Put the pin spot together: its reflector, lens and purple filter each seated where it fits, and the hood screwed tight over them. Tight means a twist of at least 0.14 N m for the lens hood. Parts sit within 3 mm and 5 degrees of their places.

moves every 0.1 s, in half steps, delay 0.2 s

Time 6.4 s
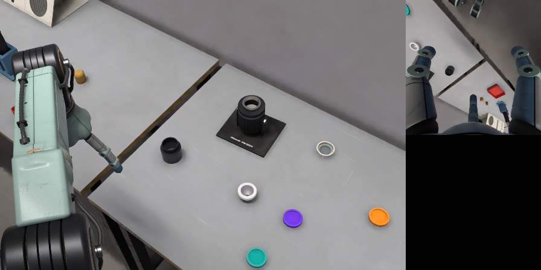C552 R420696392500600500406500535142t500418647i571541647m429541647e442631307

hold
B505499500
B517497500
B533494500
B546491500
B551490500
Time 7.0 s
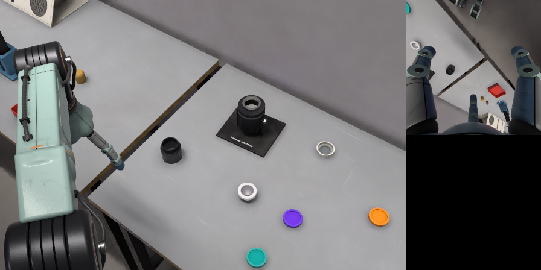C552 R422695395500600501406500535142t500418647i571541647m429541647e443631310

B550490500
B543492500
B529495500
B513498500
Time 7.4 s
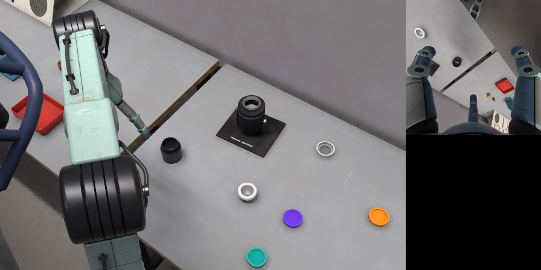C552 R435696416500600500406500535142t500418647i571541647m429541647e457631332

hold
hold
hold
hold
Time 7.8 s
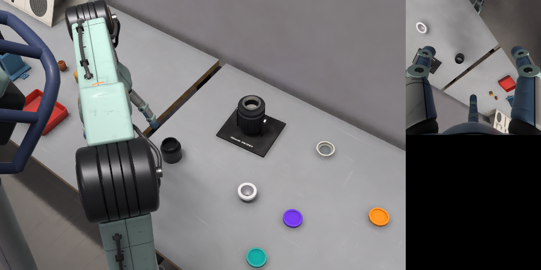C552 R436696418500600500406500535142t500418647i571541647m429541647e458631335

hold
hold
R517514498t500504500i496498500m504498500
R538530497t500512500i490494500m510494500
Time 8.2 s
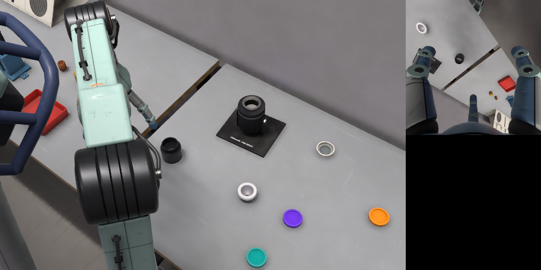C552 R436696419500600500406500535142t500418647i571541647m429541647e458631334

R554544496t500511500i490494500m510494500
R565554496t500509499i491495499m509495499
R575564495t500506500i491495500m509495500
R578568492t500505500i490495500m510495500
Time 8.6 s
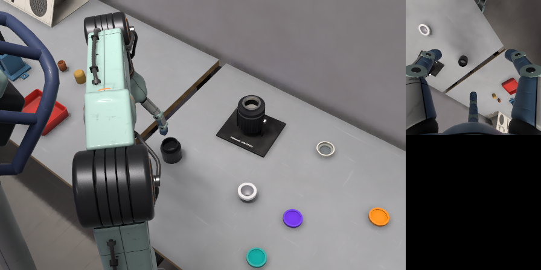C552 R445703418500600500406500535124t500430647i560535647m440535647e458631333

R581570492t500506500i490494500m510494500
R582570491t500507500i490494500m510494500
R581570492t500508500i490494500m510494500
R581572495t500508500i496498500m504498500
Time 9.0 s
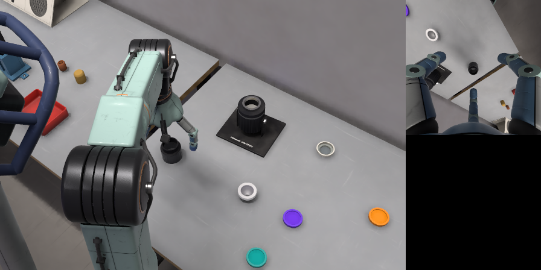C552 R463718416499600500406499535100t500438647i549528647m451528647e456631333

R581570495t500508500i496498500m504498500
R582568493t500509500
R584570492t500499500i497498500m503498500
R582572493t500509499i484491497m516491497
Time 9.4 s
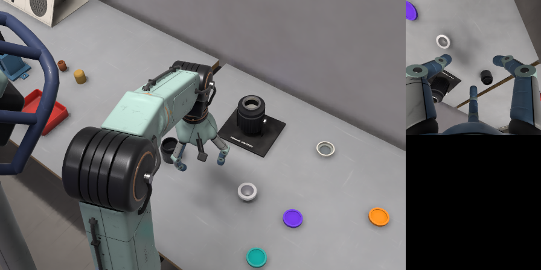C552 R480733415499600500406499535083t500448647i542524647m458524647e456632340

R578574495t500504499i496497499m504497499
R572574495t500514498i489493497m511493497
R561570494t500499500i508504501m492504501
R548560495t500497501
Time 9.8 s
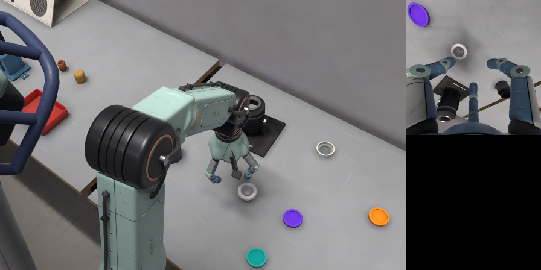C552 R497749413499600500406499535064t500455646i533519645m467519645e461635351

R528546498
R516532499
R506518500
R501506499
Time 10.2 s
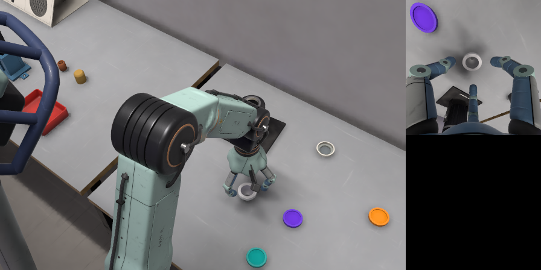C552 R506761412499600500406499535074t500454647i539522646m461522646e468639360

hold
hold
hold
R500514503
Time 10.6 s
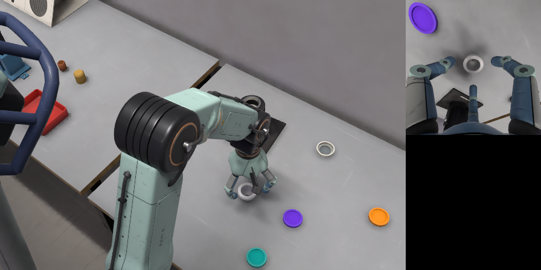C552 R507762412500600500406500535075t500454647i540523646m460522646e469640361

R500528503
R500538503
R499536501
R499528501
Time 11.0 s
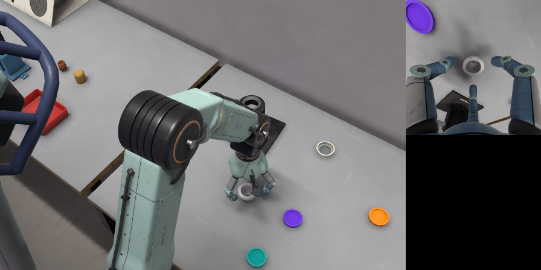C552 R507766413500600500406500535075t500454647i540523646m460523646e470641363

R500520500
hold
hold
R500500500
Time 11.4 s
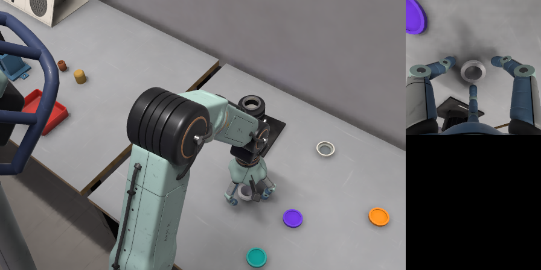C552 R507772413500600500406500535075t500454647i540523646m460523646e473643367

hold
Rt500506500i495497500m505497500
R500502500t500512500i490494500m510494500
Rt500512500i490494500m510494500
R500502500t500512500i490494500m510494500
Rt500504499i495498499m505498499
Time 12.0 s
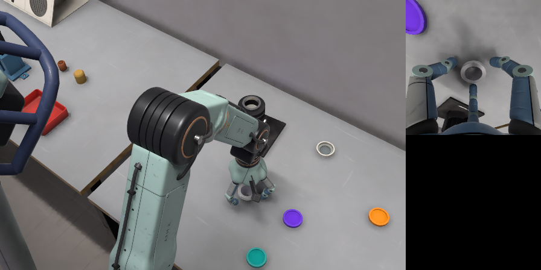C552 R507772413500600500406500535060t500463647i533519647m466519647e473643367

Rt500512496i485492495m515492495
R500496500t500520492i475486488m525486488
R500484500t500525489i470483483m530483483
R500470503t500523490i471484484m530483484
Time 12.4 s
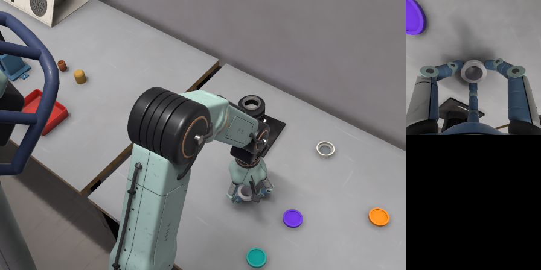C552 R507772413500600500406500535046t500470646i527515646m473516646e473643367

R500452506t500521491i472485486m529484485
R501434513t500520491i473486486m527484486
R502418526t500517493i473490488m527485487
R505412540t500516494i476493490m525485488
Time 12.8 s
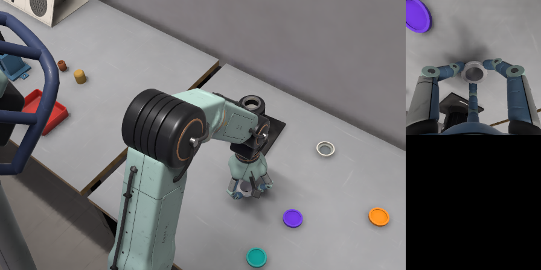C552 R507766413500600500406500535042t500473645i527512645m473515646e471641364

R506416558t500515494i478495491m523485489
R510426574t500514494i479496492m523486489
R512442585t500513495i480496493m522487490
R513454595t500512495i481496493
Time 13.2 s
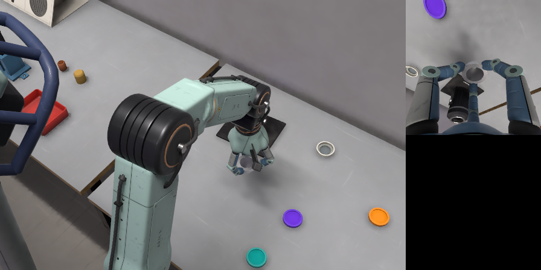C552 R507747422500600500406500535040t500474645i524511645m473515646e467639360

R513466601m522488490
R512474602i482496493m521488491
R512482605t500511496
R513488601
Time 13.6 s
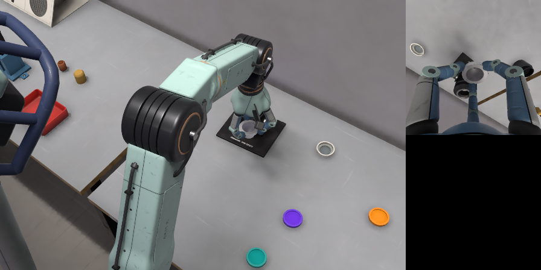C552 R510737441500600499406500535041t500474645i524513645m472515646e471644370

R511500587m522489491
R508514567
R505522540
R502522520
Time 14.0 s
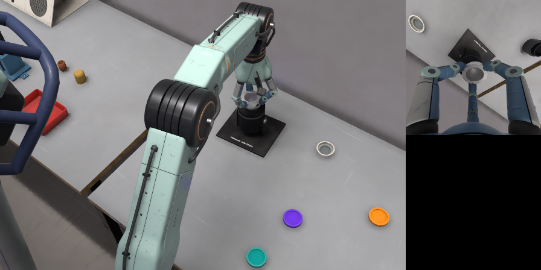C552 R513734462500600499406500535041t500474645i523513645m471515646e476657385

R501512507i483496494m522490491
R500506500
Rt500510497
hold
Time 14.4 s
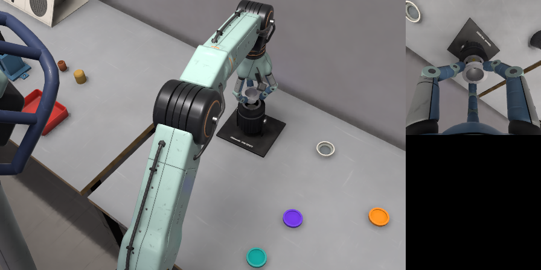C552 R513738468500600500406500535041t500474645i524514645m471515646e478662390

Rt499509496i483496493m521490491
Rt499508497i484497494m520491492
Rt499507497i485497494m519492492
Rt499506498i485497495
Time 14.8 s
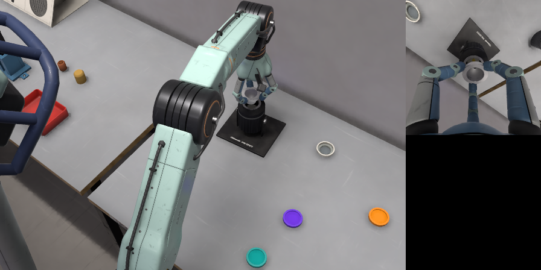C552 R513738468500600500406500535041t500474645i524514645m472515646e478662390

Rt499506498
Rt499507497i484496494m522491491
hold
R501504501t499507497m521492492
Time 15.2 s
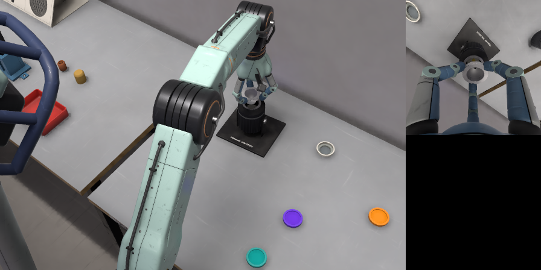C552 R513738468500600500406500535041t500474645i524515646m472515646e478662390

R503508503t499508497m522491491
R504510502t499508497i482495493m524490489
R503510500t499508497
R501510501t499508497m523491491
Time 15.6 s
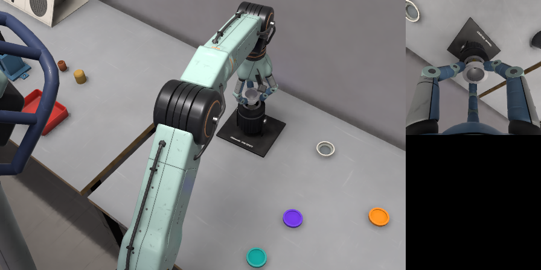C552 R514739468500600500406500535041t500474645i524515646m472515646e478663390

R499512501t499509497
R500512500t499509497
R500510500
R500512500
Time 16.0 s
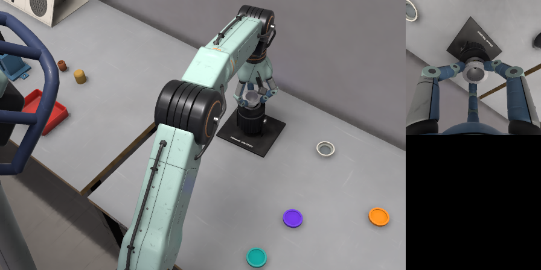C552 R514742469500600500406500535041t500474645i524515646m472515646e479663391

R499512499t499507497m523492491
R500512500
R500510500
R500510500
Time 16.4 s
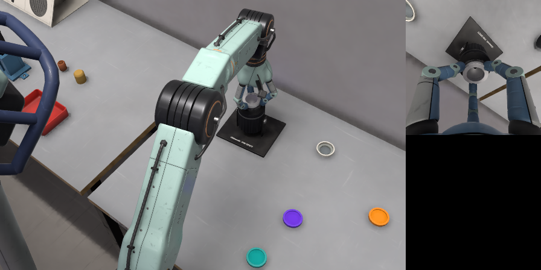C552 R514744468500600500406500535041t500474645i524515646m472515646e479664391

R500512500t499508498m524491490
R500510500t499508497i481494492m524492490
R500500500t499508497m525492490
Rt499508497
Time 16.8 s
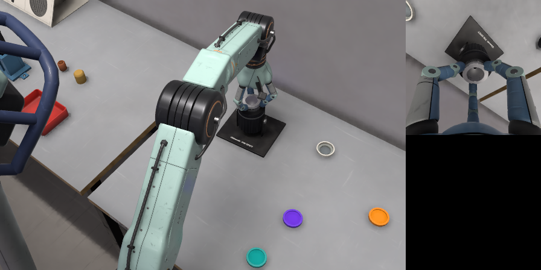C552 R514746469500600500406500535041t500474645i524515645m472515646e479664391

Rt499508497
Rt499508497i479494492
Rt499508497
Rt499507498
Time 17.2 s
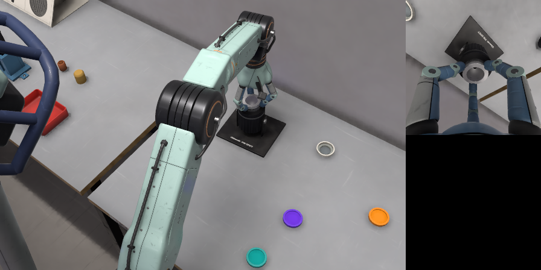C552 R514746469500600500406500535042t500474645i526515646m472515646e479664391

Rt499507498i480492492m523491491
R499500499t500503499i489497497m512497497
R499498499t500500499i499500500m500501500
Rt500498500i501502500m498501500
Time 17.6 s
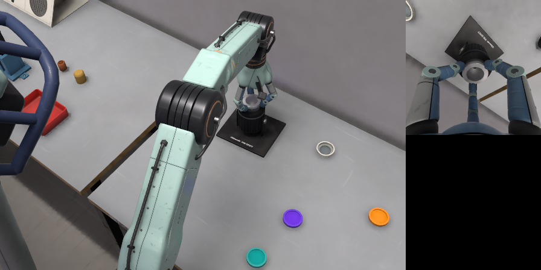C552 R514746469500600500406500535043t500474646i527515646m472515646e479664391

Rt500496500i503503500m497502500
Rt500486501i509506500m491506500
R500498500t500485501i511507500m489508500
R501490499t500488501i508505500m494505500
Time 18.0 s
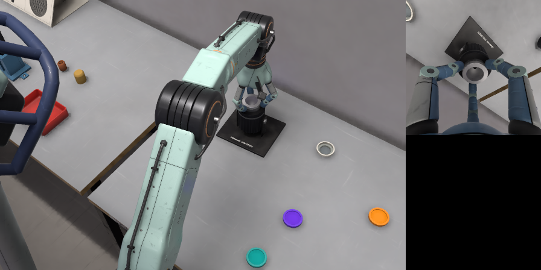C552 R514745468500600500406500535051t500470646i530517646m468517646e479664391

R503476497i504502500
R514464495
R529456489
R553468477
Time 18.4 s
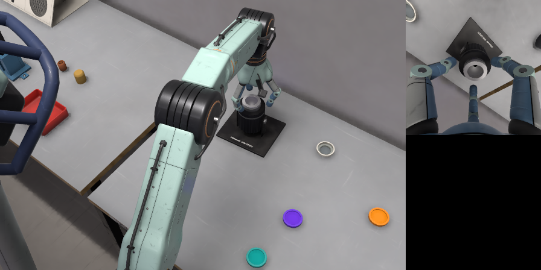C552 R514742468500600500406500535074t500456647i539522646m460523646e479663390

R580494465
R594522460
R596540461
R590548464
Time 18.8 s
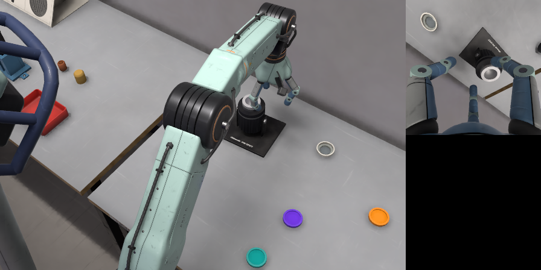C552 R528738462500600500406500535074t500456647i539522647m461523646e483663388

R590554464
R586558465
R584562464
R571560468
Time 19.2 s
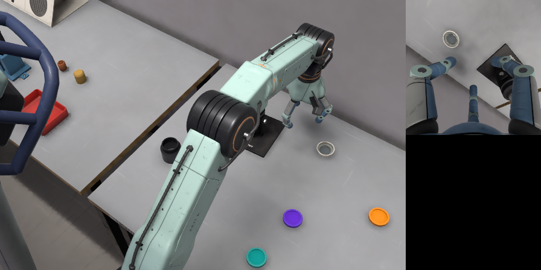C552 R548748454500600500406500535074t500456647i539522647m461523646e493669387

R554558476
R534550484
R517538492
R507524496
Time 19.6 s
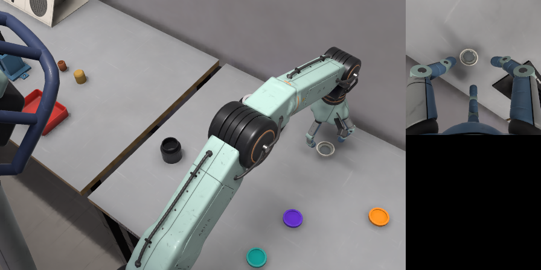C552 R562763448499600500406500535074t500456647i539522647m461523646e504679387

hold
R500502500
hold
hold
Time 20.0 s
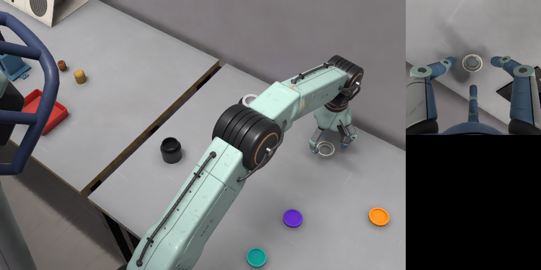C552 R563766447500600500406500535074t500456647i539522647m461523646e504680388

R500502500
R501514501
R504528502
R504538502
R504538502
R503530500
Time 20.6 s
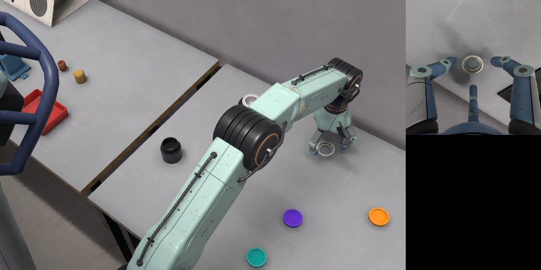C552 R563769447500600500406500535074t500456647i539522647m461523646e505681388

R501520501
R500510500
R500502500
hold
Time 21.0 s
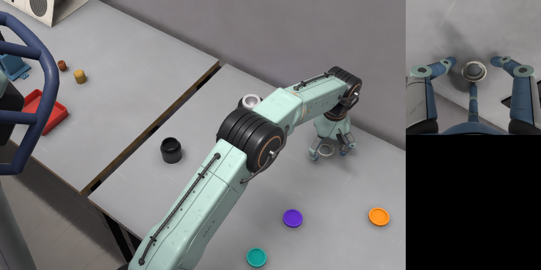C552 R564775448500600500406500535074t500456647i539522647m461523646e506685389

hold
R500502500t500506500i495497500m505497500
Rt500512500i490494500m510494500
R500502500t500512500i490494500m510494500
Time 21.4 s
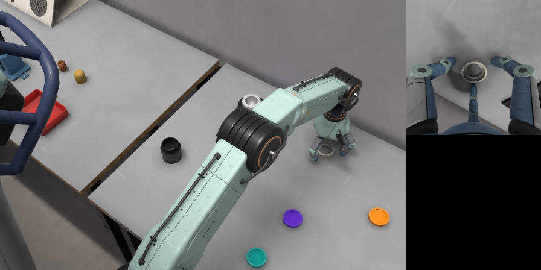C552 R564776448500600500406500535074t500456647i539522647m461523646e506685389

Rt500511500i489494500m510494500
Rt500506500i495498500m504498500
R500498500i496498500m504498500
R500486500t500505498i494497498m506497498
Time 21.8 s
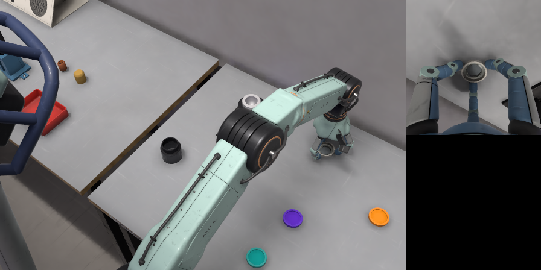C552 R564776448500600500406500535047t500470647i528516647m472516647e506685389

R500470500t500512495i485491494m515491494
R497450503t500518492i477487489m523487489
R490436504t500516494i479487491m521488491
R476420509i480488491
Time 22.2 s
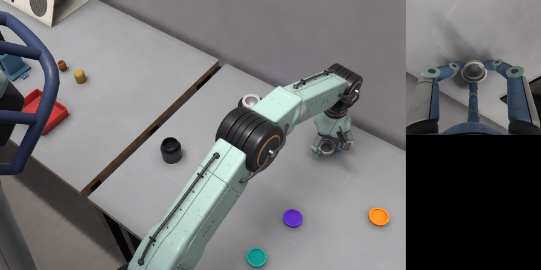C552 R564770448500600500406500535043t500473646i526516646m473515646e505682388

R464410515
R449414521m520489491
R436424528
R426440532
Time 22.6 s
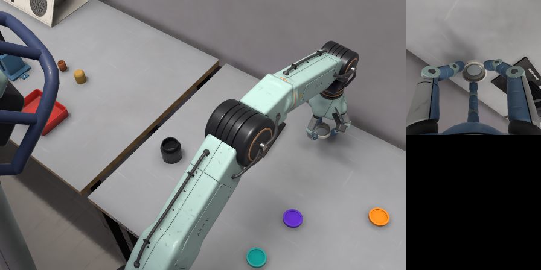C552 R558754450500600500406500535043t500473646i526515646m473515646e501676387

R416450536t500515495m519489492
R409460537i481488492
R406468537
R407474539t500514494i482489492m518490492
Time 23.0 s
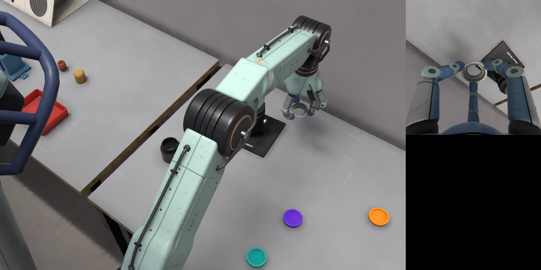C552 R541741457500600500406500535043t500472646i526515646m473515646e492668387

R411478538
R421488534t500513495i483490493m517490493
R436496525i482490492
R459506517t500514495i481489492m518489493
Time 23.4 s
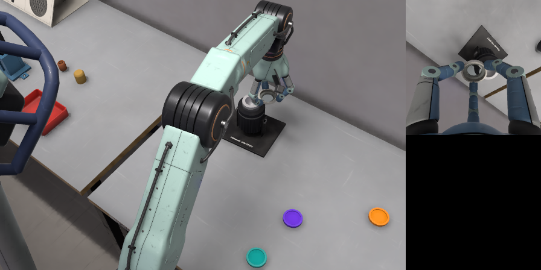C552 R521736466501600500406500535043t500472646i526515646m474516646e482663389

R477510511
R490508504
R497504500
hold
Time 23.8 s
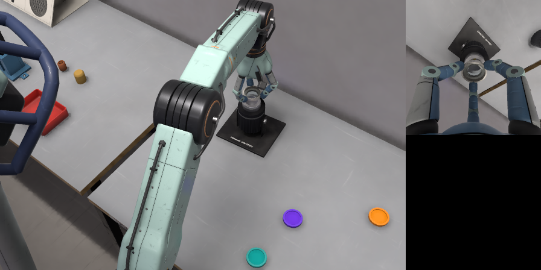C552 R513737469500600500406500535043t500472646i526515646m473515646e478663390

hold
hold
Ri482489493m518490493
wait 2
R500508500
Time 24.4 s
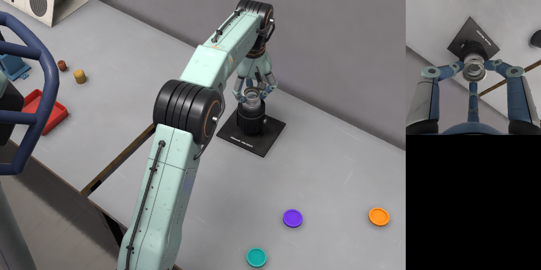C552 R513737469500600500406500535043t500472646i526515646m473515646e478663390

R501520501
R501528501
R500528500t500513495i483490492m518491493
R500520500
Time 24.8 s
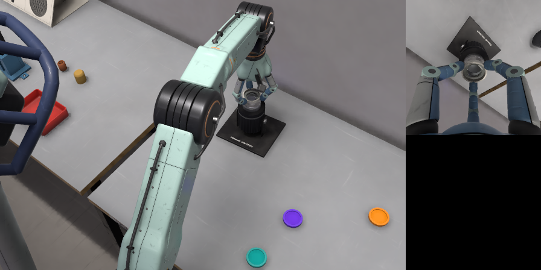C552 R513740469500600500406500535043t500472646i526515646m473515646e478663391

R503512503
R501508504
R497508503t500514495i482489492m518489492
R494508500i480488492m519489492
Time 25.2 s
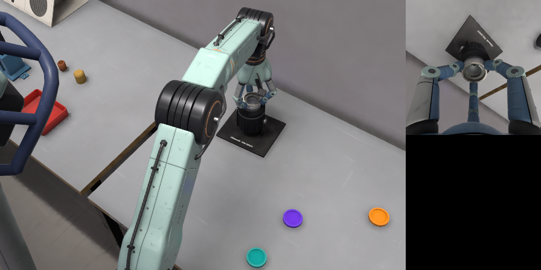C552 R514743469500600500406500535043t500473646i526515646m474516646e479664391

R494506497t500515494i480489491m520489491
R497506494t500516494
R500506494
R503506494
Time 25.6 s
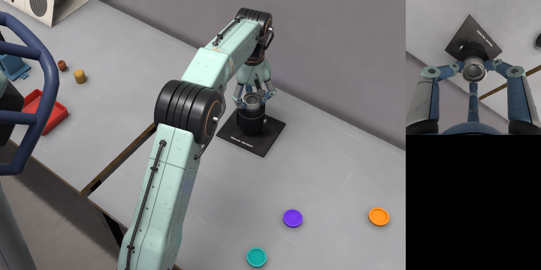C552 R513744469500600500406500535043t500472646i526515646m473515646e478663391

R504506496
R507506499
R507506502
R503506503
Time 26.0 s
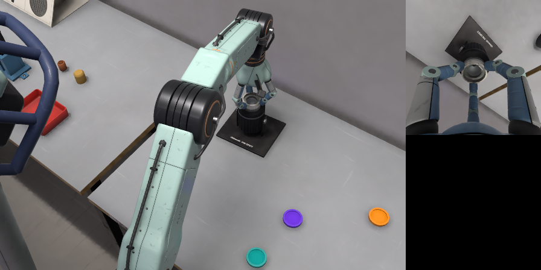C552 R513744469500600500406500535043t500473646i525516646m473516646e478663391

R499506501
R497506500
Rt500514494i480487491m521488491
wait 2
R500502500t500508497i489493496m511494496
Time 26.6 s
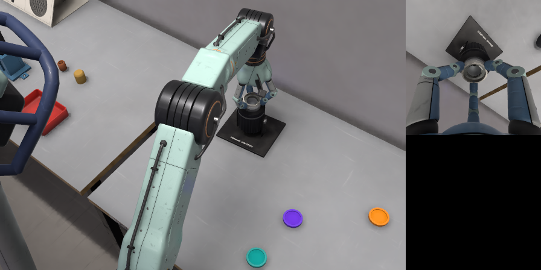C552 R513743469500600500406500535043t500472646i526515646m473516646e478664391

Rt500501500i500501500m500501500
Rt500498500i502501500m498501500
Rt500496500i503502500m497502500
Rt500488500i509505500m491505500
R497496500t500484500i512507500m488507500
R499484499t500489501i508504501m492504501
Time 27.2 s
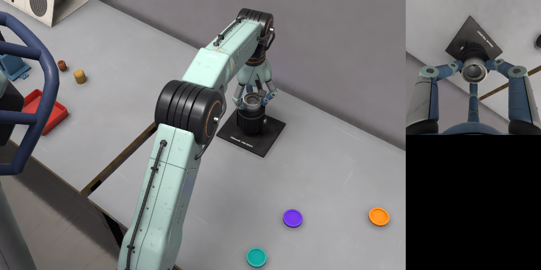C552 R513744469500600500406500535050t500469646i529517646m470518646e479664391

R500470497
R505454487t500499500
R509446472
R518458441
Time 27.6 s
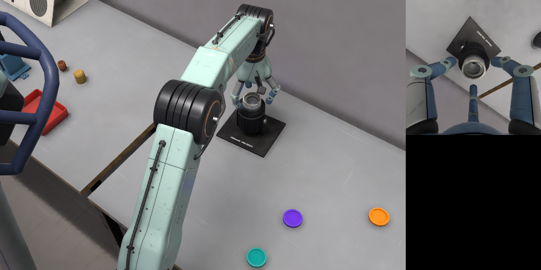C552 R513739468500600500406500535074t500455647i539522647m461523647e478663390

R528482413
R529508400
R528530402
R528544402
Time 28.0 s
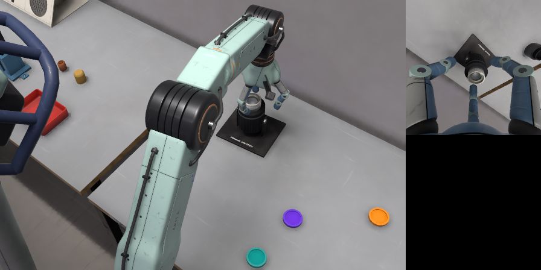C552 R519733451500600501406500535074t500455647i539522647m461522647e477651377

R528548402
R528548402
R526546403
R528544404
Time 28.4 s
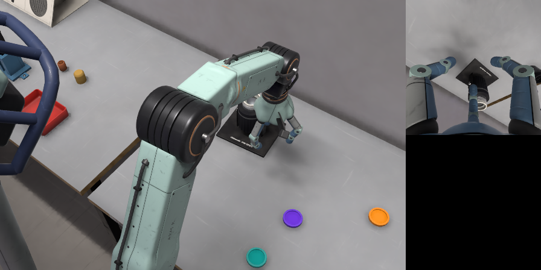C552 R525744430500600501406500535074t500455646i539522647m461522647e476644367

R529546403
R529550406
R528552410
R523550423
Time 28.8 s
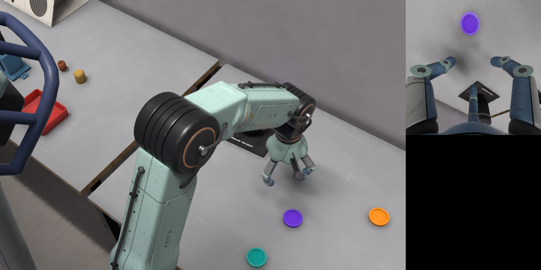C552 R531754409500600501406499535074t500455646i539522647m461522647e477642361

R516546441
R509538463
R505530482
R502516493
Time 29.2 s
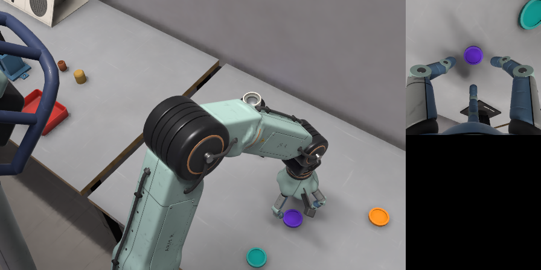C552 R535764396500600500406500535074t500455646i539522647m461522647e481643360

R500506497
hold
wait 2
R499514499
R500528497
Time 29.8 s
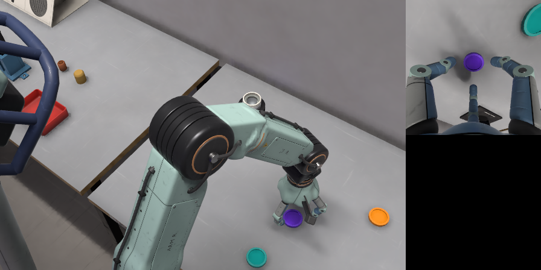C552 R535766395500600500406500535074t500455646i539522647m461522647e482643361

R500536497
R501536499
R500528500
R500520500
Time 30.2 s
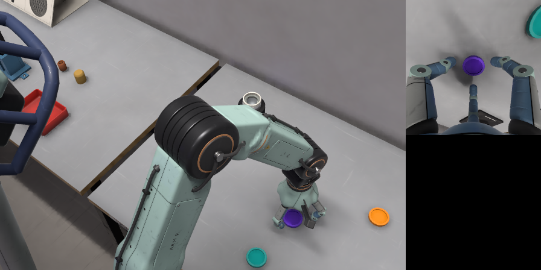C552 R535772394500600500406500535074t500455646i539522647m461522647e485646363

R499510499
hold
hold
hold
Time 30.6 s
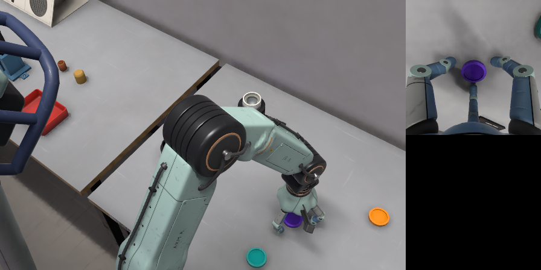C552 R535776394500600500406500535074t500455646i539522647m461522647e486647364

Rt500512500i490494500m510494500
R500502500
Rt500512500i489494500m511494500
R500502500t500503499i496498499m504498499
Rt500512497i485492495m515491495
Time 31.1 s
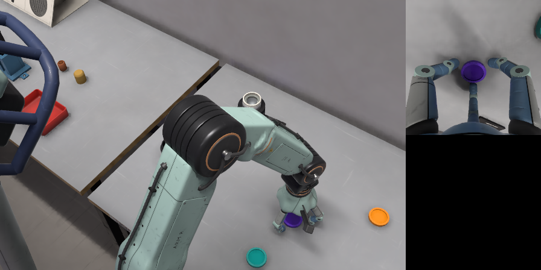C552 R535776394500600500406500535054t500466647i531518647m469518647e486647364

R500498500t500521492i475485488m526485488
R500486503t500526488i468482481m532482481
R498472507t500525489i470483483m530482483
R495458518t500523490i471484484m528483484
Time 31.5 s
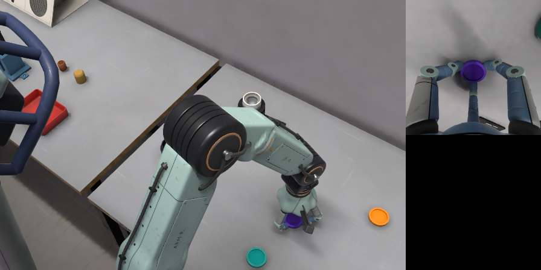C552 R535776394500600500406500535044t500471646i526515646m474515646e486647364

R491446531t500522491i472485485m527483485
R485440551t500521491m526484486
R480438566i473485486
R478442579
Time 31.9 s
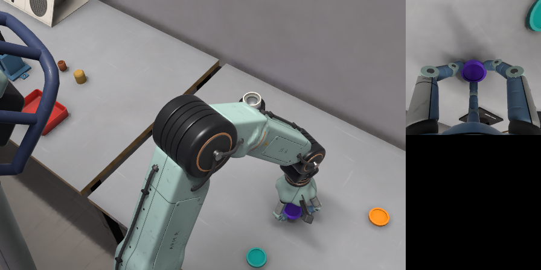C552 R534767398500600500406500535043t500471646i526514646m475515646e482644362

R477446583
R477450586
R477454586
R475454584
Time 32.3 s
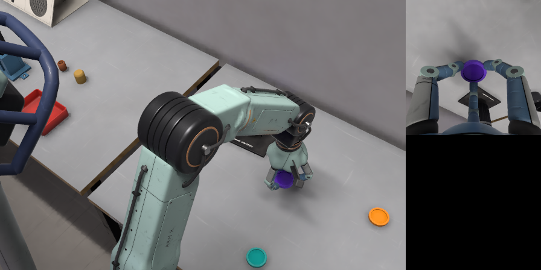C552 R529754414500600500406501535043t500471646i526515646m474515646e477643364

R475454584
R474454586t500520492i473486487m525484487
R474452586
R474454586
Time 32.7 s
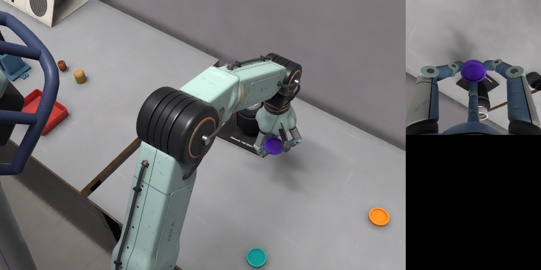C552 R523743435500600500406500535043t500471646i526515646m474515646e476647371

R475456587
R475462590
R475474587
R478496573
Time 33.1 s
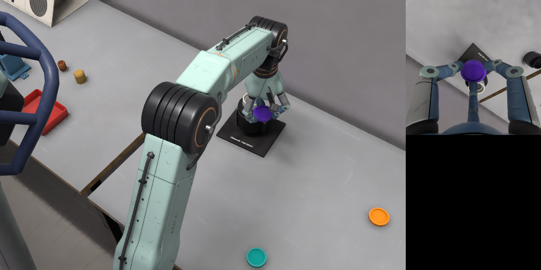C552 R517732454500600500406500535043t500471646i525515646m474515646e477654381

R485516556
R492524532
R495524513
R499514501
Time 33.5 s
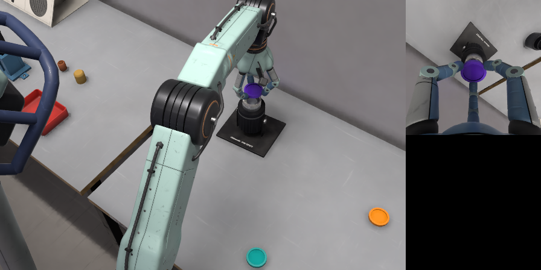C552 R513732467500600499406500535043t500471646i525515646m474515646e478661389

hold
hold
Ri475486487m525485488
hold
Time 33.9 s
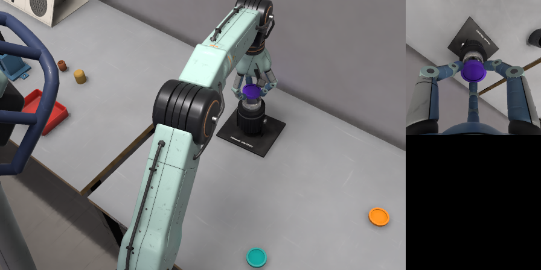C552 R513735469500600500406500535043t500471646i525515646m474515646e478662390

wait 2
R501508499
R501524499
R501532501
R501530501
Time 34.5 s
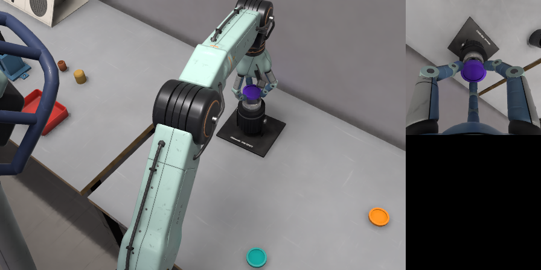C552 R513736469500600500406500535043t500471646i525515646m474515646e478662390

R501522501
R501512504
R498508504t500515494i480489491m520489491
R497508503t500514495i482490492m518490492
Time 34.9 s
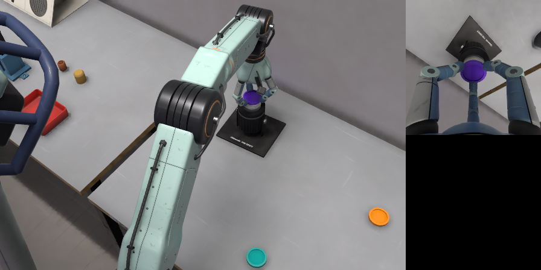C552 R513741469500600500406500535039t500473645i524514645m476514645e478663391

R496506501t500515494m519489491
R494506497t500517493i479488490m521488490
R497506494t500519492i478488489m523488489
R500506494t500521492i476487489m525487488
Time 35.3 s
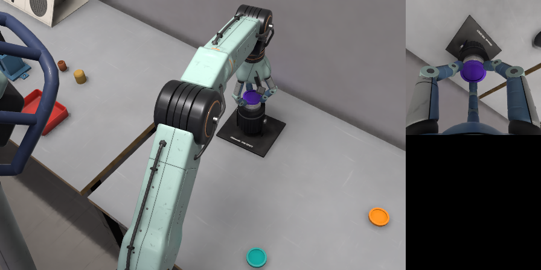C552 R513741469500600500406500535042t500471646i525514645m474514646e478664391

R504506496t500522491i475485488m527486487
R506506497i475485487m527485486
R506506500t500521491
R506506503t500520491i475484487m526485487
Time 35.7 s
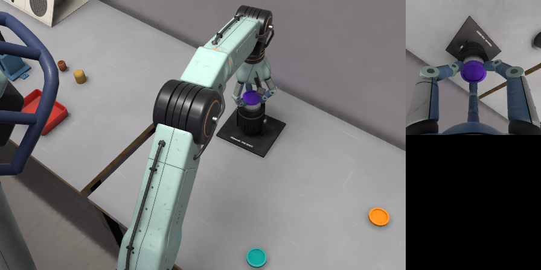C552 R513741469500600500406500535042t500472645i525515645m474515646e478663390

Rt500519492i476485488
R499506501
hold
hold
R500502500t500515495i481488492m519488492
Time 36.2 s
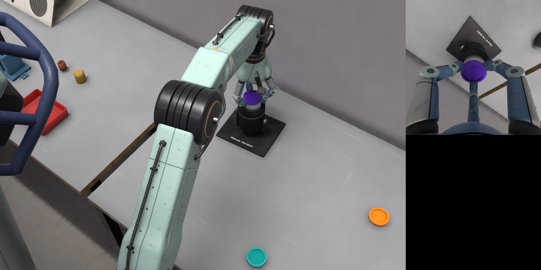C552 R513741469500600500406500535043t500471646i525515646m474515646e478663391

R500504500t500505498i493496498m507496498
Rt500499500i501500500m499501500
Rt500497500i502502500m498502500
R500502500t500496500i504502500m496502500
R500498500t500482500i515509500m485508500
R500486500t500482500i516509500m485508500
R497472500t500487500i512506500m489506500
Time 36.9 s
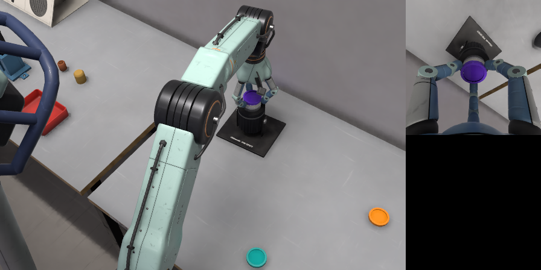C552 R513742469500600500406500535052t500466646i529517646m470518646e478663391

R489456497500494500500
R475448491500488500500t500499501
R447456482500482500500
R419474473500476500500
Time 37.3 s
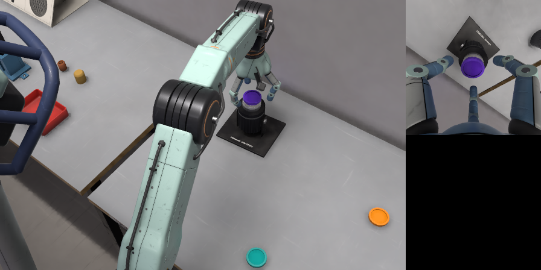C552 R512736469500600500406500534083t500450646i543525646m458525646e477662390

R407502467500476500500
R405526467499474501500
R409540468499474501500
R410546470500474500500
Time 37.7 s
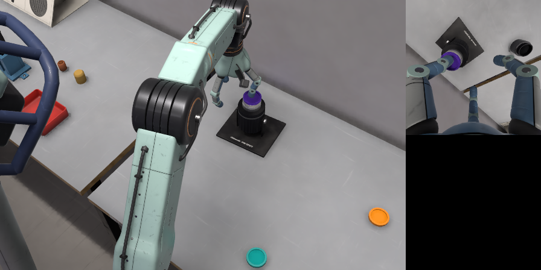C552 R497731463501600501402500518083t500450647i543525646m457525646e470652382

R410548470500476500500
R412548471499476501500
R414550471499474501500
R419552470499474501500
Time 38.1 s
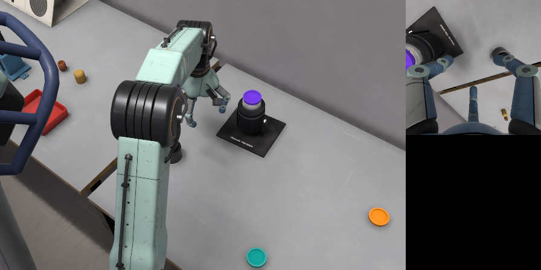C552 R477740456501600501400501499083t500450647i543525646m457525646e462646376

R431550474500478500500
R450544482501484501500
R468538489500490503500
R483528494
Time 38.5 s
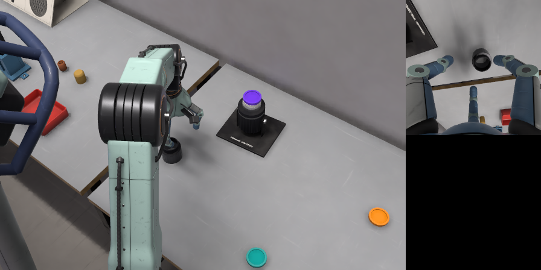C552 R460751450501600500402501481083t500450647i543525646m457525646e458645375

R492516497500498500500
hold
R500500500
hold
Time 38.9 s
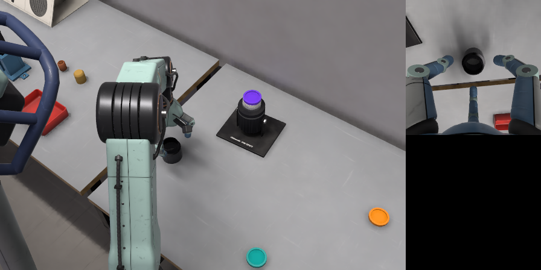C552 R455758449500600500403500476083t500450647i543525646m457525646e456646377

hold
hold
R500512500
R501528501
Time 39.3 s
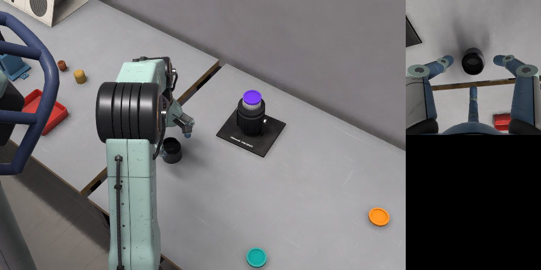C552 R455758449500600500403500476083t500450647i543525646m457525646e456646377

R501540501
R501546501
R500544500
R500538500
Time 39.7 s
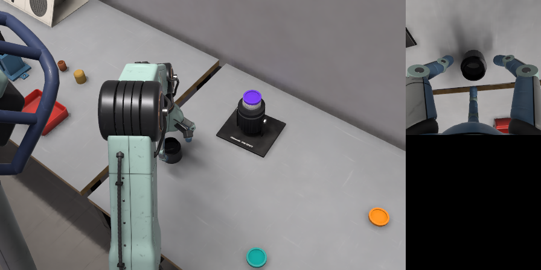C552 R455764449500600500403500476083t500450647i543525646m457525646e456648379

R500528500
R501518501
hold
R500502500
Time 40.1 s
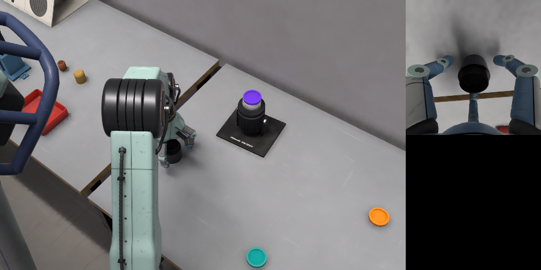C552 R455772449500600500403500476083t500450647i543525646m457525646e457651384

hold
hold
R500502500t500512500i489494501m510494501
R500504500
Rt500512499i489494500m510494500
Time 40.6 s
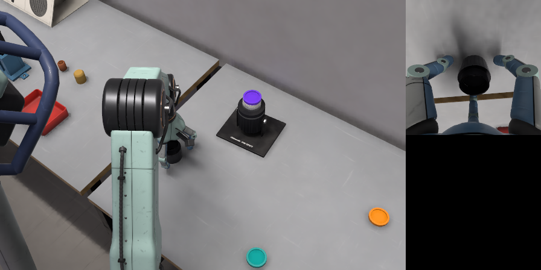C552 R455772449500600500403500476078t500453647i541523646m459524646e457652384

Rt500502499i498499499m502499499
Rt500508498i490495497m510494497
R500496500t500518495i479488492m522487492
R500486500t500526490i469482485m531482485
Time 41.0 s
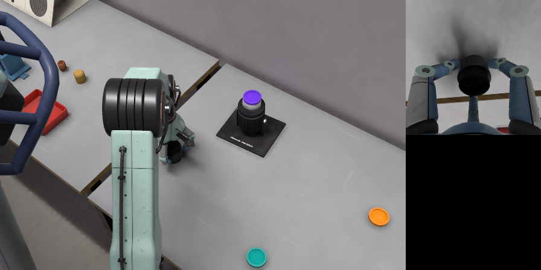C552 R455773449500600500403500476059t500463646i532518646m467519646e457652385

R500470500t500525490i469482484m532482484
R504452502500496500500i470483485m530483485
R508434503500490500500t500523491i471484486
R521420508500482500500t500522491i472484486m529484486
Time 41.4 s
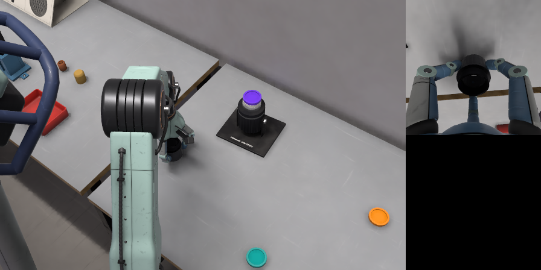C552 R455768449500600500403500476051t500467645i529517645m471517645e457650383

R535410511500478500500t500522492i472484487m528484487
R549414517499476501500i473485487
R560422523497474500500t500521492
R573432527499476499500m527485487
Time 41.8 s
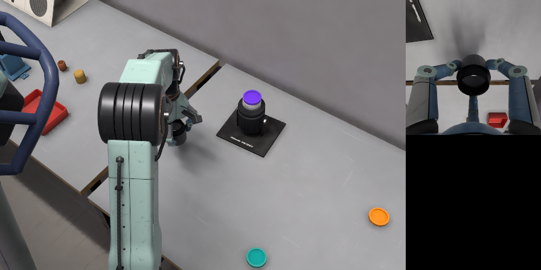C552 R463748452500600500408500460051t500467645i529517645m471517646e458645375

R581440530500476500500i473485488
R587450530500476500500
R593458530500476500500
R594464532500476500500
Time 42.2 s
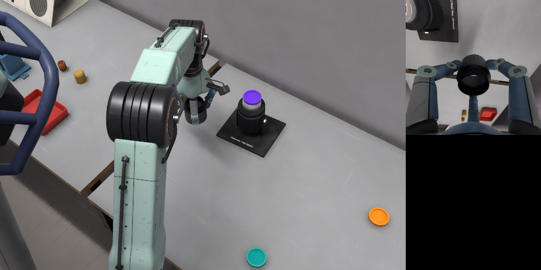C552 R480735458500600500417500444051t500467645i529517645m471517645e463647376

R593468533501476499500
R591476535500476497500
R588486532500476497500
R574506526501480499500
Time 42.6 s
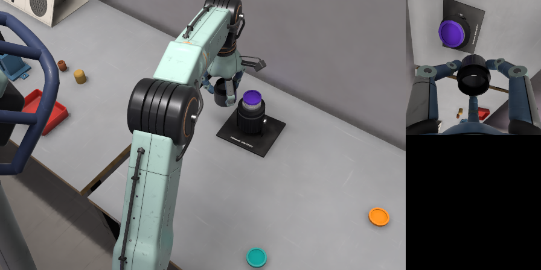C552 R498728464499600500427500432051t500467645i529517645m471517645e469652382

R556520518500484500500
R532526511
R513524505
R503514500501500499500
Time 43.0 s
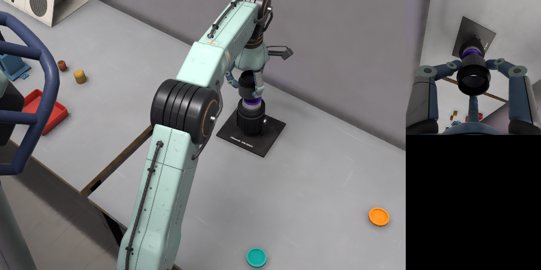C552 R512730469500600499437499422051t500467645i529517645m471517645e477661389

R500504500
hold
hold
hold
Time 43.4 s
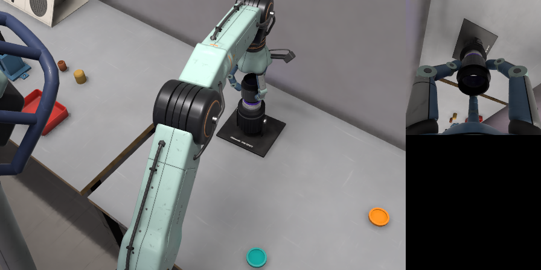C552 R513733469500600500437500422051t500467645i529517645m471517645e478663390

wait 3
R499502501
R499506501
R499508501
R500510500
R500510500
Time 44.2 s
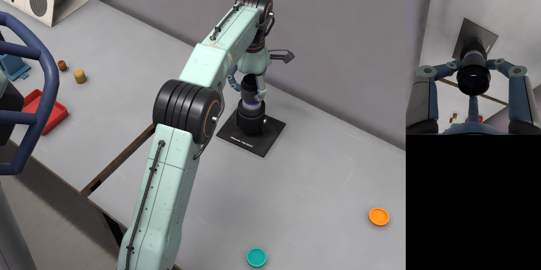C552 R513734469500600500437500422051t500467645i529517645m471517645e478663390

R500510500
R500512500
R500514500
R500500500
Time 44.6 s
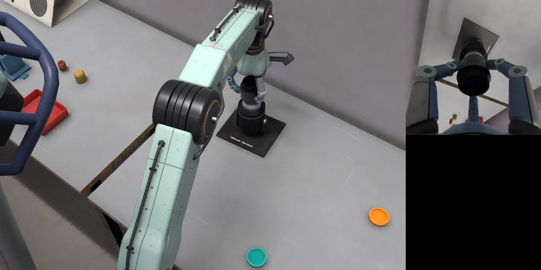C552 R513735469500600500437500422051t500468645i529517645m471517645e478663390

hold
hold
hold
hold
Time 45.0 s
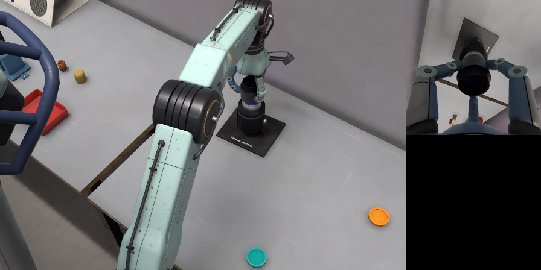C552 R513735469500600500437500422051t500468645i529517645m471517645e478663390

hold
R500504500
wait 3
R501500499
R503498500
R503500500i472486487
R501502499
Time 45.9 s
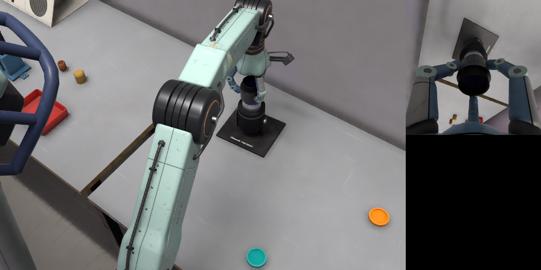C552 R513735469500600500437500422051t500468645i529517645m471517645e478663390

R501506499
R501510499
R500514500
R497518500
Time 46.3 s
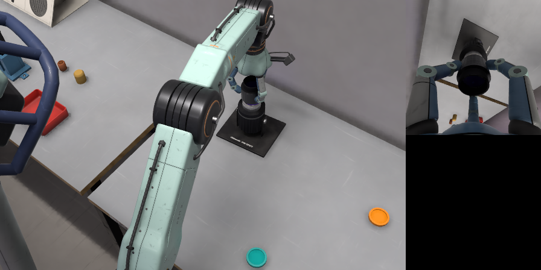C552 R513735469500600500437500422051t500468645i529517645m470517646e478663390

R500492500t500521492i473485487m529484486
hold
hold
hold
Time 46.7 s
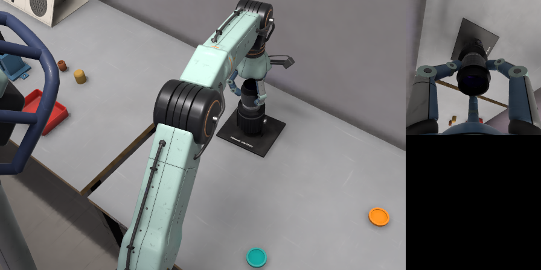C552 R513736469500600500437500422051t500468645i529517645m470517646e478663390

hold
hold
R499502501
R499504501
hold
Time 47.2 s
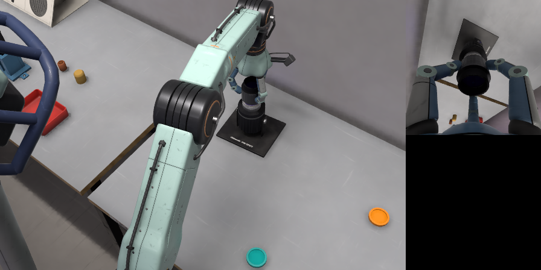C552 R513735469500600500437500422051t500468645i529517645m470517645e478663390

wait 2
R500500500
R500502500
R499506501
R499510501
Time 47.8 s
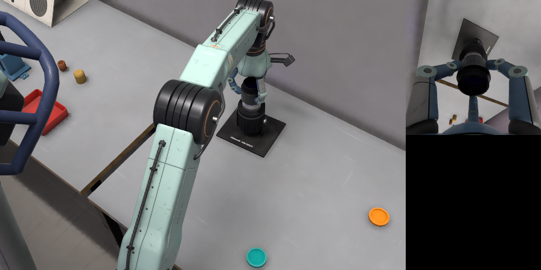C552 R513736469500600500437500422051t500468645i529517645m470517645e478663390

R500510500
R500510500
R500510500
R500510500
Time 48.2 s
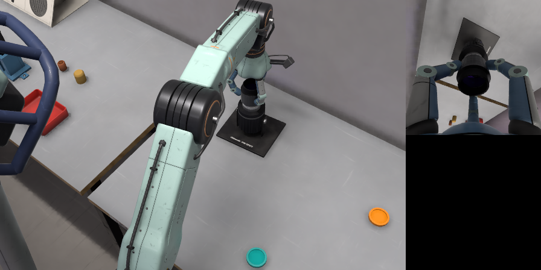C552 R513738469500600500437500422051t500468645i529517645m470517645e478663391

R500510500
R500510500
R500510500
R501510499
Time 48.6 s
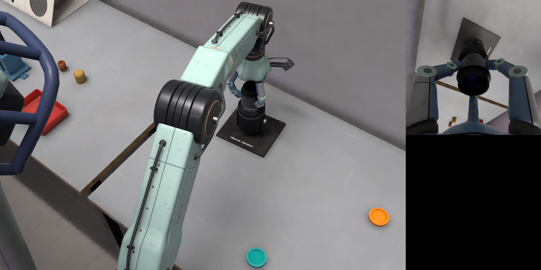C552 R513740469500600500437500422051t500468645i529517645m470517645e478664391

R501510499
R500510500
R500512500
R500512500
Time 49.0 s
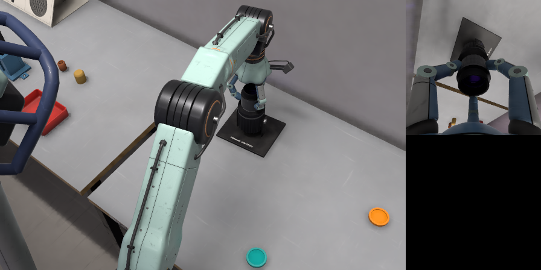C552 R513743469500600500437500422051t500468645i529517645m470517645e478664391

R501512499
R500500500500500500500
hold
hold
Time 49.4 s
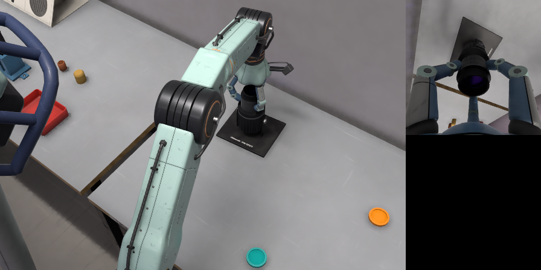C552 R513743469500600501437501422051t500468645i529517645m470517645e478664391

hold
Rm529485486
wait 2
R501502499500510500500
R501502499500524500500
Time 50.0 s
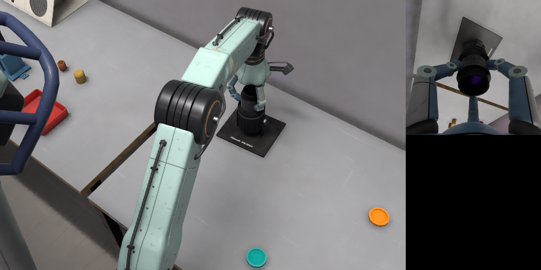C552 R513743469500600501437500422051t500468645i529517645m470517645e478664391

R501502499499544501500
R501502499499566501500
R501502499499584499500
R501502499499596499500
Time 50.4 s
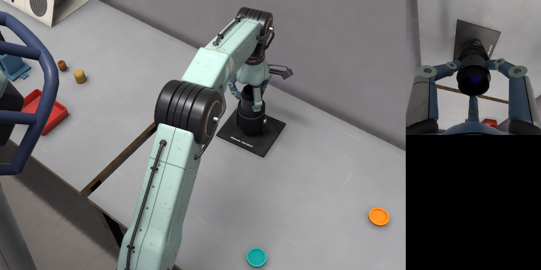C552 R513743469500600500420500440051t500468645i529517645m470517645e478664391

R501504499500604500500
R501502499500606500500
R500502497500606500500
R500504497500604500500
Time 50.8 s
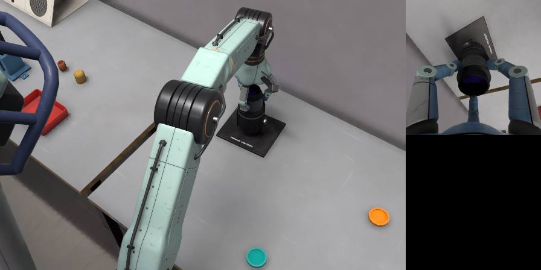C552 R513743469500600500400500508051t500468645i529517645m471518645e478664391

R501502499500604500500
R501502499499606501500
R500502500501604501500
R500502500500604500500
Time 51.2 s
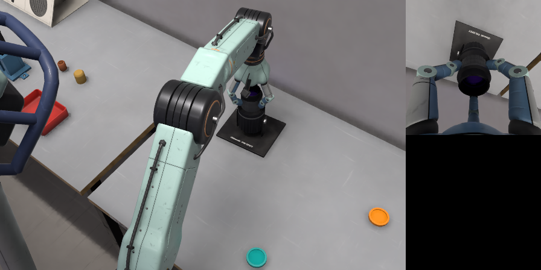C552 R513743469501600500436500577051t500468645i529517645m471518645e478663391

R499502499500604500500
R500502500500606500500
R500502500501606501500
R500502500500606500500i473486488m527484487
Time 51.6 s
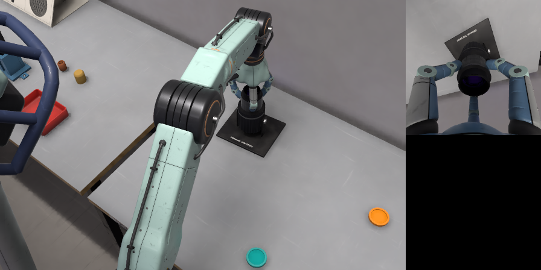C552 R513743469501600500508500600051t500468645i529517645m471518645e478664391

R500502500500606500500
R500502500500606500500
R501502501500604500500
R501504501500604500500
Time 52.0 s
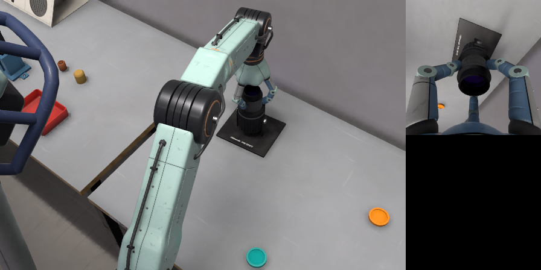C552 R512743469500600500583500556051t500468645i530517645m471518645e478664391

R501502501501606499500
R503502500501606499500
R503502500500604500500i472486488m527484487
R503502500500606500500
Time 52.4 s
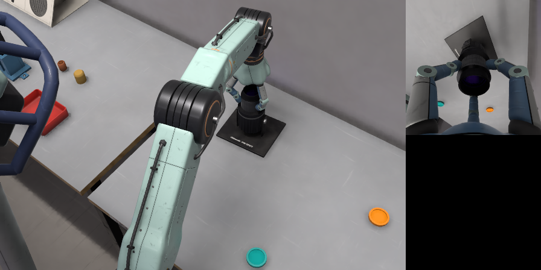C552 R512743469500600500598500481051t500468645i529517645m471518645e478664391

R503504500500606500500
R503502500500604500500
R503502500500604500500
R503502500499606499500
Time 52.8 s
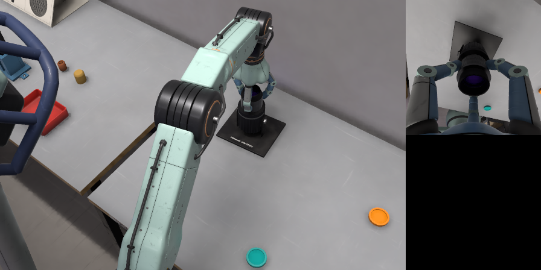C552 R513743470500600500564500423051t500468645i529517645m471517645e478664391

R501504499499594499500
R501502499500576500500
R501502499500548500500
R501502499500520500500
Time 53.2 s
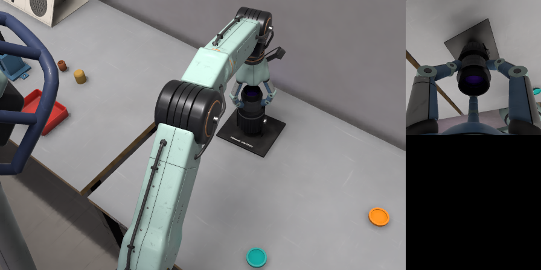C552 R513743470500600500496500400051t500468645i529517645m471517645e478664392

hold
hold
R500500500500500500500
hold
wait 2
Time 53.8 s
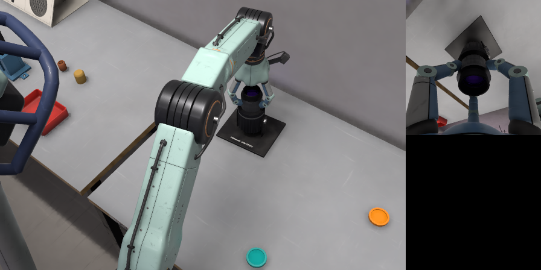C552 R513743470500600500481500402051t500468645i529517645m471517645e478664391

R501502499500494500500t500517494i477488491m523487490
R501504499500492500500t500506498i491495497m509495497
R501504499499492499500t500499500i501500500m500501500
R500504500499492499500t500497500i503501500m498502500
R500502500500482500500t500496500i504502500m497503500
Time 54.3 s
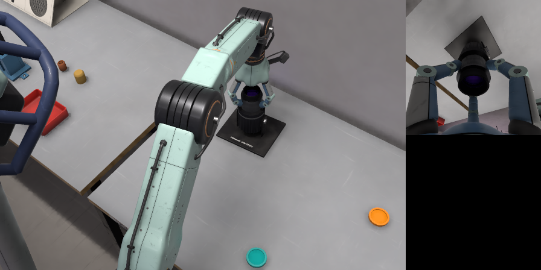C552 R513743469500600500484500401052t500467645i529518645m469517646e478664391

R497502500500464500500t500490501i509505501m493505501
R497500500500432500500i507504501
R499500501500404500500
R500500500500392500500m498501500
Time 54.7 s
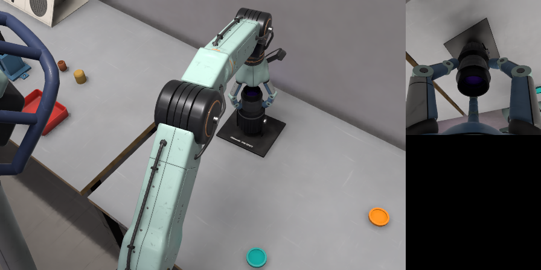C552 R513744469500600500506500400067t500459646i536521646m464521646e478664391

R500500500500390500500i501500500
R500500500500392500500
R500500500499390501500
R500500500499390501500
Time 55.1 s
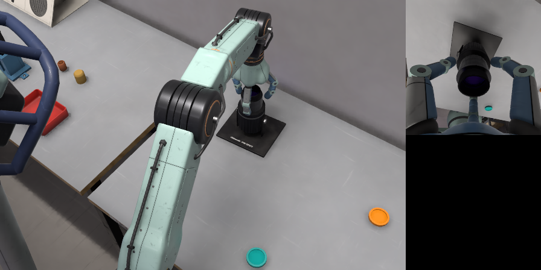C552 R513744469500600500582500443073t500455646i538522646m461523647e478664391

R500500500500388500500
R500500500500388500500
R500500500500390500500
R500500500500390500500
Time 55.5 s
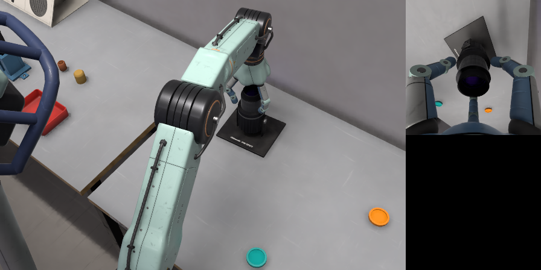C552 R513744469500600500599500512074t500455646i538522646m461523647e478664391

R500500500500388500500
R500500500500390500500
R501500499500390500500
R501500499500388500500
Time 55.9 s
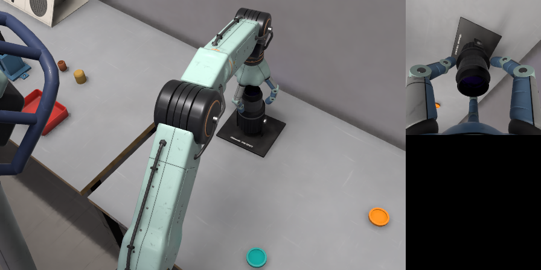C552 R513744469500600500558500581074t500455646i539522646m461523647e478664391

R500500500500388500500
R500500500499390499500
R500500500499390499500
R499500501499388501500
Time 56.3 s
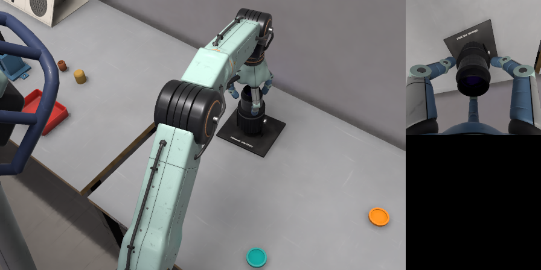C552 R513744469500600501479499598074t500455646i539522646m461523647e478664391

R499500501499388501500
R500500500500390500500
R500500500500390500500
R500500500500390500500
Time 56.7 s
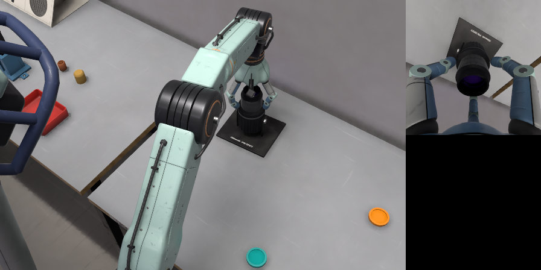C552 R513744469500600500413500549074t500455646i539522646m461523647e478664392

R500500500500390500500
R500500500500390500500
R500500500500392500500
R500500500500412500500
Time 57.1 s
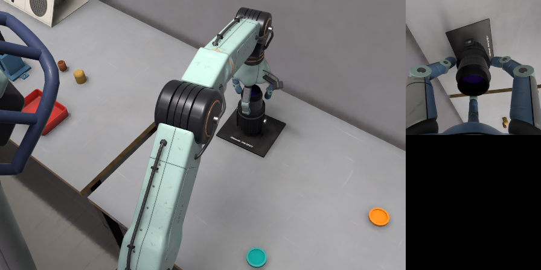C552 R513744469500600500405500469074t500455646i539522646m461523647e478664392

R500500500500436500500
R500500500500464500500
hold
hold
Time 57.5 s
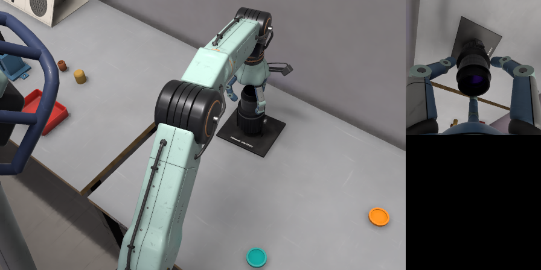C552 R513744469500600499438500422074t500455646i539522646m461523647e478664392

hold
R500500500500504500500t500512500i490494500m510494500
R500500500500512500500
R500500500500528500500t500510500i491495500m510494500
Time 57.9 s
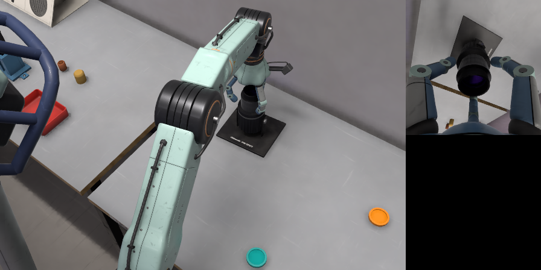C552 R513744469500600499439500421069t500458647i537521646m463522647e478664392

R500500500500548500500t500506499i492495498m508495498
R500500500500576500500t500515495i480489493m518489493
R500500500501598499500t500523491i471484486m527484487
R500500500501606499500t500520492i474486488m523487489
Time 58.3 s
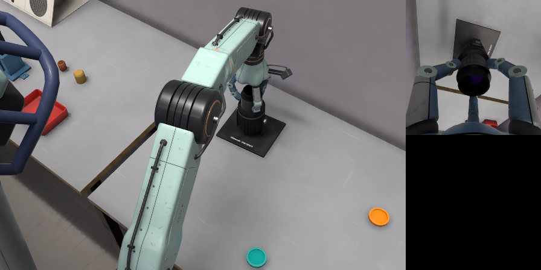C552 R513744469500600499420500441053t500466647i531517647m471517647e478664392

R500500500500608500500t500518494i477487490m521488491
R500498500500610500500t500516494i478488491m520489492
R500498500500612500500i479488491m519489492
R499498499500608500500
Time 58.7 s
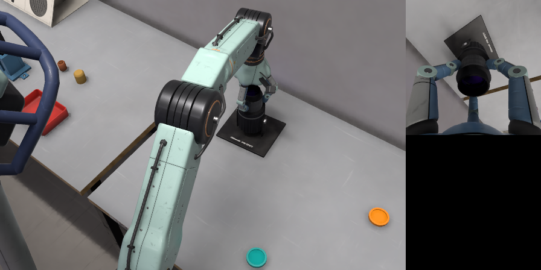C552 R513744469500600500401500516051t500467646i530517646m471517646e478664392

R499498499500610500500i480489492
R500498500500610500500m519490492
R500498500500610500500i480488491
R497498500501610499500
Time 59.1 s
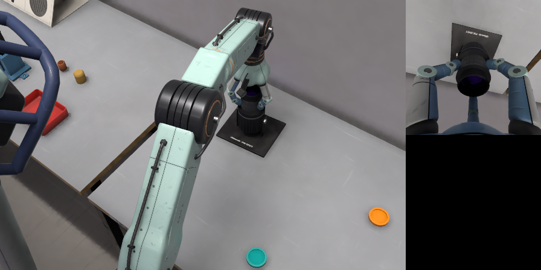C552 R513744469500600500445500584051t500466646i529517646m471516646e478664392

R499498501501610499500
R499498501500610500500
R500498500500608500500t500518494i479487491m521489491
R500498500500608500500
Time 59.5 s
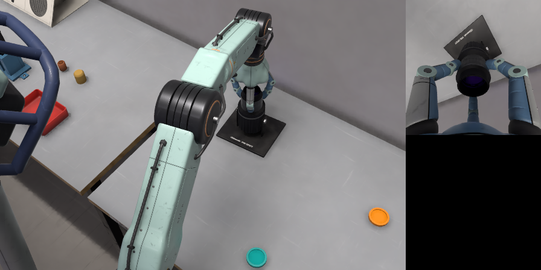C552 R513744469500600500524500597051t500466646i529517646m471516646e478664391

R500498500500610500500
R499498501500610500500
R499498501501608499500
R500498500501610499500
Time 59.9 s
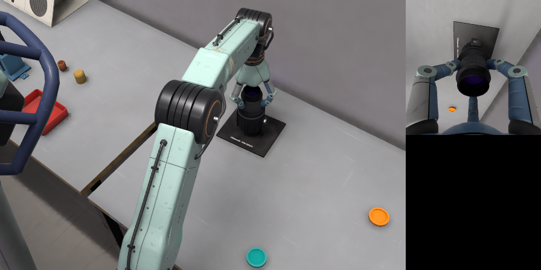C552 R513744469500600499592500539051t500466646i529517646m471516646e478664392

R500498500500608500500
R500498500500608500500
R500498500500610500500
R500498500500610500500
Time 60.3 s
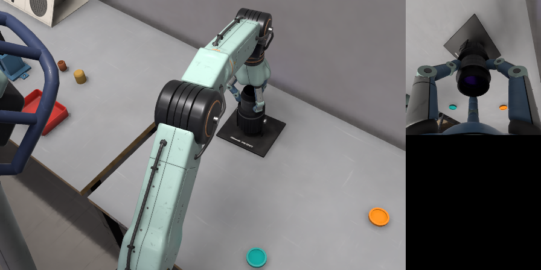C552 R513744469500600500591500459051t500466646i529517646m471516646e478664391

R500498500500610500500
R500498500501608499500
R500498500500606500500
R500498500500588500500
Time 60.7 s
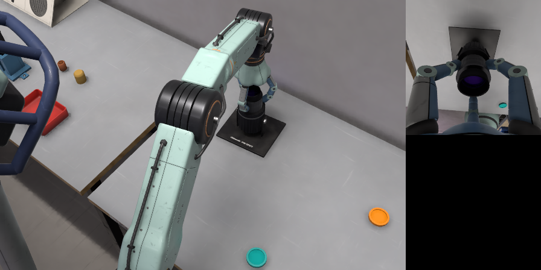C552 R513744469500600500532500405051t500466646i529517646m471516646e478664391

R500498500499564499500
R500498500500536500500
hold
R500498500500502500500
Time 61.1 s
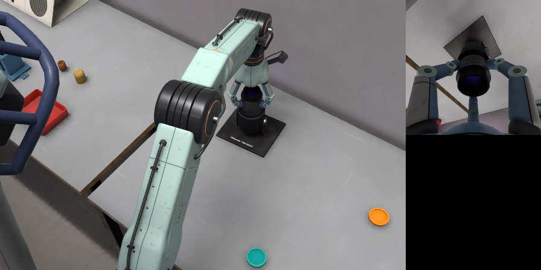C552 R513744469500600500484500401051t500466646i530517646m471517646e478664391

Rt500517494i480487491m520489492
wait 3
R500496500
hold
hold
R500496500500496500500t500509498i489493497m510494497
R500496500500492500500t500499500i499500500m501500500
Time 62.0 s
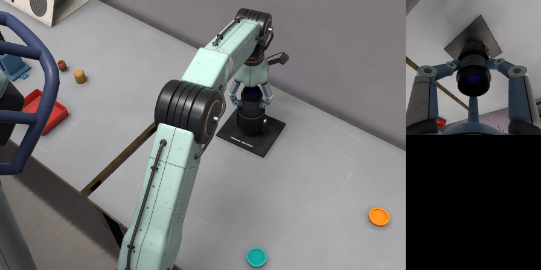C552 R513744469500600500482500402051t500466646i530517646m471517646e478664391

Rt500498500i502501500m498501500
R500498500500494500500t500496500i503501500m497502500
R500498500500482500500t500491500i508504500m492505500
R501500499500464500500i508504500m492505500
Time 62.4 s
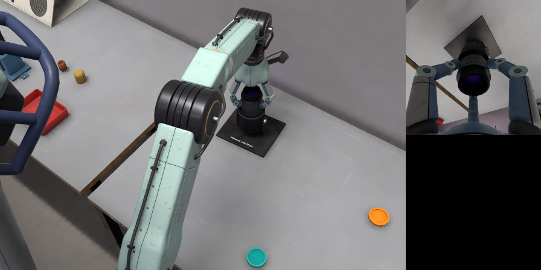C552 R513744469500600500486500401056t500464646i532518647m469518647e478664391

R501500499500432500500i505503500
R500500500500404500500t500498500
R500500500500392500500m499500500
R500502500500388500500
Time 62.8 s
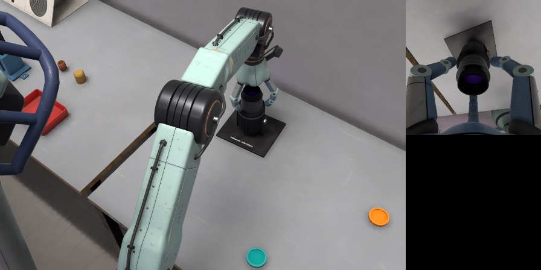C552 R513743469500600500524500403073t500456646i539522647m461522647e478664391

R500502500500388500500
R500500500500390500500
R500500500500388500500
R500500500500390500500
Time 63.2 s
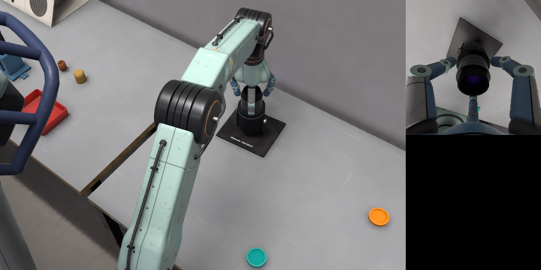C552 R513744469500600500592500461073t500456646i539522647m461522646e478664391

R500500500500390500500
R500500500500388500500
R500500500499390501500
R500500500499388501500
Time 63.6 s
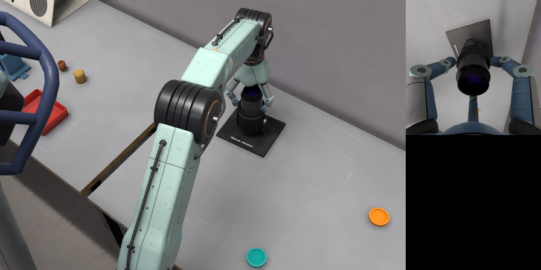C552 R513744469500600500595500532073t500456646i539522647m461522646e478664391

R500500500500390500500
R500500500500388500500
R500500500500390500500
R500500500500390500500
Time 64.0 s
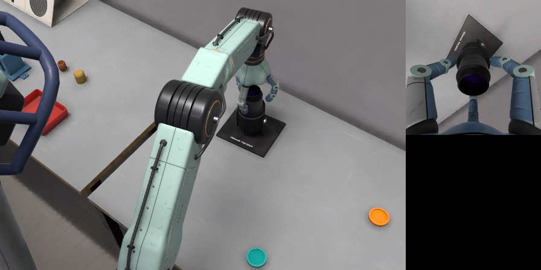C552 R513744469500600500529500596073t500456646i539522647m461522646e478664391

R500500500500390500500
R500500500500390500500
R500500500500390500500
R500500500500390500500
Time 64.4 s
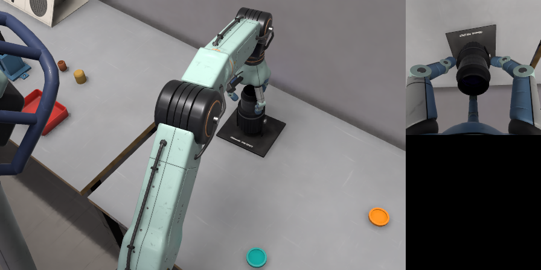C552 R513744469500600500459500591073t500456646i539522647m461522646e478664391

R500500500500388500500
R500500500500390500500
R500500500500388500500
R500500500500390500500
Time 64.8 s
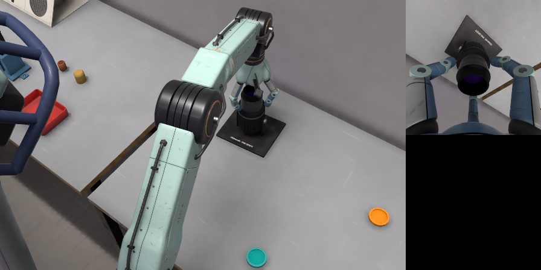C552 R513744469500600500402500521073t500456646i539522647m461522646e478664391

R500500500500390500500
R500500500501394499500
R500500500501410499500
R499500499500434500500
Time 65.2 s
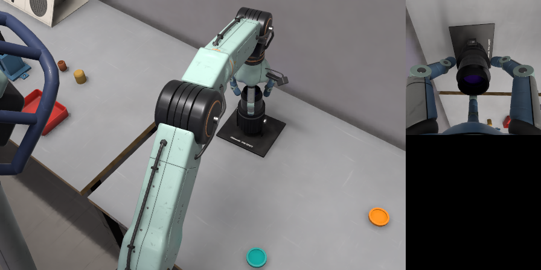C552 R513744469500600500413500451073t500456646i539522647m461522646e478664392

R500500500500464500500
R500500500500488500500
hold
hold
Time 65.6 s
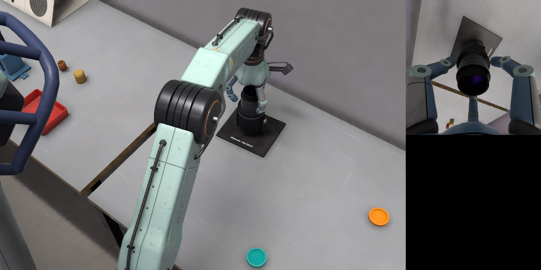C552 R513744469500600500440500420073t500456646i539522647m461522646e478664391

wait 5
R500502500500504500500t500512500i490494500m510494500
R500502500500512500500
R500500500500528500500t500507500i494497500m507497500
R500500500500548500500t500506498i491495497m509495497
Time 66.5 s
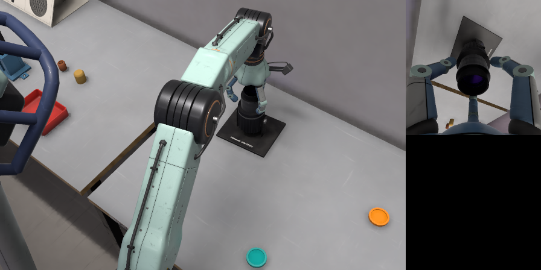C552 R513744469500600500439500421068t500458647i537521647m463521647e478664391

R500500500500576500500t500515495i481489493m519490493
R500500500500598500500t500523491i471484486m528484487
R500498500500606500500i472485487m526484488
R500498500500608500500t500521492i473485487m525485488
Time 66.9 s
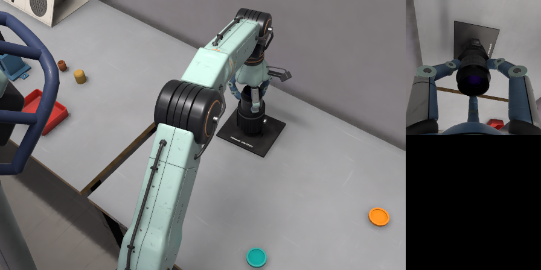C552 R513744469500600500414500448052t500466646i530517646m471517646e478664391

R500498500500610500500t500520493i475486488m524486489
R500498500500610500500i475486489
R500498500500608500500
R500498500500608500500t500519493i476486489m523486490
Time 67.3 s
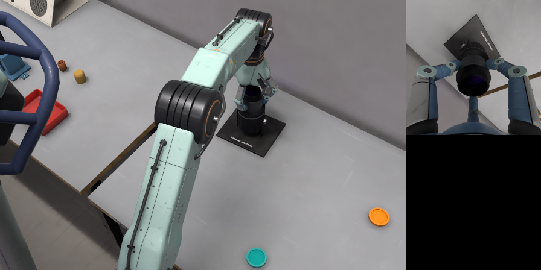C552 R513744469500600500404500527051t500466646i529516646m471517646e478664391

R500498500500610500500
R500498500500612500500m522486490
R500498500500610500500
R500498500500610500500
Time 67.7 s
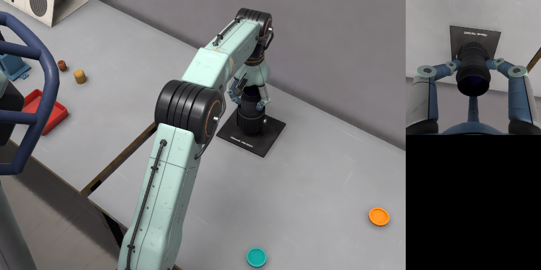C552 R513744469500600500463500593051t500466646i529516646m471517646e478664392

R500498500500608500500
R500498500500608500500
R500498500500610500500
R500498500500610500500
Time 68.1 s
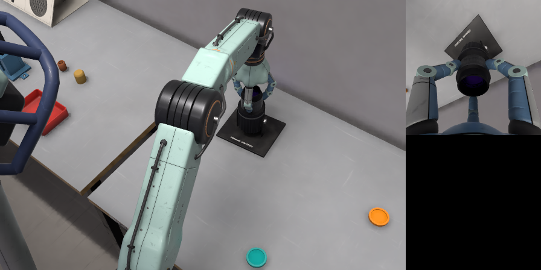C552 R513744469500600500534500594051t500466646i529516646m471516646e478664392

R500498500500610500500
R500496500500610500500
R500496500500610500500
R500496500500610500500
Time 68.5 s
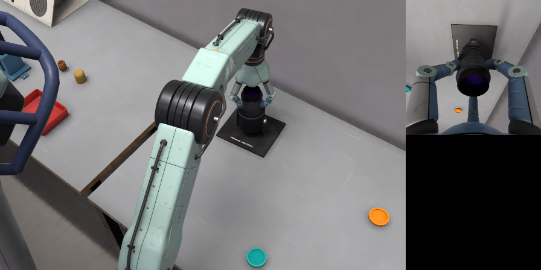C552 R513744469500600500592500539051t500466646i529516646m471516646e478664392

R500496500499610499500
R500498500499608499500
R500498500501610499500
R500496500501610499500
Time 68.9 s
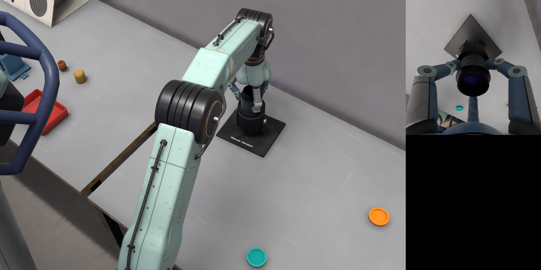C552 R513744469500600500591500459051t500466646i529516646m471516646e478664392

R500496500500610500500
R500496500500606500500
R500496500500588500500
R500496500500566500500
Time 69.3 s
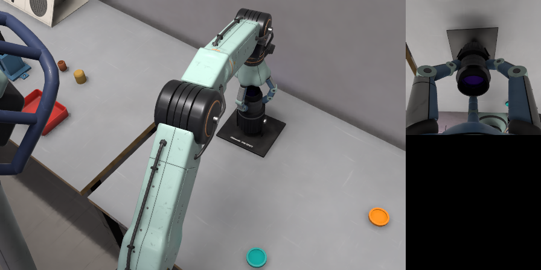C552 R513744469500600500531500405051t500466646i529517646m471516646e478664391

R500496500500536500500
R500496500500512500500
hold
hold
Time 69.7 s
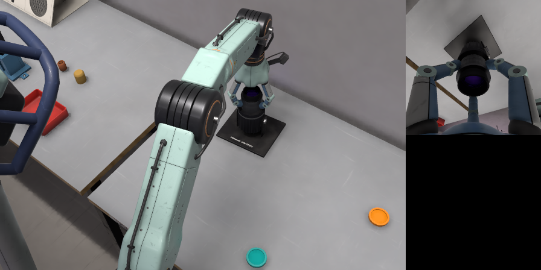C552 R513744469500600500482500402051t500466646i529517646m471516646e478664391

R500496500500496500500t500510497i488492496m512493496
R500496500500492500500t500500501i499500500m501500500
Rt500498500i502501500m498501500
R500498500500494500500t500496500i503502500m497502500
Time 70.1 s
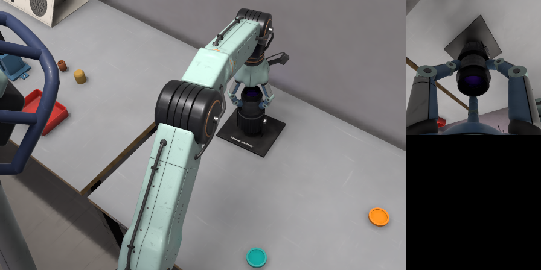C552 R513744469500600500483500401052t500466646i529517646m470517646e478664391

R500500500500482500500t500491500i508504500m492505500
R499502499500464500500i508504500
R499502499500432500500i506503500
R501500499500404500500t500498500
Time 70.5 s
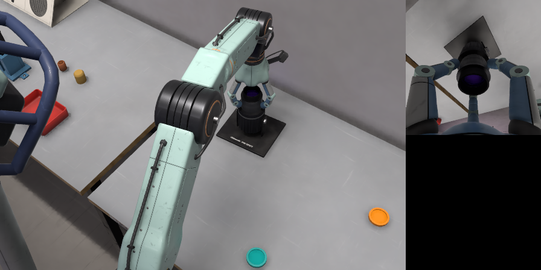C552 R513744469500600500491500400062t500461646i533519646m466519646e478664391

R501500499500392500500
R500500500500390500500t500499500
R500500500500388500500
R500500500500388500500
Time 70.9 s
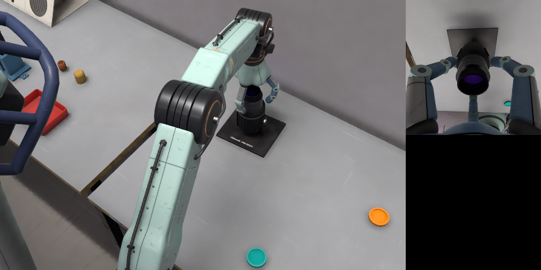C552 R513744469500600500552500414073t500456647i539522646m461522646e478664391

R500500500500388500500
R500500500500388500500
R500500500500388500500
R500498500500394500500
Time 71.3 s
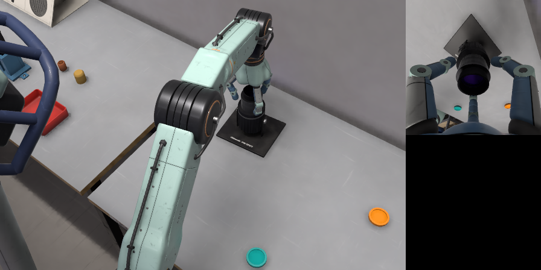C552 R513744469500600500598500481074t500455647i539522646m461522646e478664391

R500498500500410500500
R500500500500434500500
R500500500499466501500
R500500500499488501500
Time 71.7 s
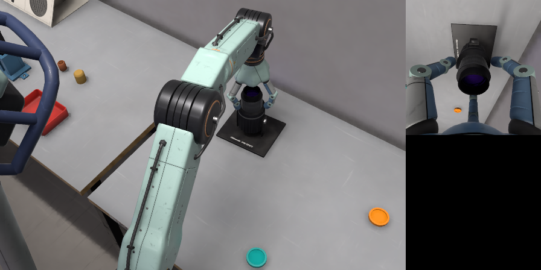C552 R513744469500600500583500555074t500455647i539522646m461522646e478664391

R500500500500498500500
hold
R500500500t500506500i495497500m505497500
R500502500500506500500t500512500i490494500m510494500
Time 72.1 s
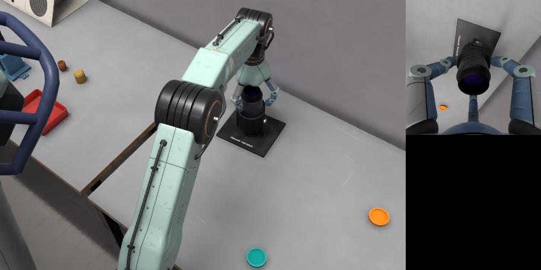C552 R513744469500600500574500568074t500455647i539522646m461522646e478664391

R500502500500512500500t500512500i490494500m510494500
R500500500500528500500t500504499i495497499m505497499
R500500500500548500500t500512496i485492495m515492495
R500500500500572500500t500521492i473485488m526485488
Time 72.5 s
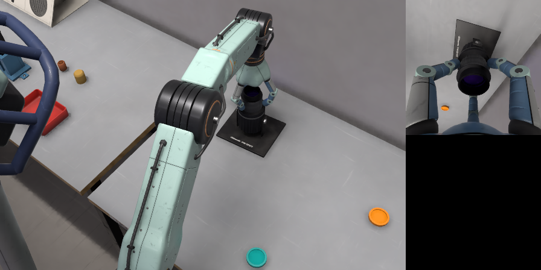C552 R513744469500600500578500562056t500465647i532518647m469518647e478664391

R500498500500592500500t500525490i468482484m531482484
R500498500500602500500m530483485
R500498500500602500500i470483486m529483486
R500498500500588500500t500523491i471484486m529484486
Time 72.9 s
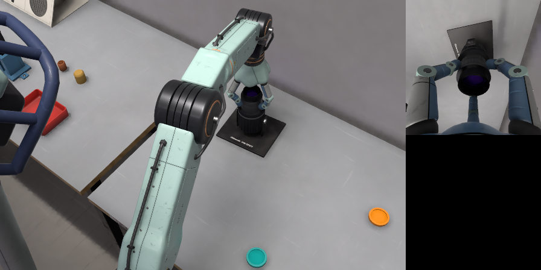C552 R513744469500600500598500519052t500466646i530517646m470517646e478664391

R500498500500572500500i472484486m528484486
R500498500500552500500
R500498500500534500500
R500498500500526500500t500522492i473484487m527484487
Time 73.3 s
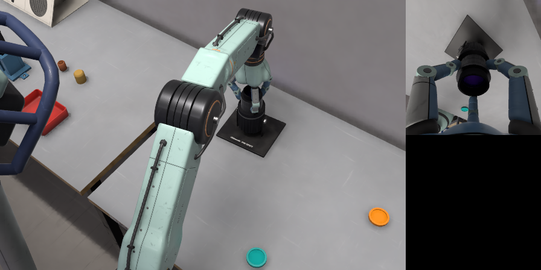C552 R513744469500600500589500455052t500466646i530517646m470517646e478664391

R500498500500526500500
R501498499500526500500
R501498499500524500500
R500498500500520500500
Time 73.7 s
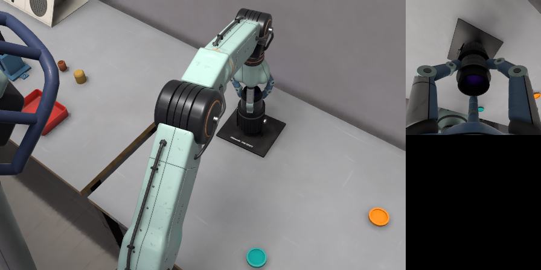C552 R513744469500600500577500436052t500466646i530516646m471517646e478664391

R500498500500514500500
R500498500500510500500i472486487m525483488
R500496500500510500500
R500496500500510500500
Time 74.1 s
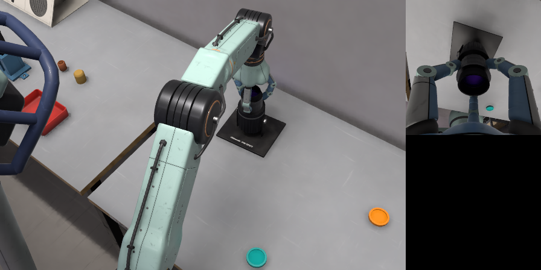C552 R513744469500600500567500426052t500466646i531516646m471517646e478664391

R501498499500508500500
R501498499500510500500
R500498500500510500500
R500498500500510500500
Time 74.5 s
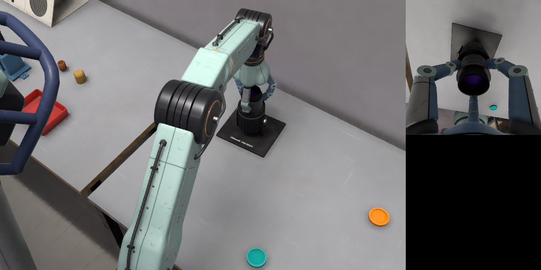C552 R513744469500600500563500422052t500466646i531516646m471517646e478664391

R500500500500498500500i470487487m524482488
R501500499500494500500
hold
hold
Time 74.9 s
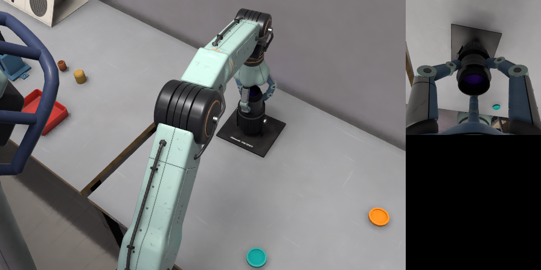C552 R512744469500600500561500421052t500466646i531516646m471518646e478664391

hold
R500498500t500511497i484493495m513490495
Rt500501500i499500500m501500500
Rt500498500i502501500m498501500
Rt500496500i503502500m497502500
R500498500t500490500i508505500m491505500
R500494500t500483500i513509500m486508500
R500484500t500488500i510507500m488506500
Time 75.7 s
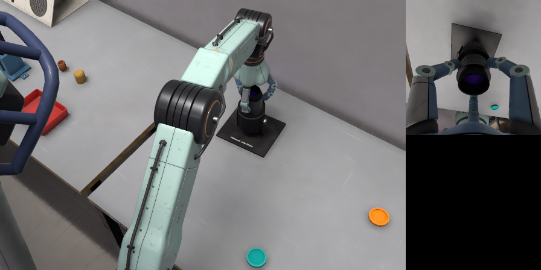C552 R513744469500600500562500421058t500463646i534517646m469519646e478664391

R500472500
R500454500
R500436497
R496418487i500501500
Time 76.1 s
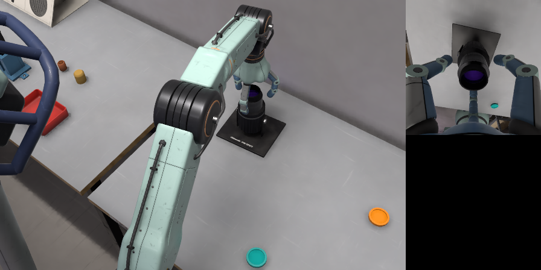C552 R513739469500600500561500421087t500448646i545525646m455526646e478663390

R489414474
R483432459
R479460449
R480478456
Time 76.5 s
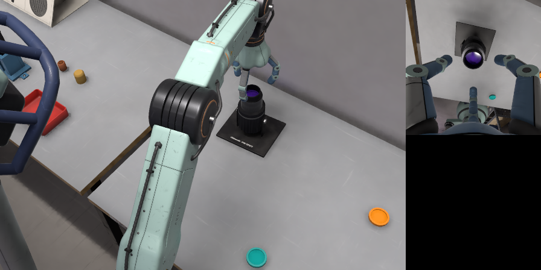C552 R511722465500600501561500421088t500448646i545526646m455526646e475656384

R484488468
R492496486
R499500496
hold
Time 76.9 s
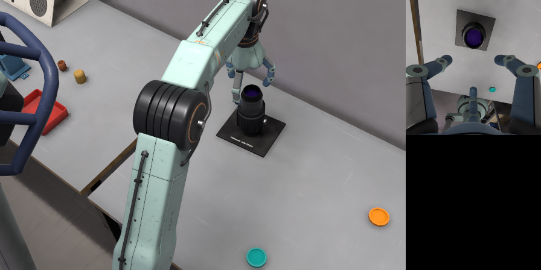C552 R507718457500600501561500421088t500448646i545526646m455526646e472650378

hold
hold
hold
hold
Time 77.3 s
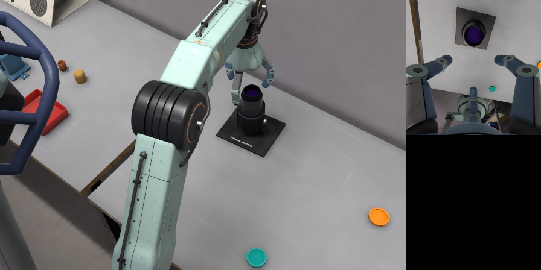C552 R507718457500600500561500421088t500448646i545526646m455526646e472649377

hold
hold
hold
hold
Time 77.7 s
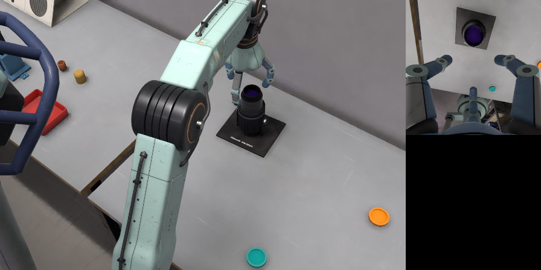C552 R507718457500600500561500421088t500448646i545526646m455526646e472649377

done
